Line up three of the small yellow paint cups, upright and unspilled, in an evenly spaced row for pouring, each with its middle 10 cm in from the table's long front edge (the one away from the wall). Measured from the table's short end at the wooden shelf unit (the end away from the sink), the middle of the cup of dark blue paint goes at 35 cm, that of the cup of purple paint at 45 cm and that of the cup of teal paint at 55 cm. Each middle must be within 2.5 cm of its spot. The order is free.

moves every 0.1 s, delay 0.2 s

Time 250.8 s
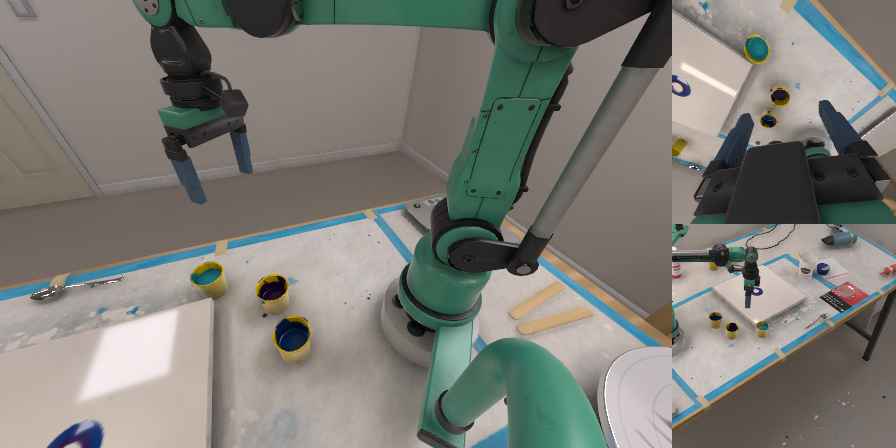C541 R465546324500600501543499590076

hold
R499501500500501500500
R498503499500502500500
R495506498500504500500
R492510498500507500500
R489514498500510500500
R486518497500513500500
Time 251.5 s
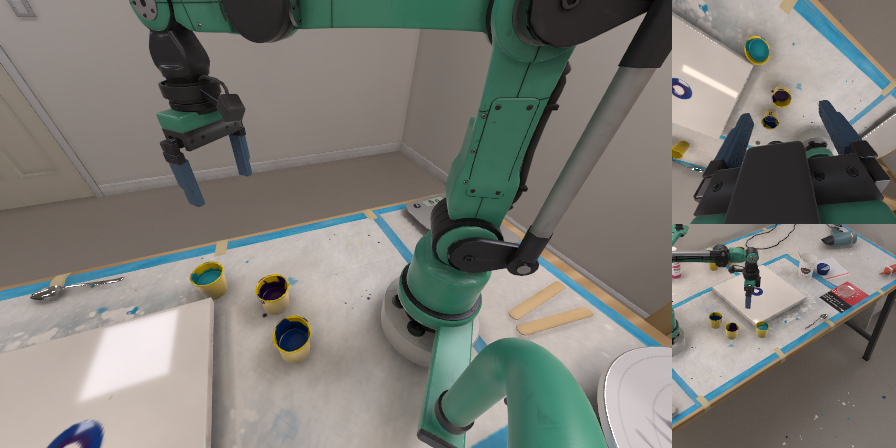C541 R464548324500600501547499588076

R484521496500515500500
R482524496500517500500
R481525496500518500500
R481526495500519500500
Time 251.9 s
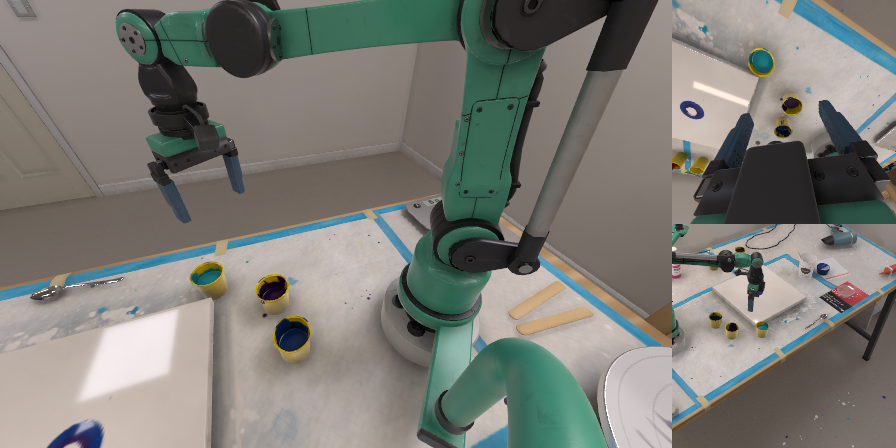C541 R459555323500600501561499580076

R482527496500519500500
R483528497500518501500
R487527498500517501500
R491526499500516500500
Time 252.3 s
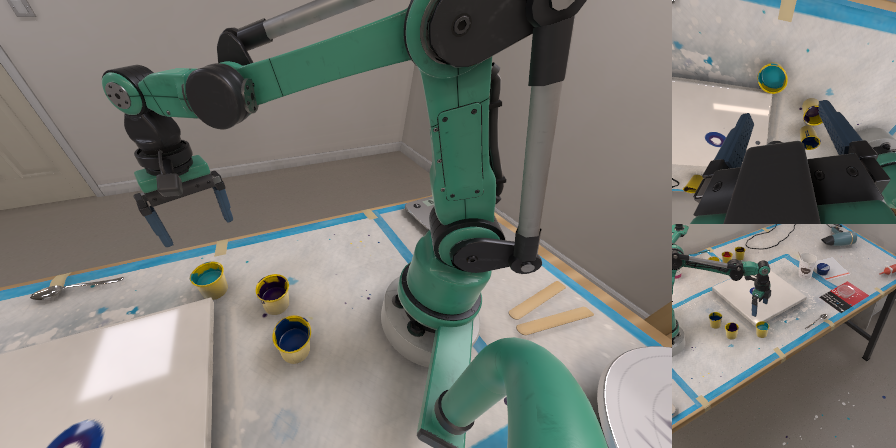C541 R451566320501600501580499560076

R495523500500514500500
R498520500500511500500
R500514499500508500500
R500509499500505500500
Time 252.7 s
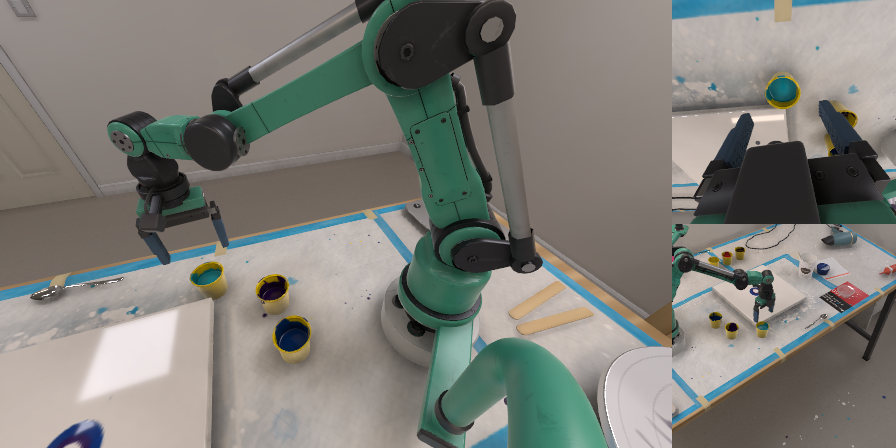C541 R447576320501600501591499541076

R500505500500503500500
R500502500
hold
hold
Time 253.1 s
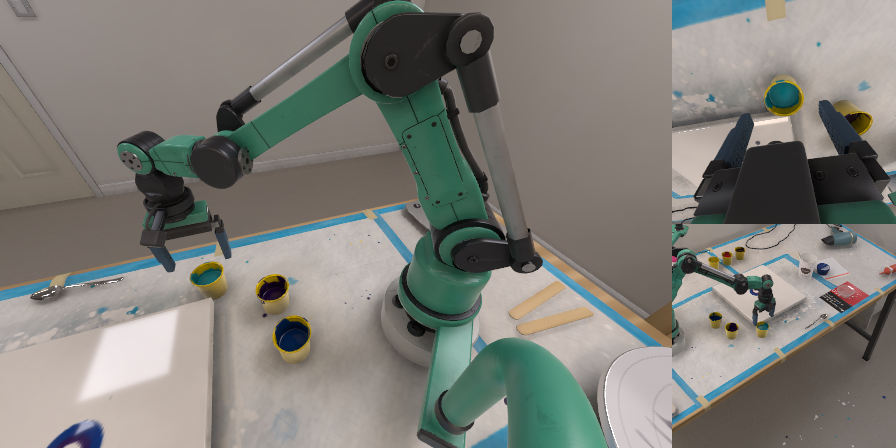C541 R447581319501600501594499533076

R500500500
R500502500
R500504501
R500509501
R500512500
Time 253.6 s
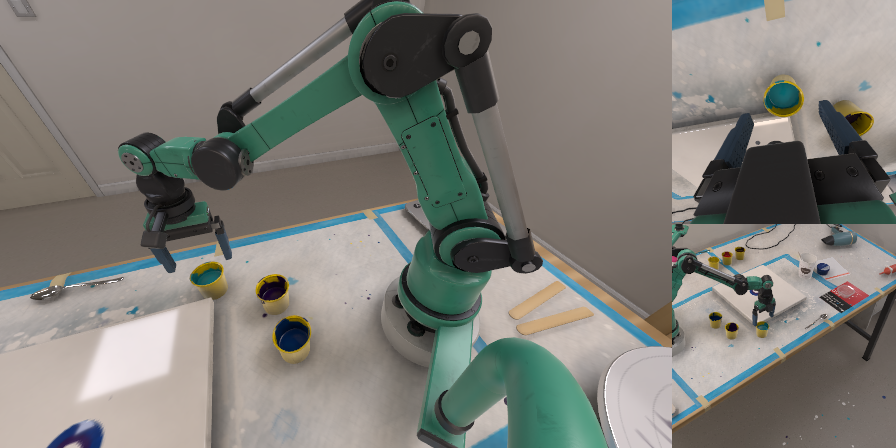C541 R447582320501600501594499533076

R500515500
R500517500
R500519501
R500518501
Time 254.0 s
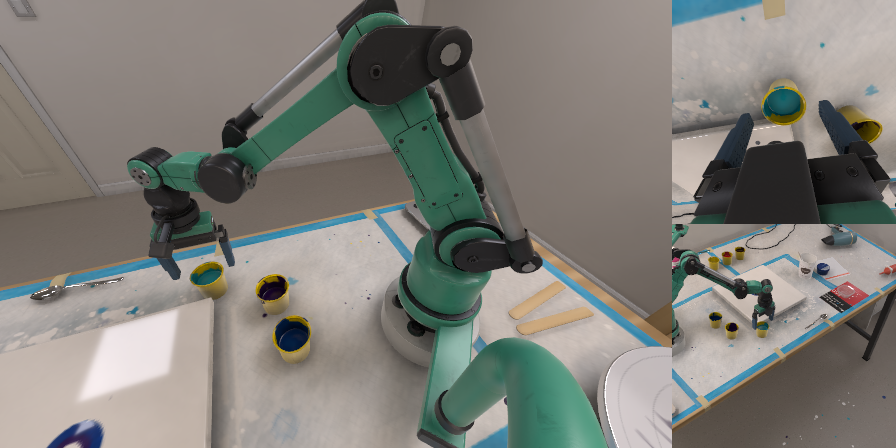C541 R447588320501600501594499533076

R500516501
R500514500
R500511500
R500507500
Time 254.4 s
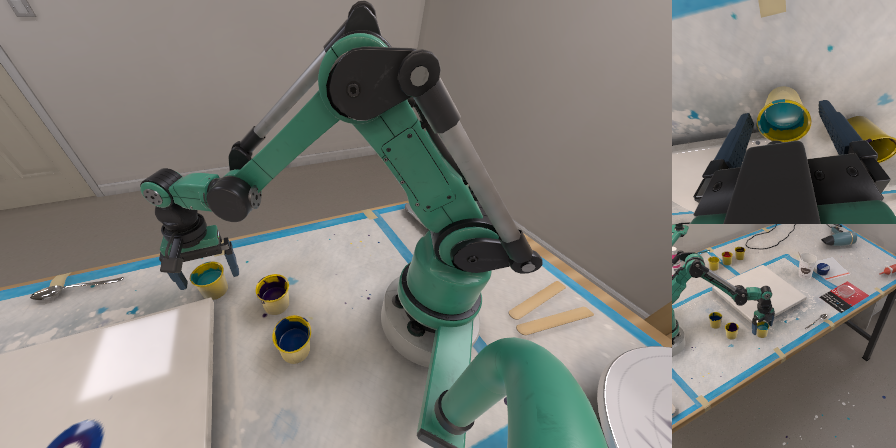C541 R447594320501600501594499533076

hold
hold
R500500500500500500497
hold
hold
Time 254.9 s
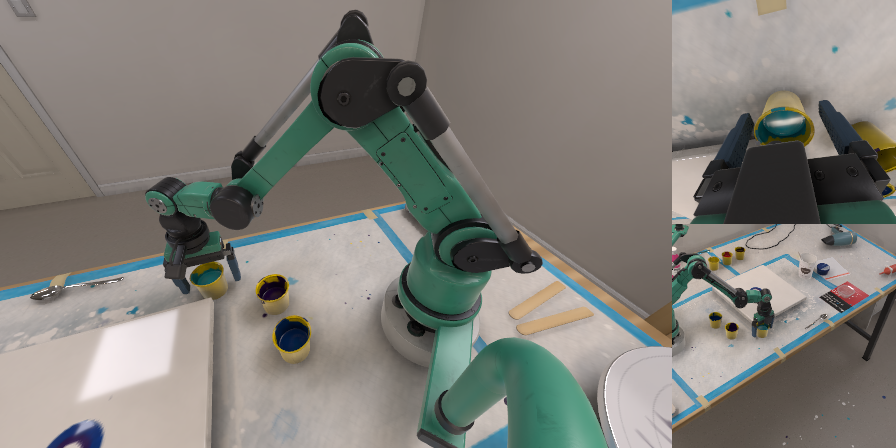C541 R447596320501600501594499533076

R500500500500500500497
hold
R500500500500500500497
hold
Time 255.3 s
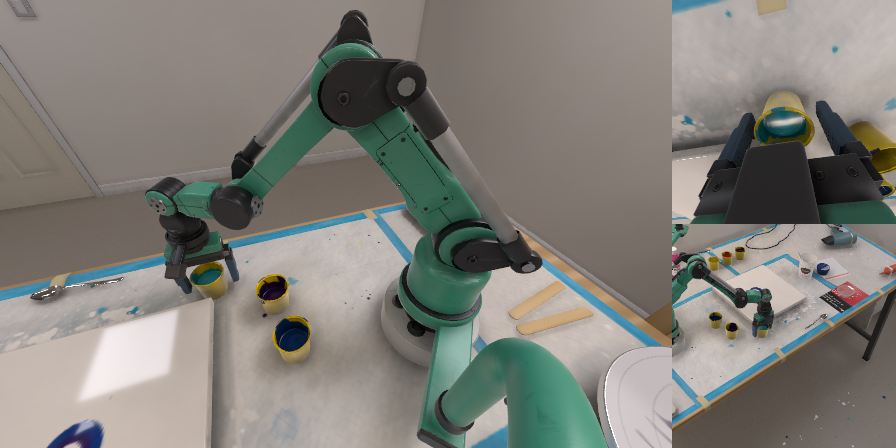C541 R447596320501600501594499533070

R500500500500500500497
hold
R500500500500500500497
hold
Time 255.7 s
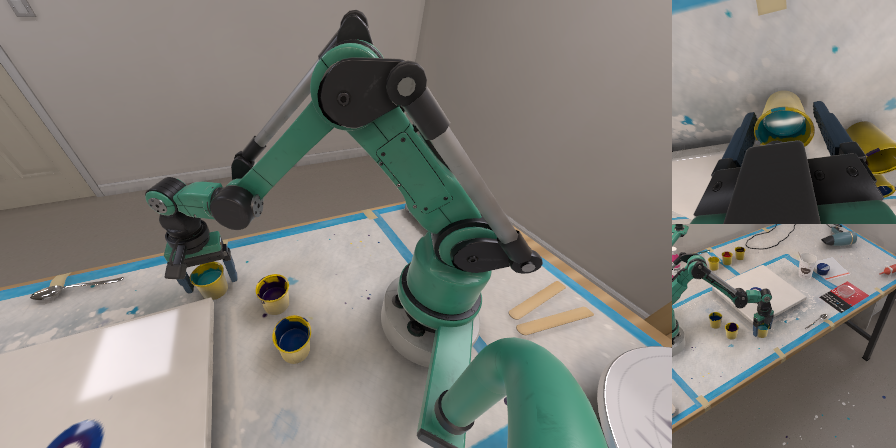C541 R447596320501600501594499533064

R500500500500500500497
hold
R500500500500500500497
hold
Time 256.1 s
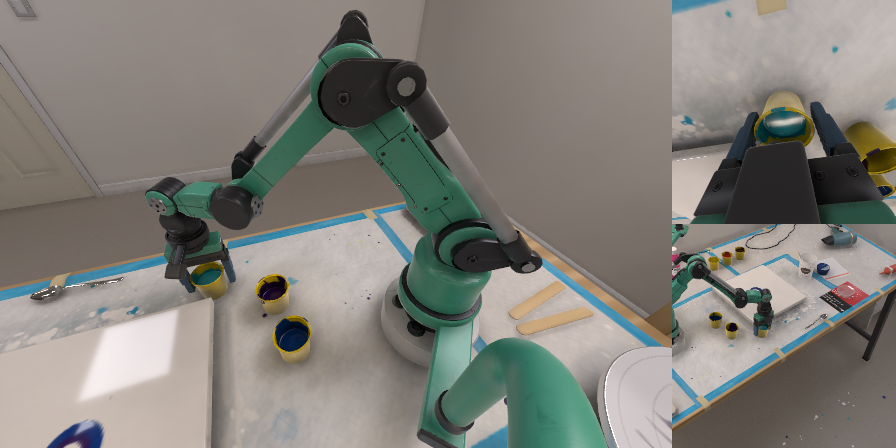C541 R447596320501600501594499533058

R500500500500500500497
hold
hold
hold
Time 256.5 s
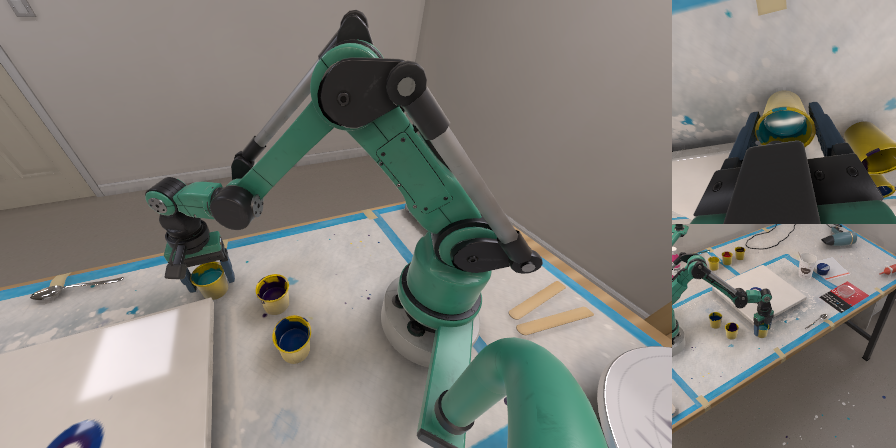C541 R447596320501600501594499533054

hold
R500498500
R500497500
R500495500
R500493500
R500489500
R500487500
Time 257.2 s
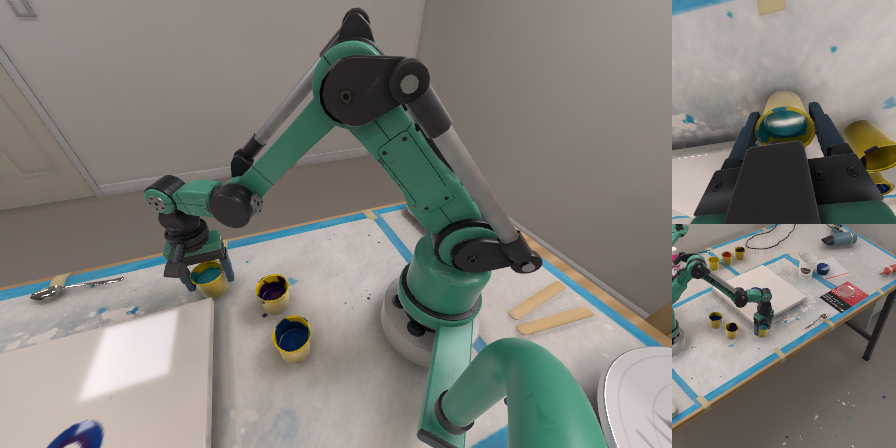C541 R447595320501600501594499533054

R501485500
R503484501
R506484504
R510486507
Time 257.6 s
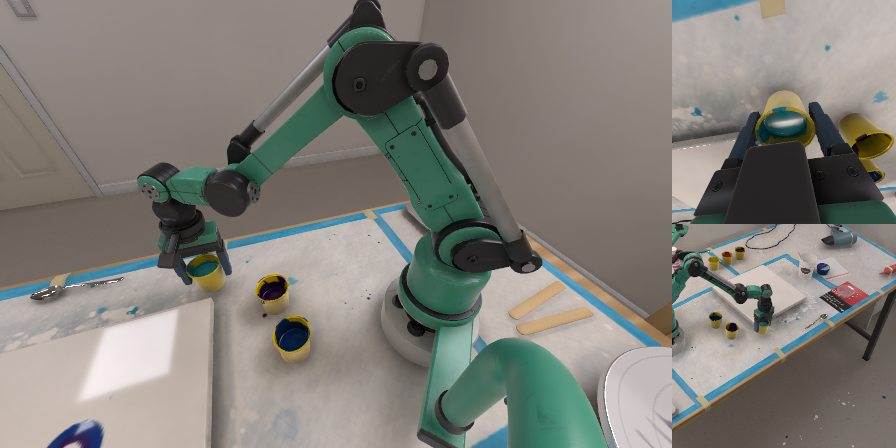C541 R447590320501600501594499533054

R514490510
R518495513
R520498515
R520499515
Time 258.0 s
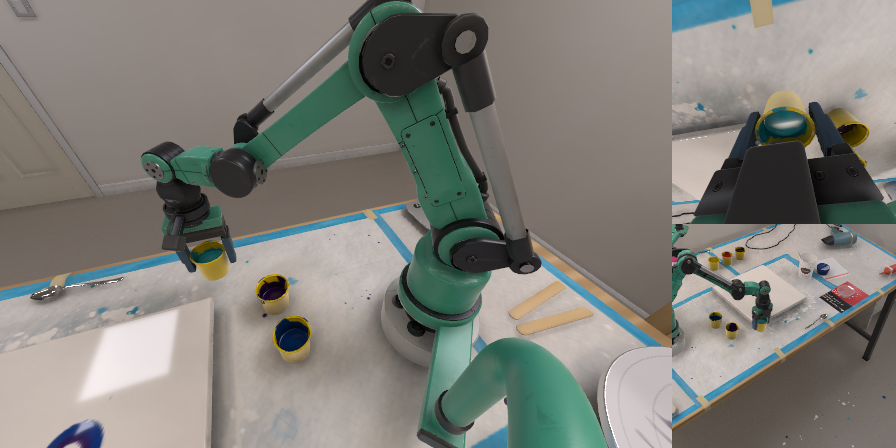C541 R452584323501600501594499533054

R521500515
R522500515
R522500516
R521500516
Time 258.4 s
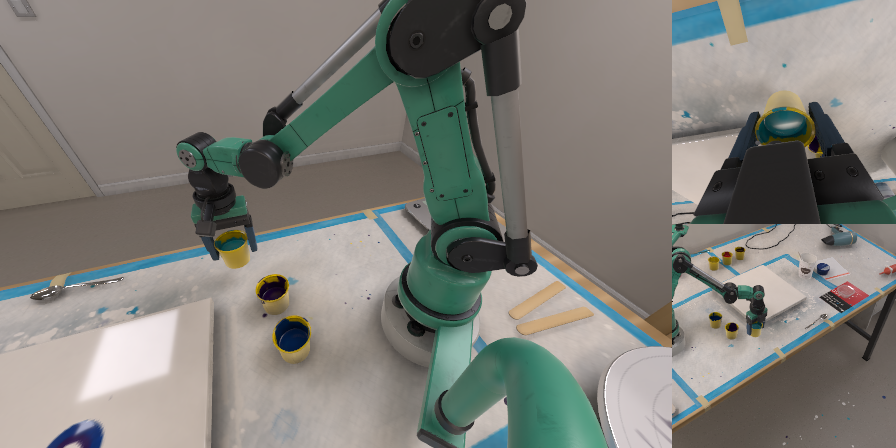C541 R459584329500600501594499533054

R519501515
R518503514
R517508512
R514512510
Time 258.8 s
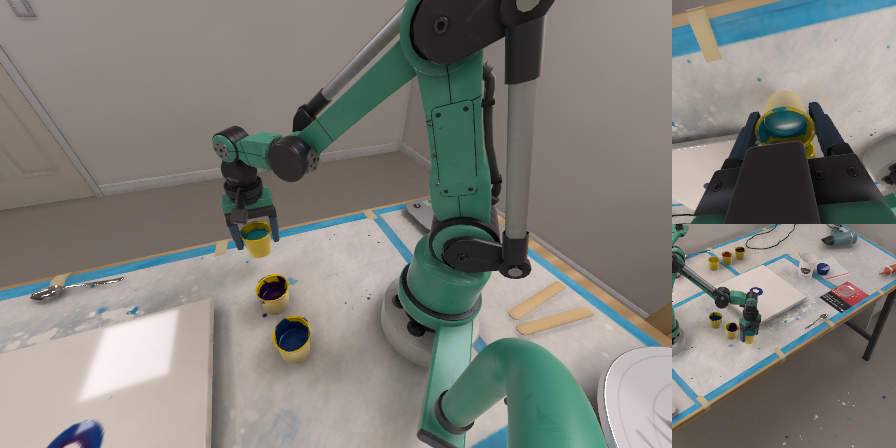C541 R468584335500600501594499533054

R509515506
R504516503
R501515501
R500514501
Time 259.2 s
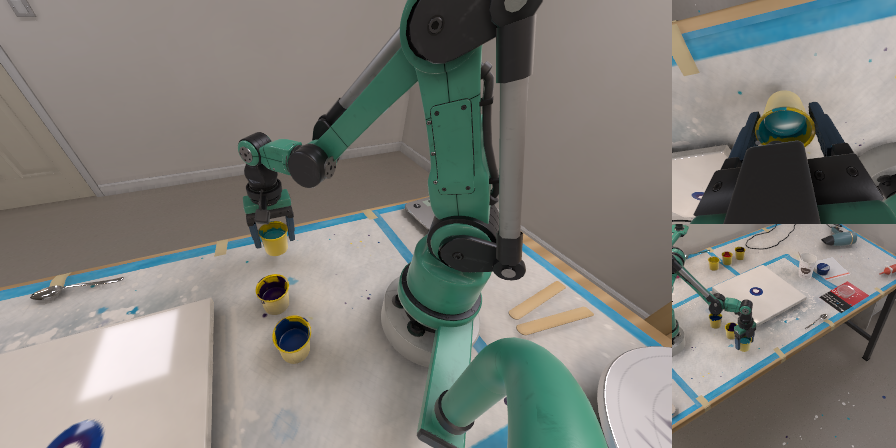C541 R473589339500600501594499533054

R500511501
R500509501
R500505500
R500503500
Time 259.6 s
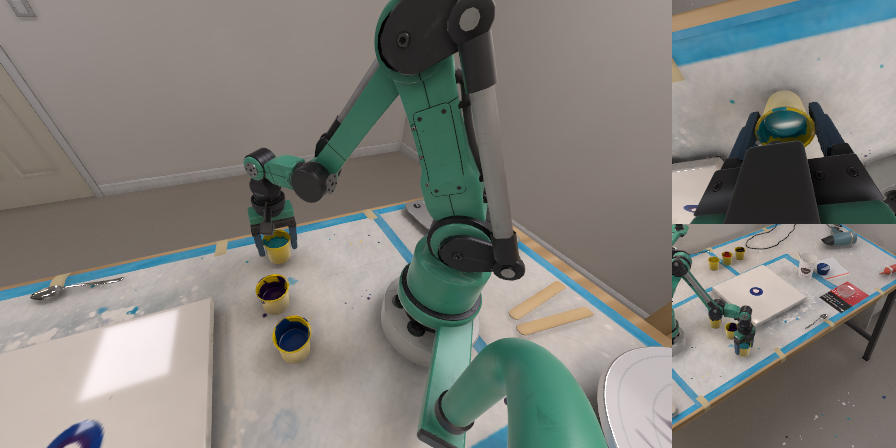C541 R474595340501600501594499533054

hold
hold
R500500500
hold
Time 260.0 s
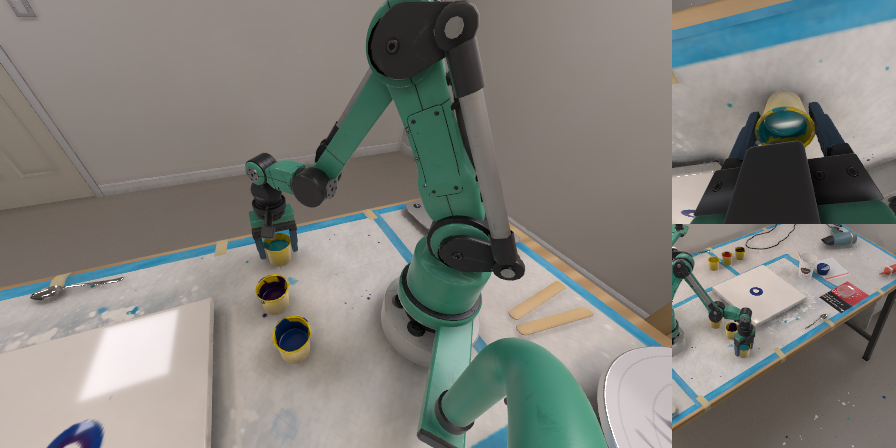C541 R474596340501600501594499533054

R500500500500500500522
hold
hold
hold
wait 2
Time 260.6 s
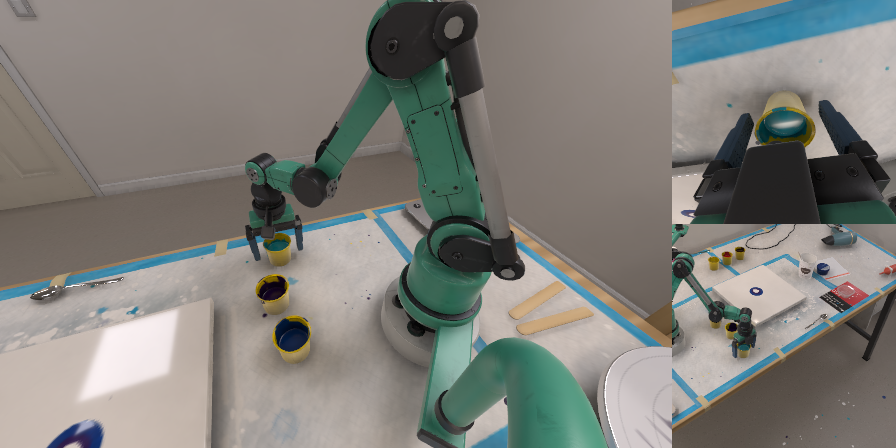C541 R474596340501600501594499533076

R500498500
R500496500
R500492500
R500488500
R500483500
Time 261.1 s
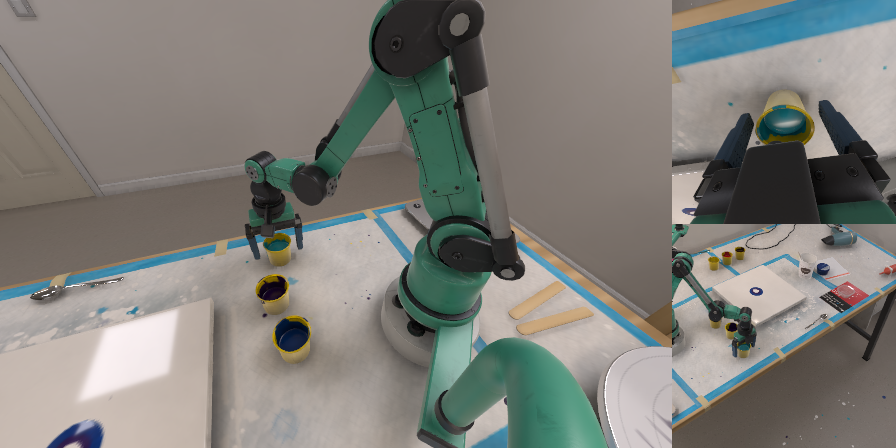C541 R474595340501600501594499533076

R500479500
R500476499
R500474496
R501477487
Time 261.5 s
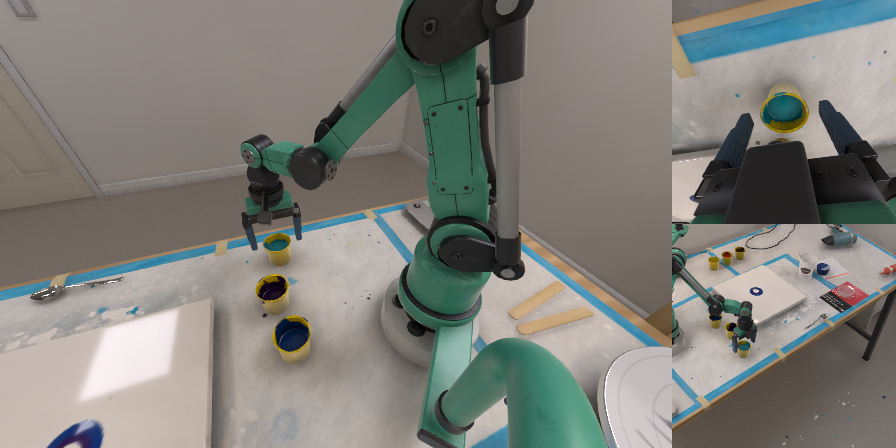C541 R474588340501600501594499533076

R502481478
R502489470
R502495465
R502499464
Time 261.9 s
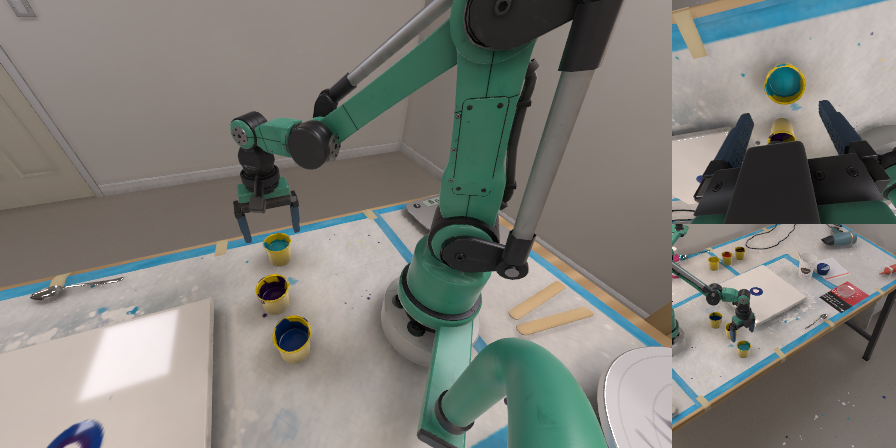C541 R474578332501600501594499533076

R503502464
R503508469
R503514473
R502521483
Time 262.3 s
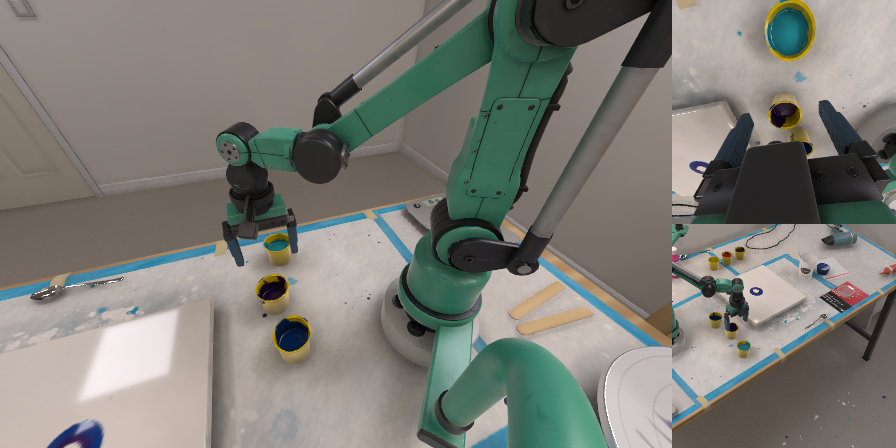C541 R475579319501600501594499533076

R501526492
R501526498
R501523499
R501518499
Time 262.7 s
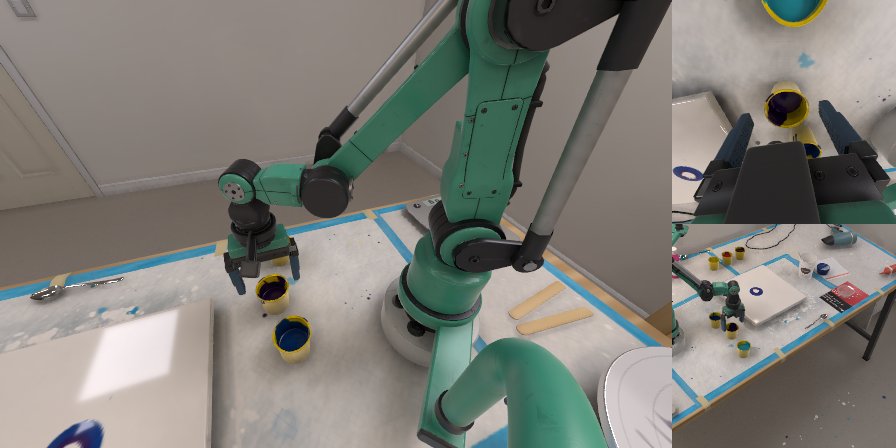C541 R476588313501600501594499533076

R501515500
R500510500
R499505500
R500502500
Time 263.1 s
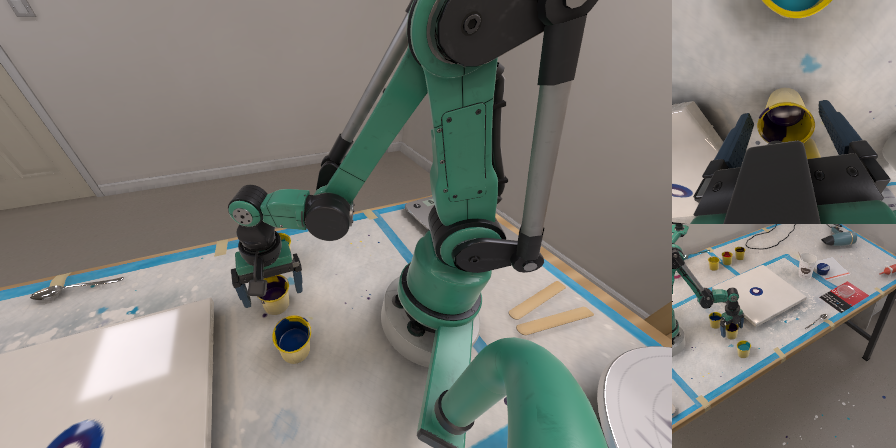C541 R477596313501600501594499533076

hold
hold
R500500500500500500497
hold
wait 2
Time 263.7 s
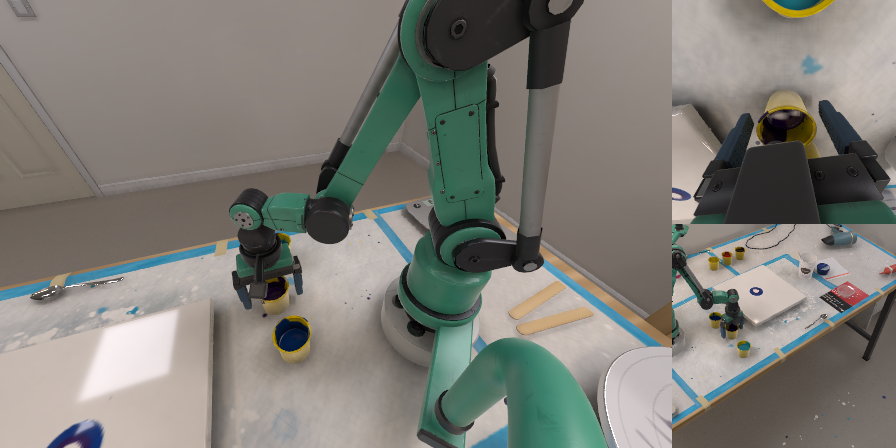C541 R477596313501600501594499533076

R500500500500500500497
hold
R500500500500500500497
hold
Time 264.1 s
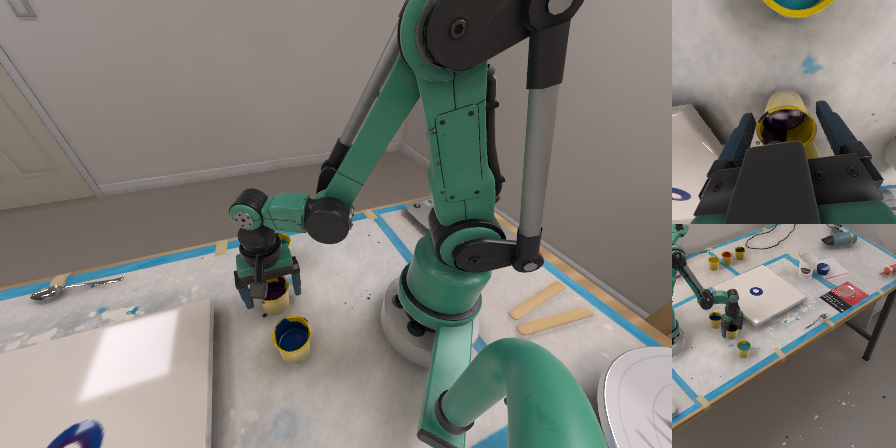C541 R477596313501600501594499533070

R500500500500500500497
hold
R500500500500500500497
hold
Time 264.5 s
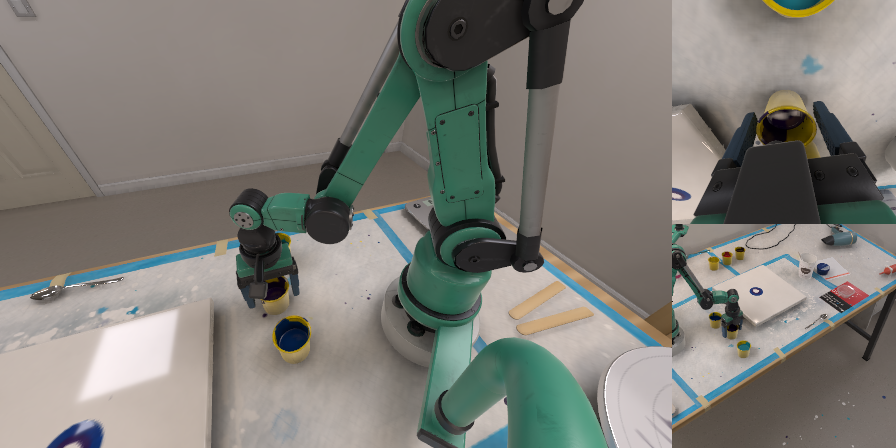C541 R477596313501600501594499533064

R500500500500500500497
hold
R500500500500500500497
hold
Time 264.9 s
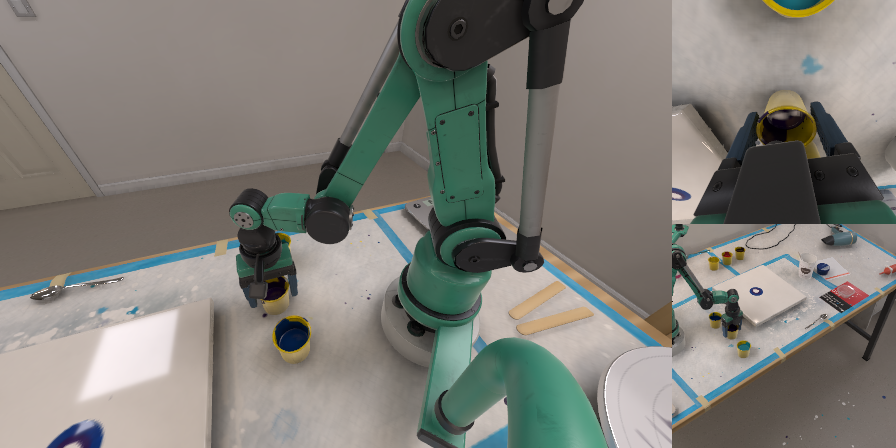C541 R477596313501600501594499533058

R500500500500500500497
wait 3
R500499500
R500498500
R500496500
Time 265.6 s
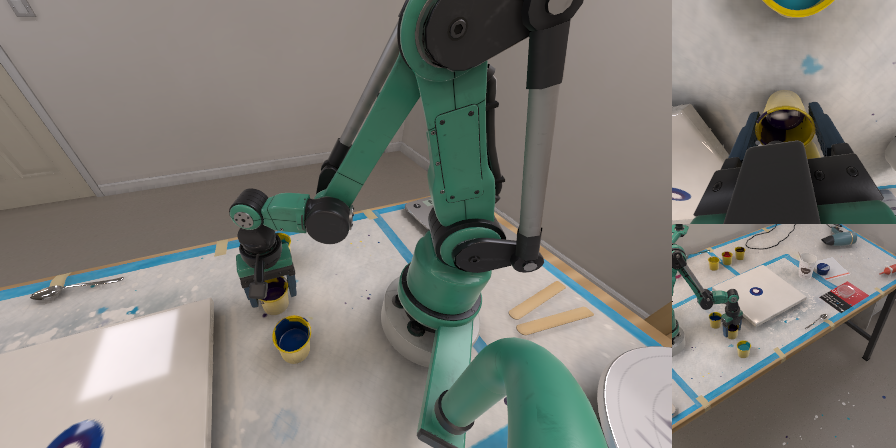C541 R477596313501600501594499533054

R500494500
R500491500
R500488500
R500485500
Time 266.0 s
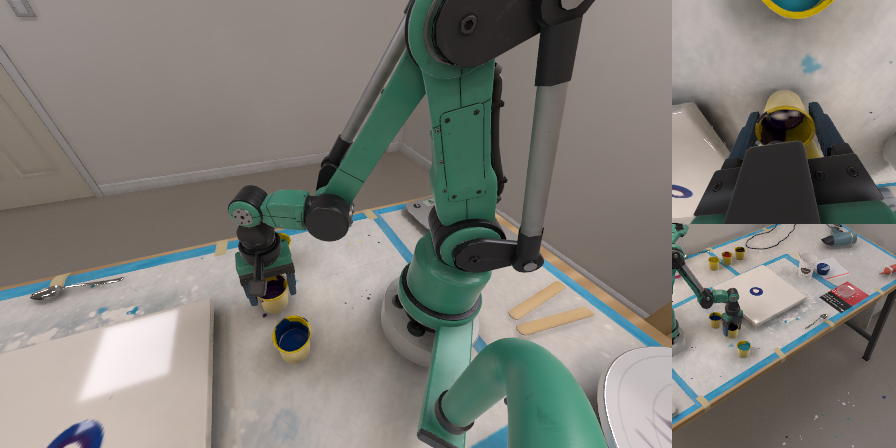C541 R477595313501600501594499533054

R500484500
R501482501
R501481503
R503481507
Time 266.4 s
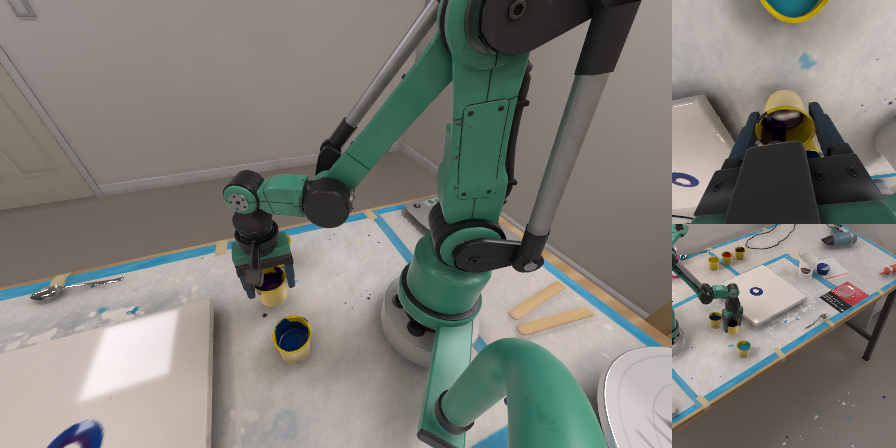C541 R477588313501600501594499533054

R506483511
R510487516
R512492519
R513496523
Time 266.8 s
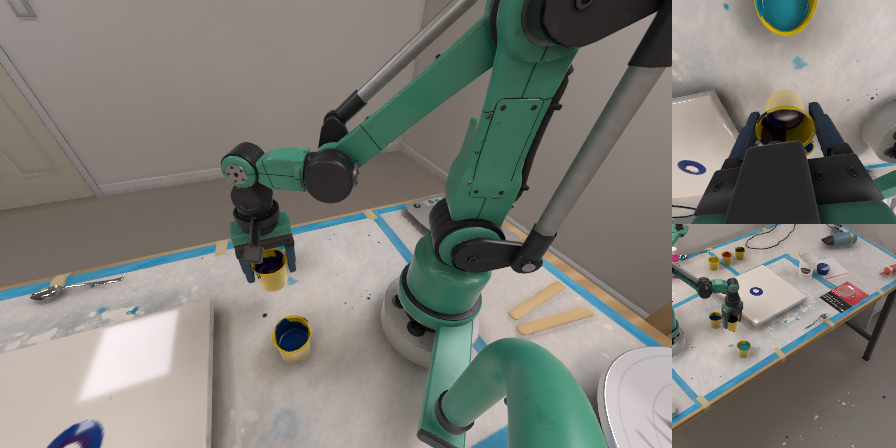C541 R478581316501600501594499533054

R514498524
R515499525
R516500526
R515500527
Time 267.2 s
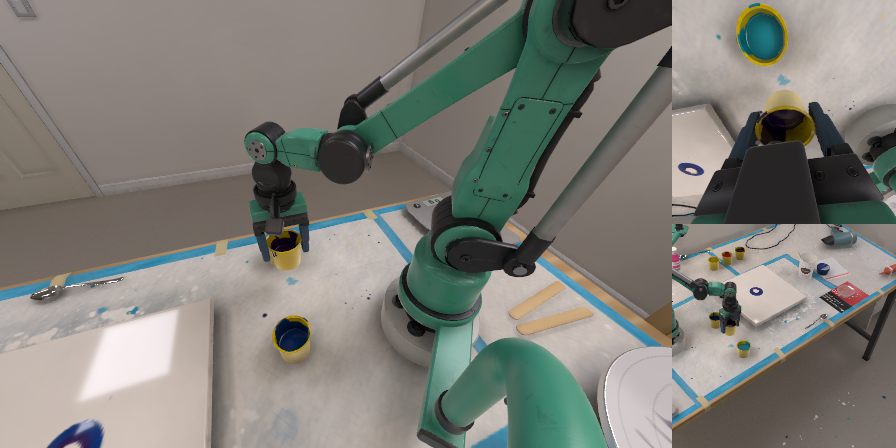C541 R483579324501600501594499533054

R515500526
R515500525
R515501524
R514503523
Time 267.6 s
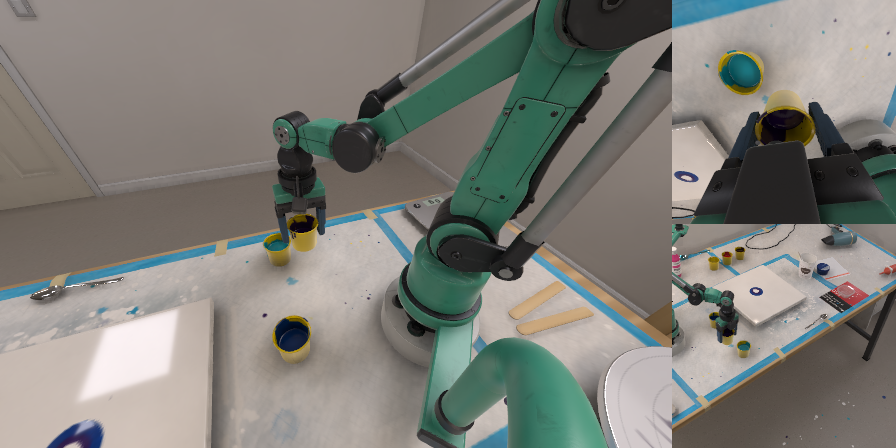C541 R490579336500600501594499533054

R513505522
R511510518
R509515513
R505519508
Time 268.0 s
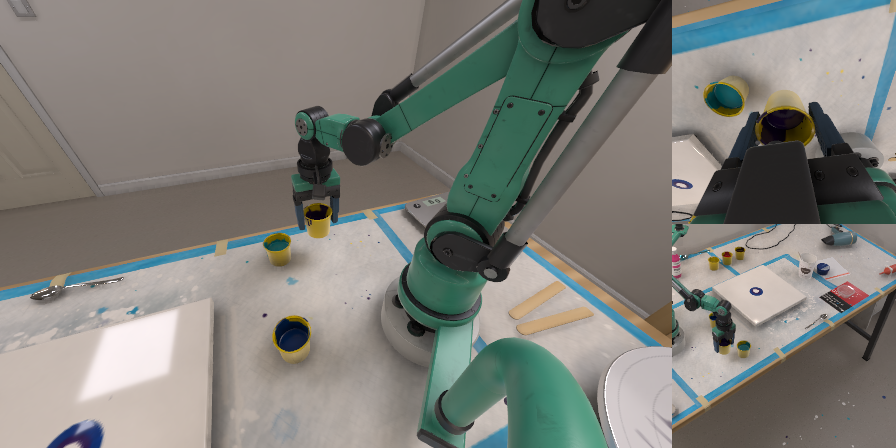C541 R495581346500600501594499533054

R502520504
R500519501
R499517500
R499514500
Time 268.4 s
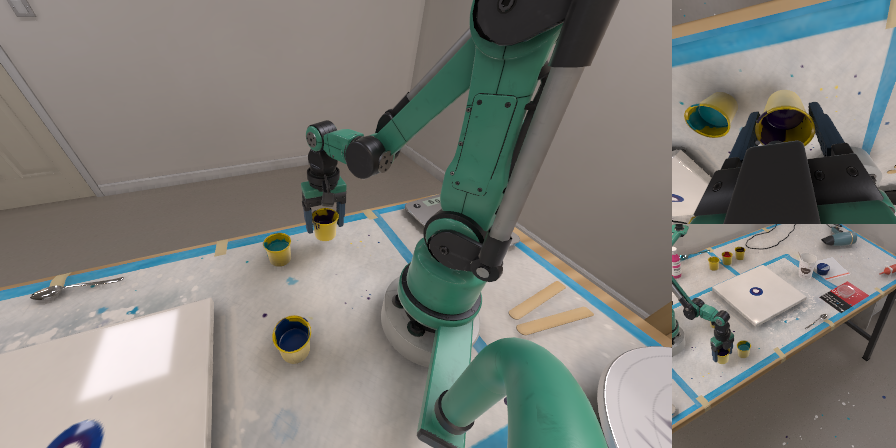C541 R497587349501600501594499533054

R500513499
R500510499
R499508499
R499506500
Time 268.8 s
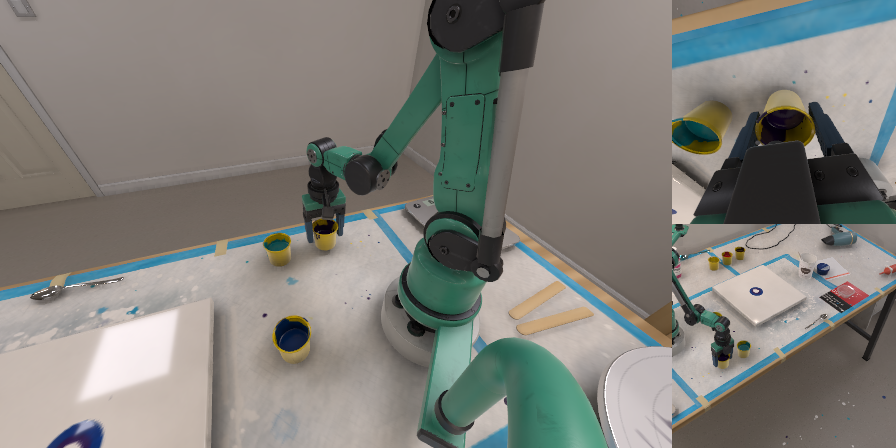C541 R497594348501600501594499533054

R500504500
hold
hold
R500501500500500500522
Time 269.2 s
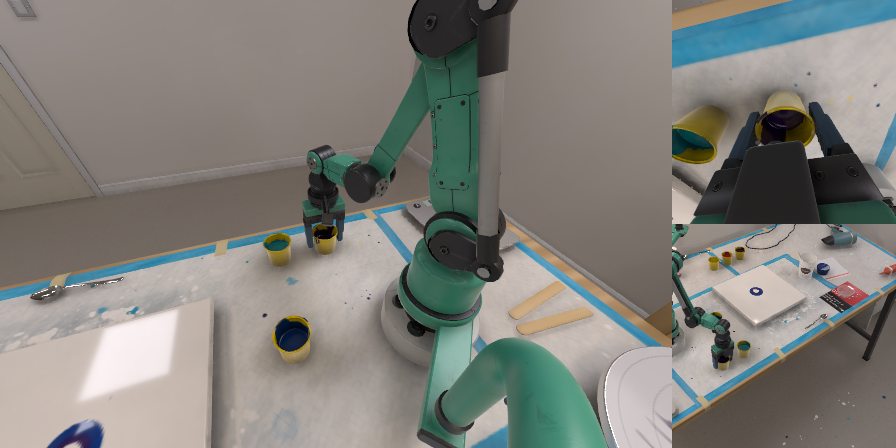C541 R497596348501600501594499533054

hold
hold
hold
hold
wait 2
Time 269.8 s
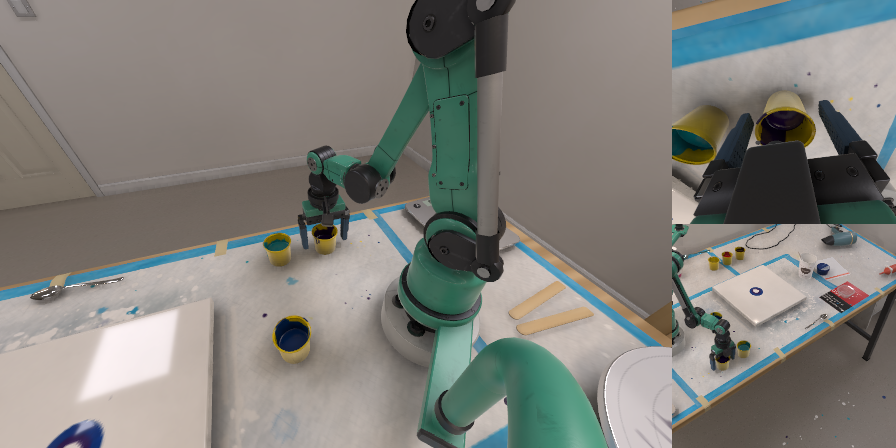C541 R497597348501600501594499533076

hold
R500498500
R500495500
R501491500
R501486500
R500481500
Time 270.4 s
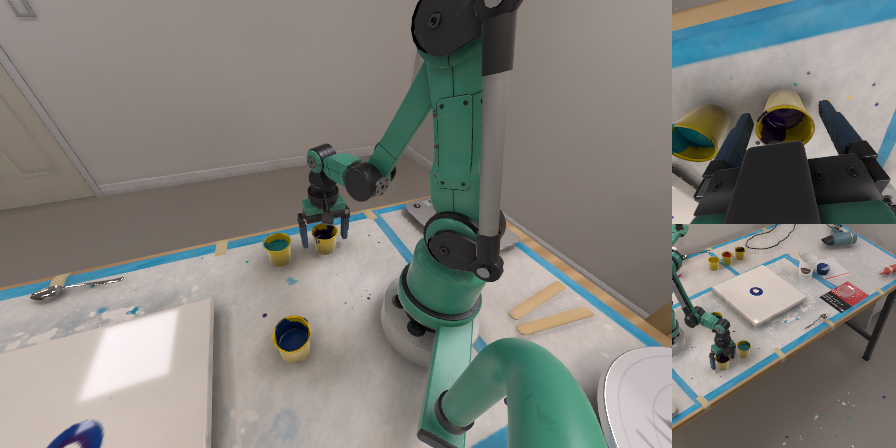C541 R497595348501600501594499533076

R500476500
R500473498
R499472494
R496479482
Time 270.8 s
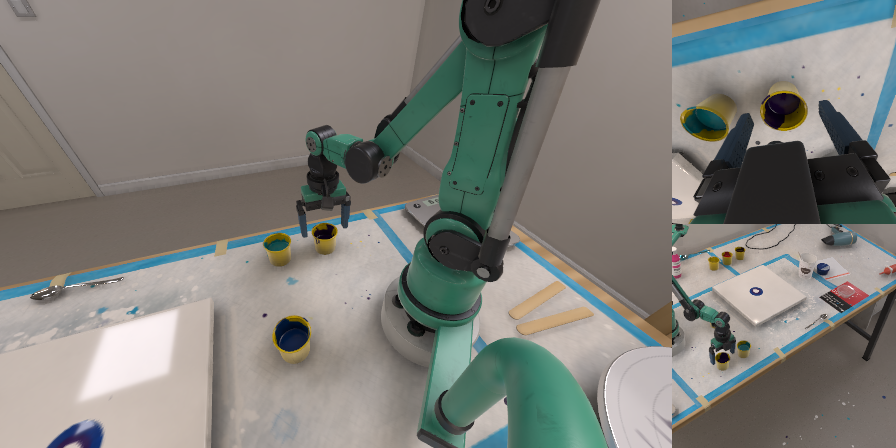C541 R497585348501600501594499533076

R493486471
R492495462
R492499457
R492500454
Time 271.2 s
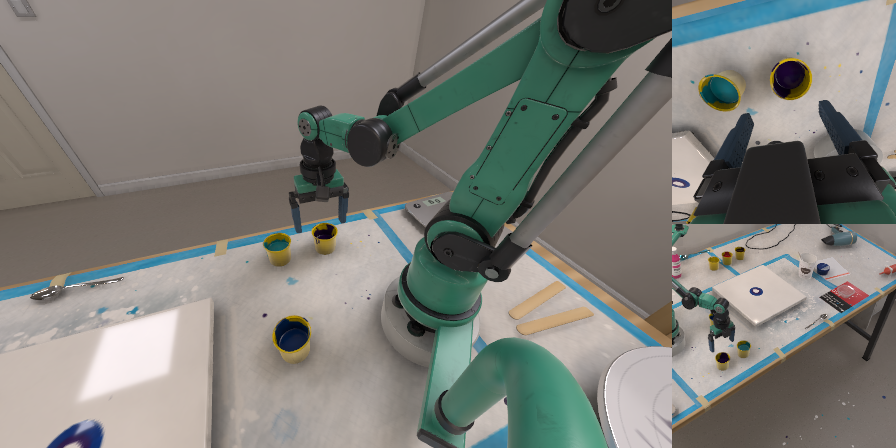C541 R495579340501600501594499533076

R492499455
R491499455
R491500456
R492501456
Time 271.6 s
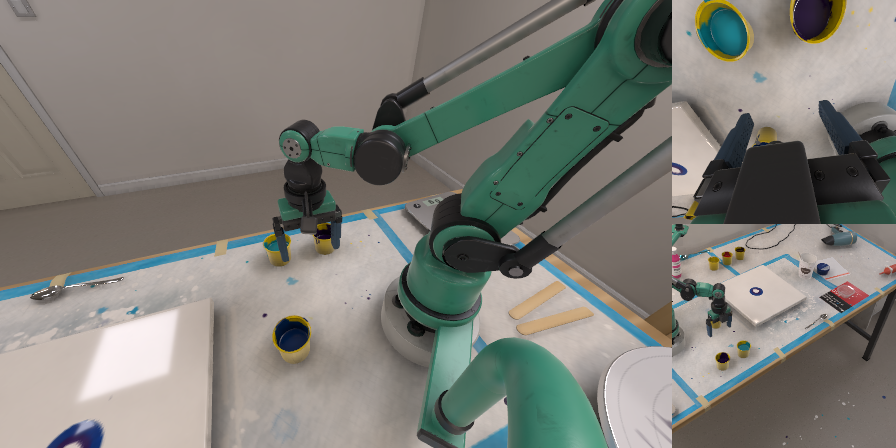C541 R492578321501600502594499533076

R493501456
R493504458
R494509464
R495519474
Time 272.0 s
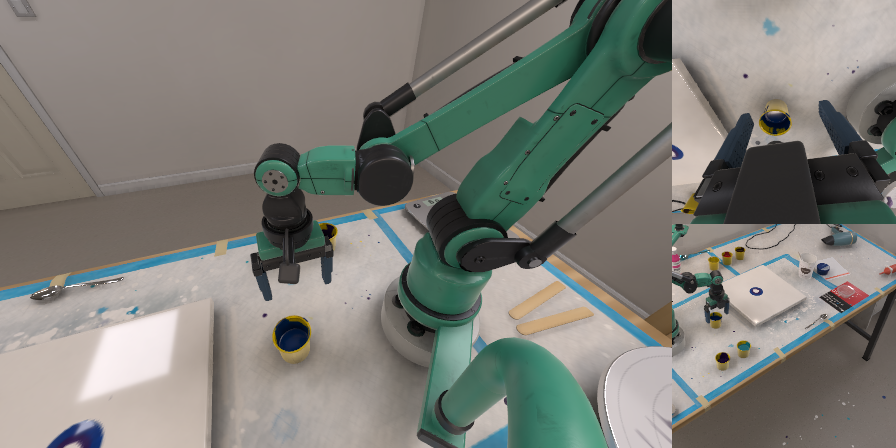C541 R489579302501600502594499533076

R496527486
R498529495
R500526498
R501520500
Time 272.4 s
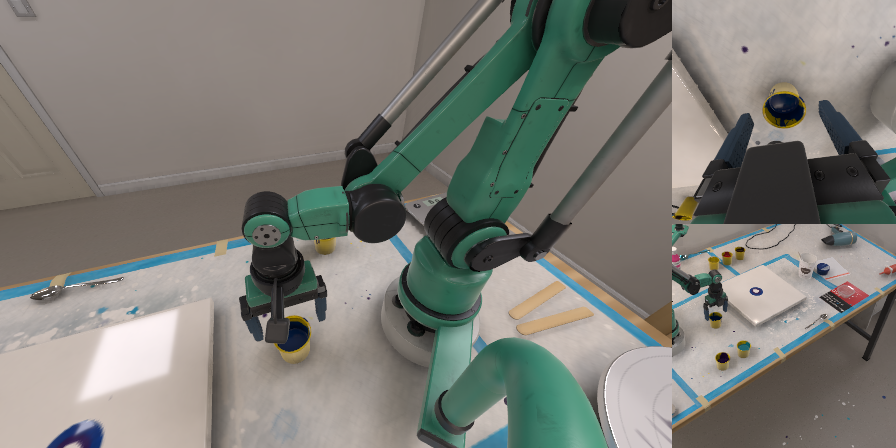C541 R487589294501600501594499533076

R500516500
R500511500
R500507500
R500503500
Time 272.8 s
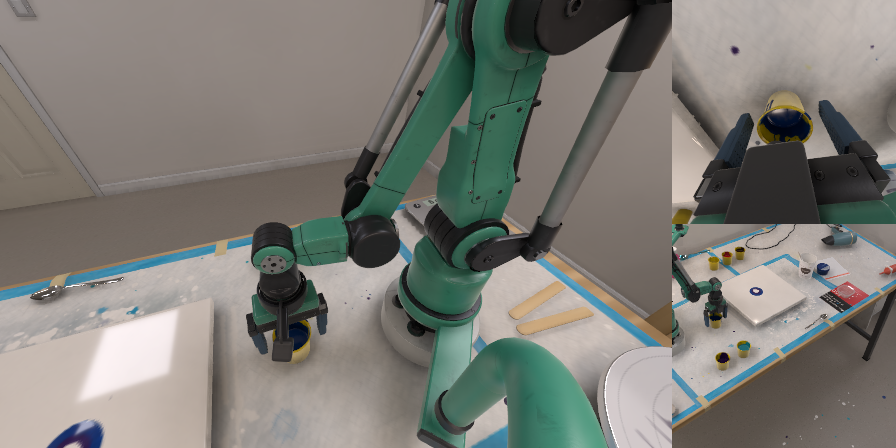C541 R488596294501600501594499533076

hold
hold
R500500500500500500497
hold
hold
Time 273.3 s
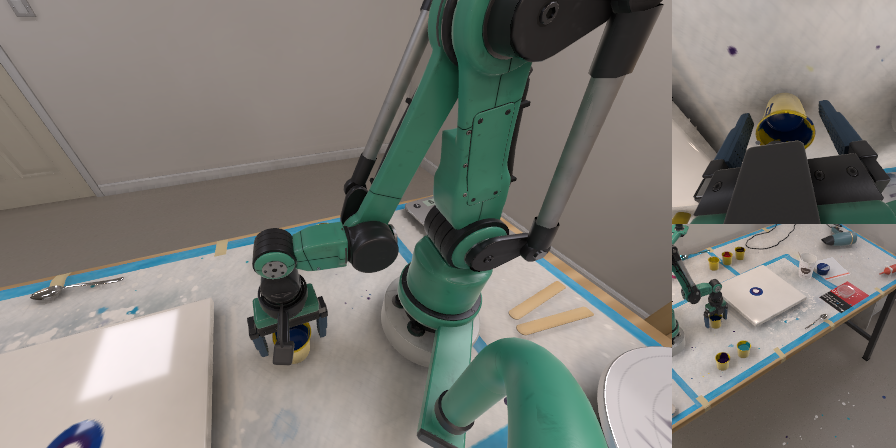C541 R488596294501600501594499533076

R500500500500500500497
hold
R500500500500500500497
hold
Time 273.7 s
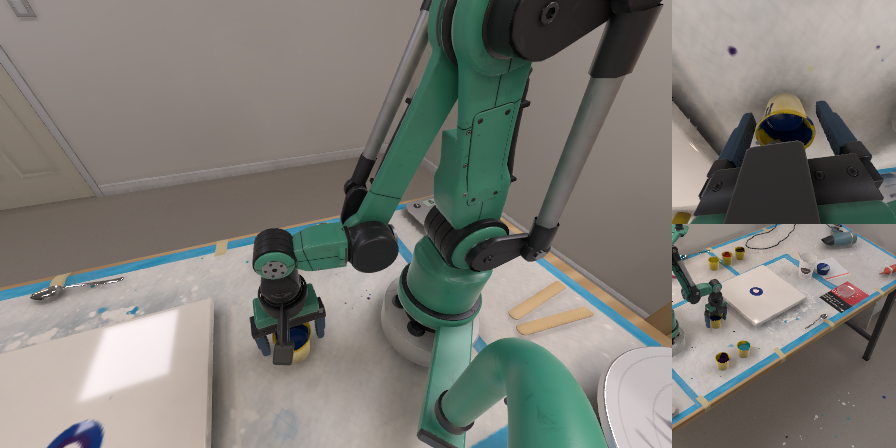C541 R488596294501600501594499533070

R500500500500500500497
hold
R500500500500500500497
hold
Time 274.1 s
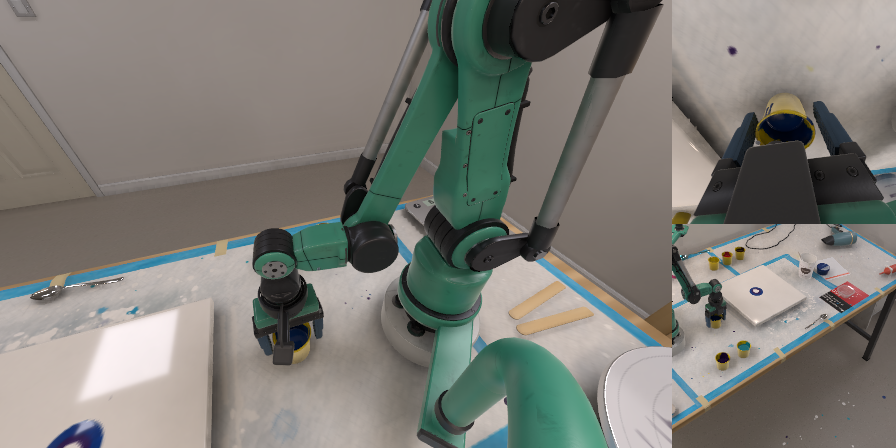C541 R488596294501600501594499533064

R500500500500500500497
hold
R500500500500500500497
hold
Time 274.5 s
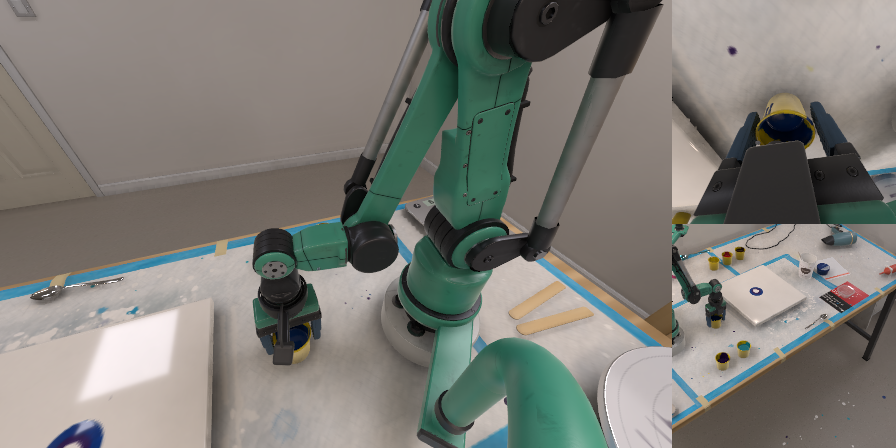C541 R488596294501600501594499533058

R500500500500500500497
hold
R500500500500500500497
hold
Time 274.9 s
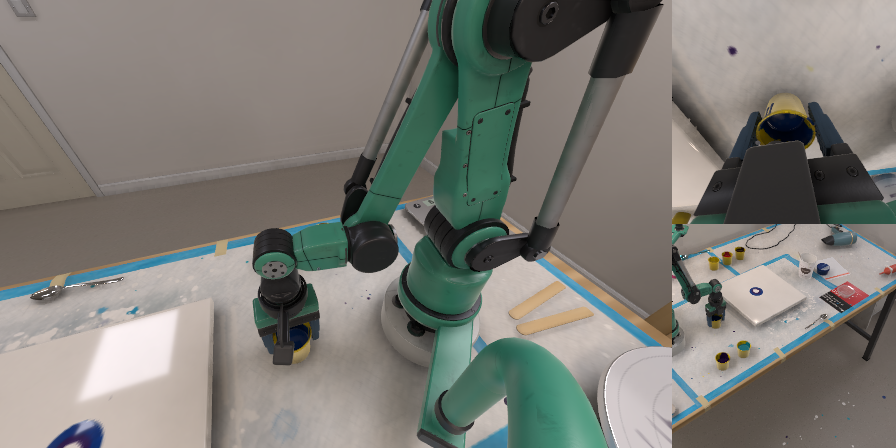C541 R488596294501600501594499533053

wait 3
R500499500
R500497500
R499495499
R499494499
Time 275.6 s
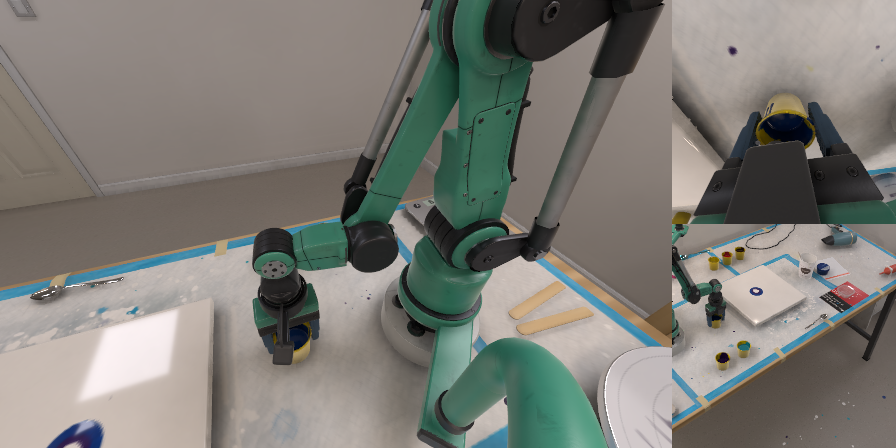C541 R488596294501600501594499533053

R500492500
R500489500
R500487500
R501486499
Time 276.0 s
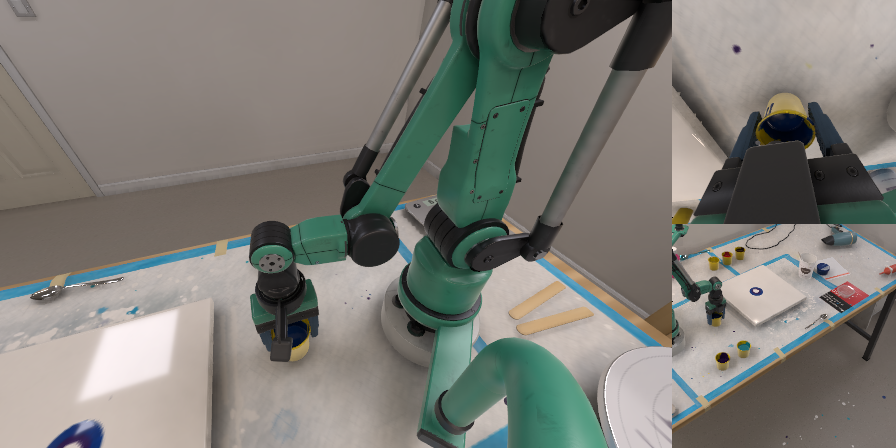C541 R487593294501600501594499533053

R501484500
R500482501
R501481504
R502482509
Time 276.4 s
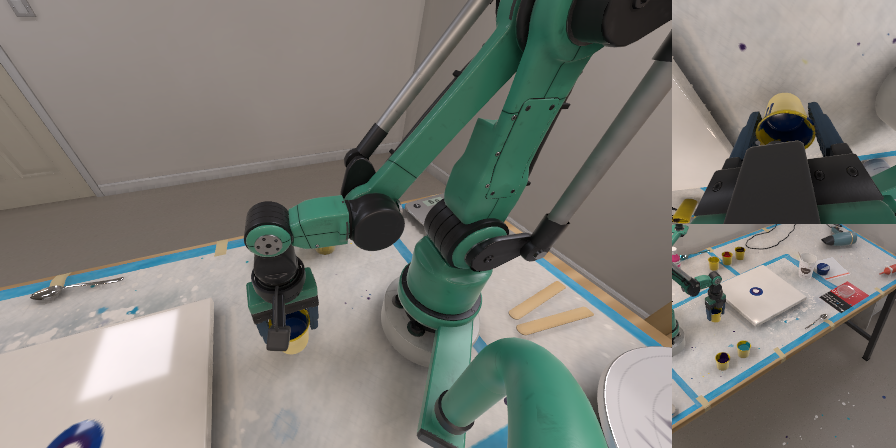C541 R488586294501600501594499533053

R504486515
R506491520
R508495523
R509498525
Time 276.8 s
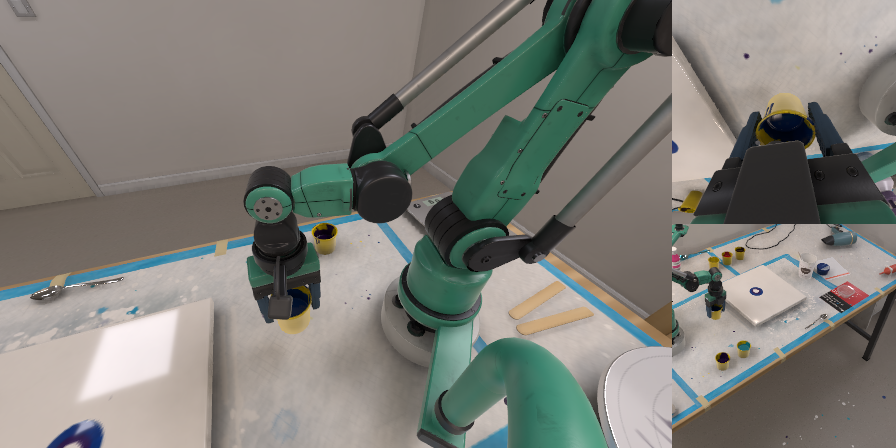C541 R489580298501600501594499533053

R509500527
R508500528
R510500530
R511500529
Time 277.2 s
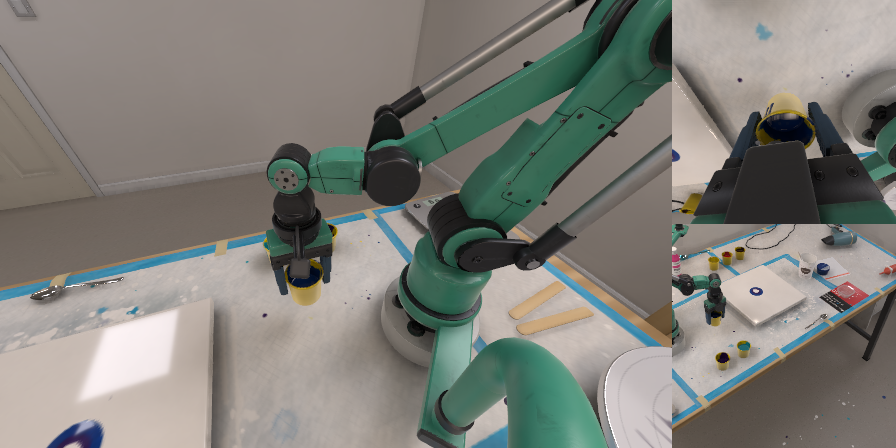C541 R492580309500600501594499533053

R512501529
R513501530
R515501531
R516500531
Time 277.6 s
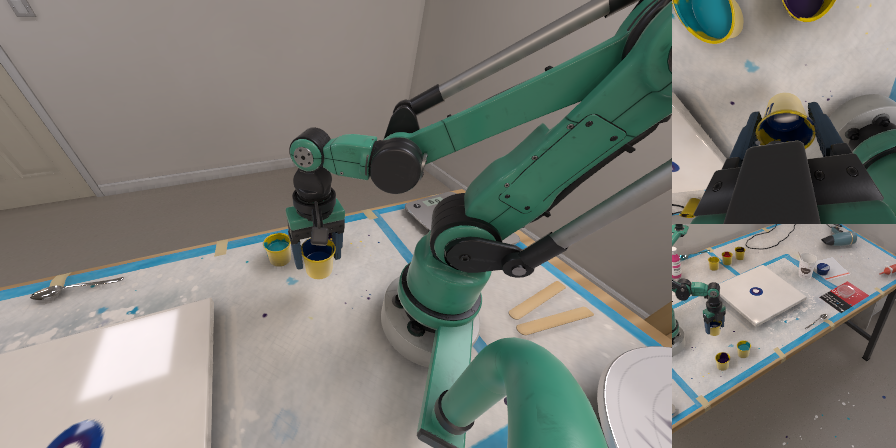C541 R496580321500600501594499533053

R517499529
R517499528
R518499527
R519499527
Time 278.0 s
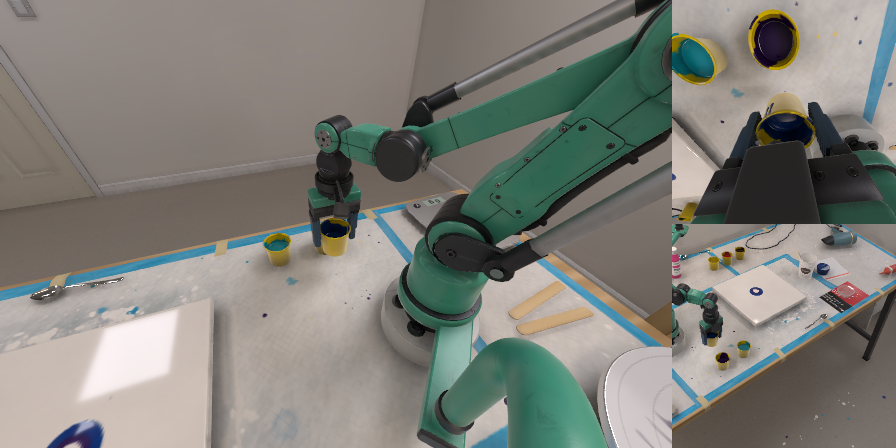C541 R503580333500600501594499533053

R519499525
R519499525
R519500525
R518501524
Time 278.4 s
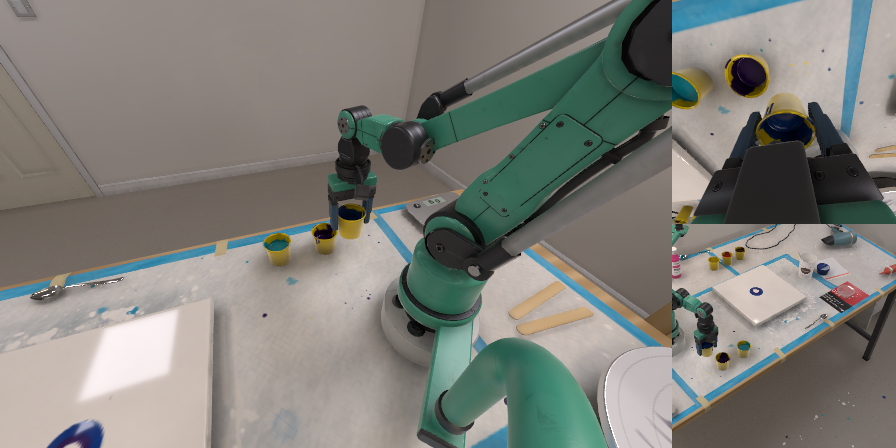C541 R511579344500600501594499533053

R517503522
R515507519
R511513514
R508518510
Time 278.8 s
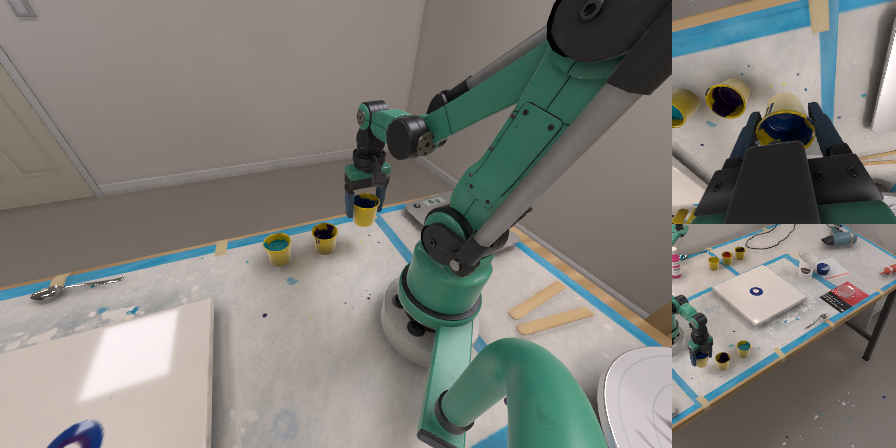C541 R518580354500600501594499533053

R504519505
R501519502
R500518501
R500515500
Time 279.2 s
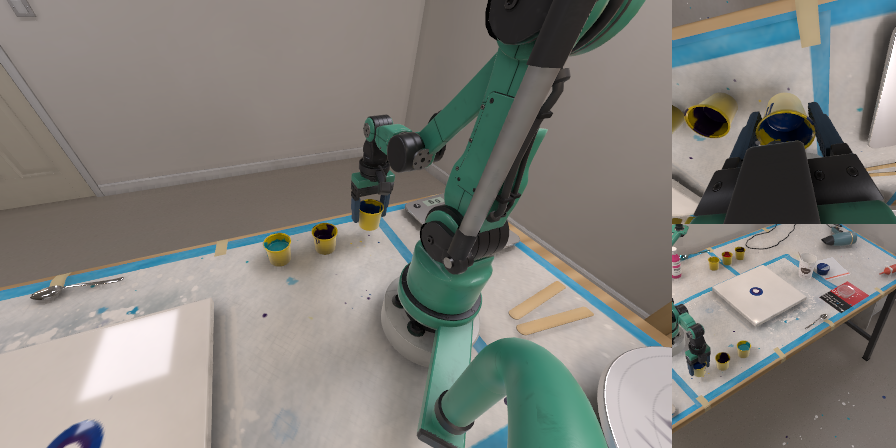C541 R521588357500600501594499533053

R500513500
R500511500
R500509500
R500507499
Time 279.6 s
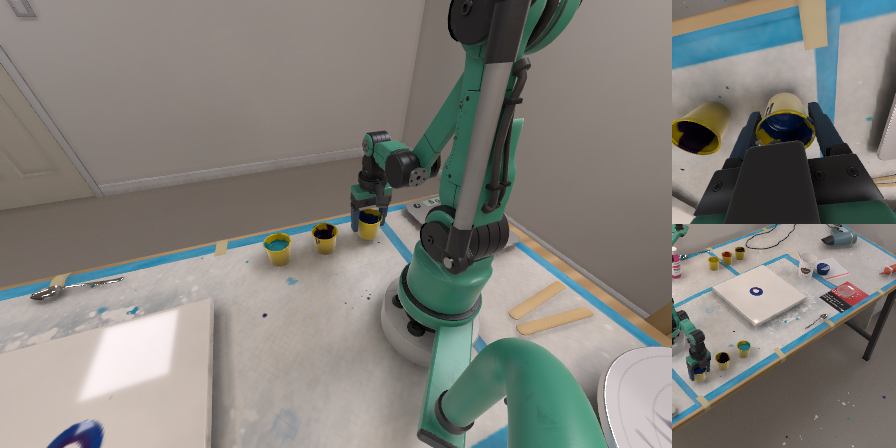C541 R521594357501600501594499533053

R500504500
R500503500
hold
hold
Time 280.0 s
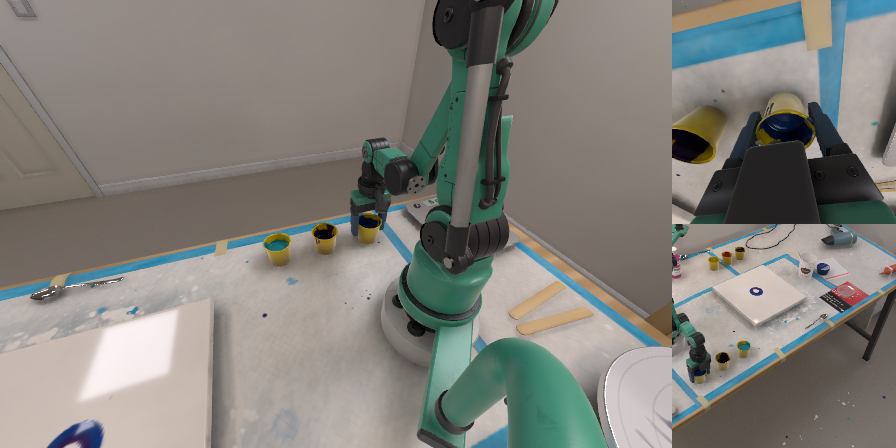C541 R521596357501600501594499533053

hold
R500500500500500500523
hold
hold
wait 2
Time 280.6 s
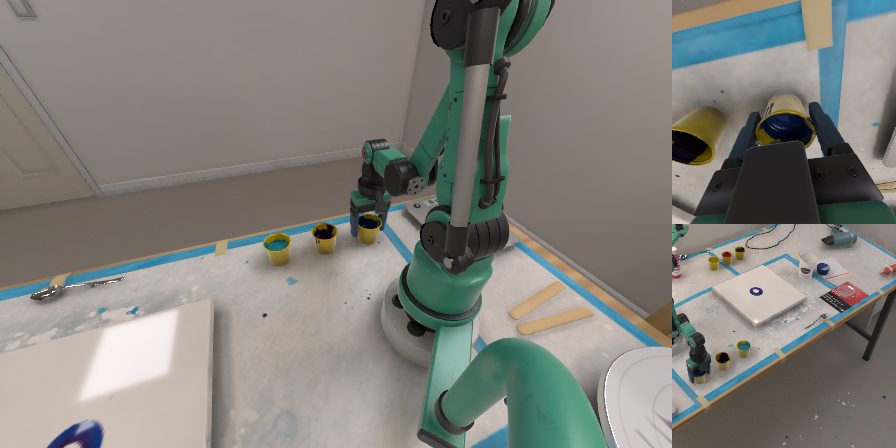C541 R521596357501600501594499533065

R500497500
R500494500
R501488500
R501482500
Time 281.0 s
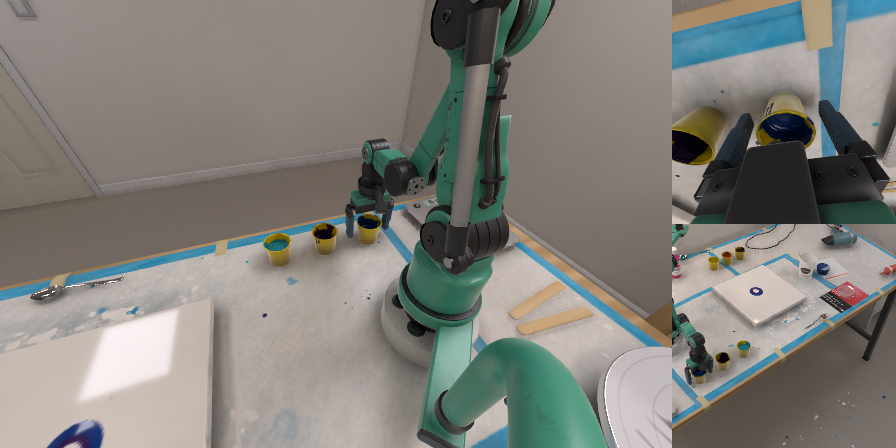C541 R521596357501600501594499533076

R500476500
R500472500
R500468499
R500465499
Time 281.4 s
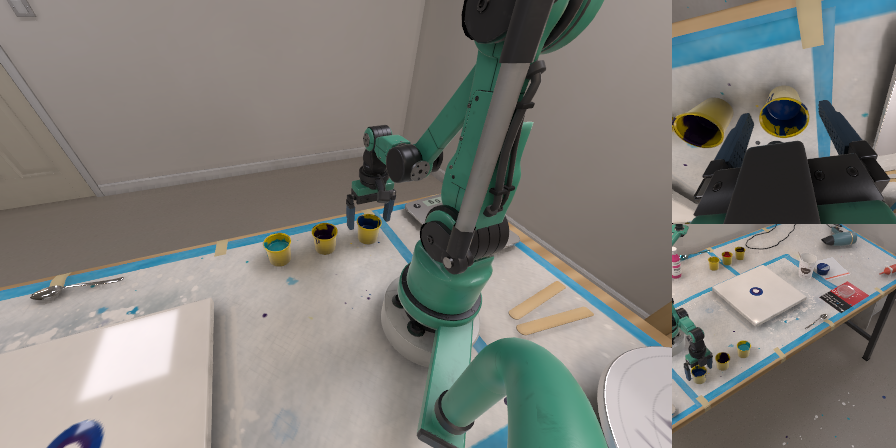C541 R521588357501600501594499533076

R500465500
R500465501
R500466501
R499468500
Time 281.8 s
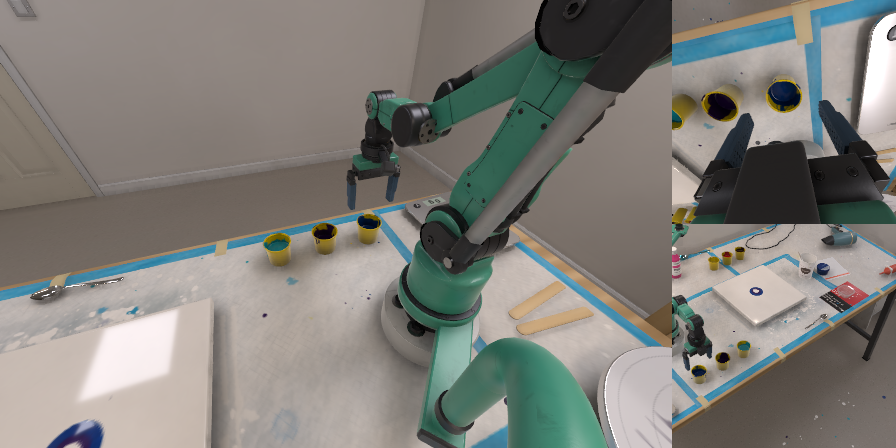C541 R521575357501600501594499533076

R499473500
R500478501
R500484501
R500490500
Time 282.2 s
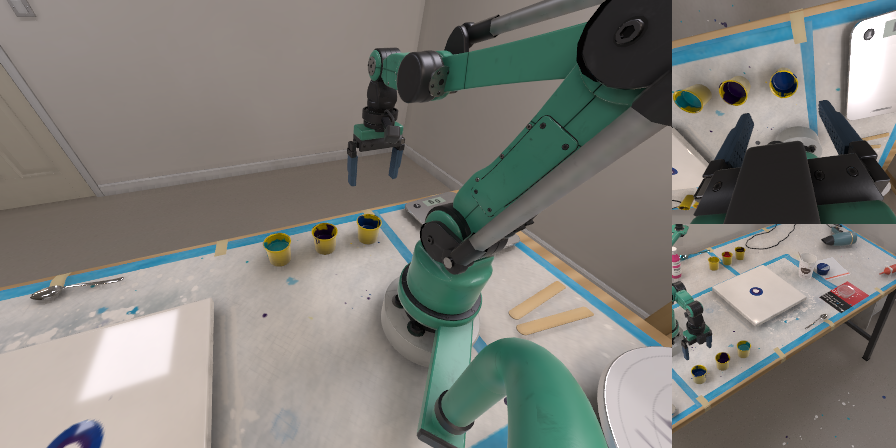C541 R521561357501600501594499533076

R499495499
hold
R500500500
hold
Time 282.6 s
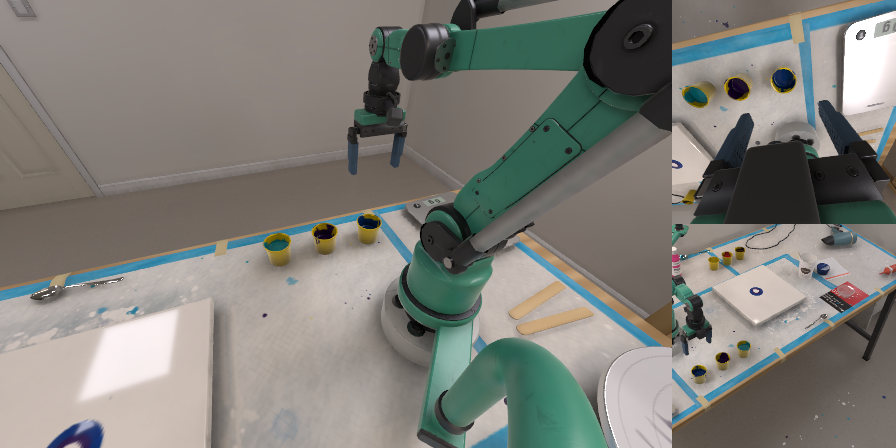C541 R520557357501600501594499533076

hold
hold
hold
hold
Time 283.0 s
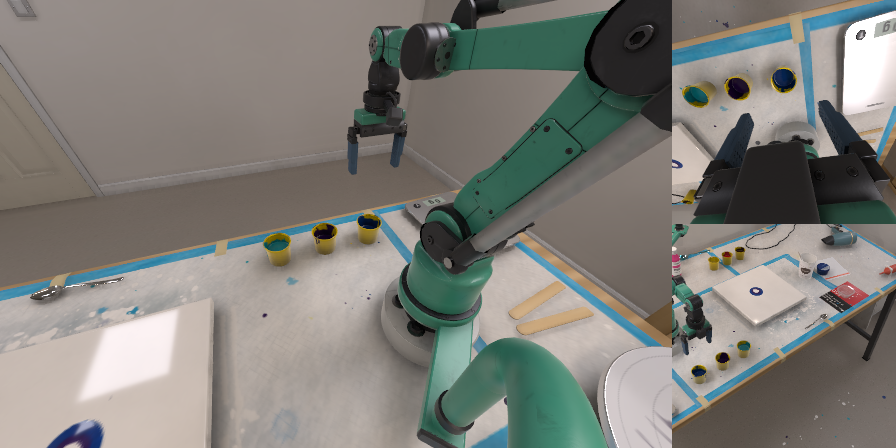C541 R521557357501600501594499533076

hold
hold
hold
hold
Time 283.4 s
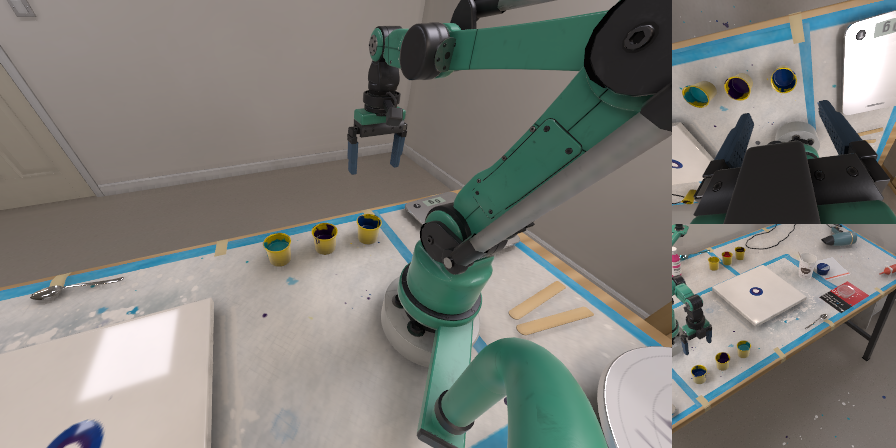C541 R521557357501600501594499533076

done
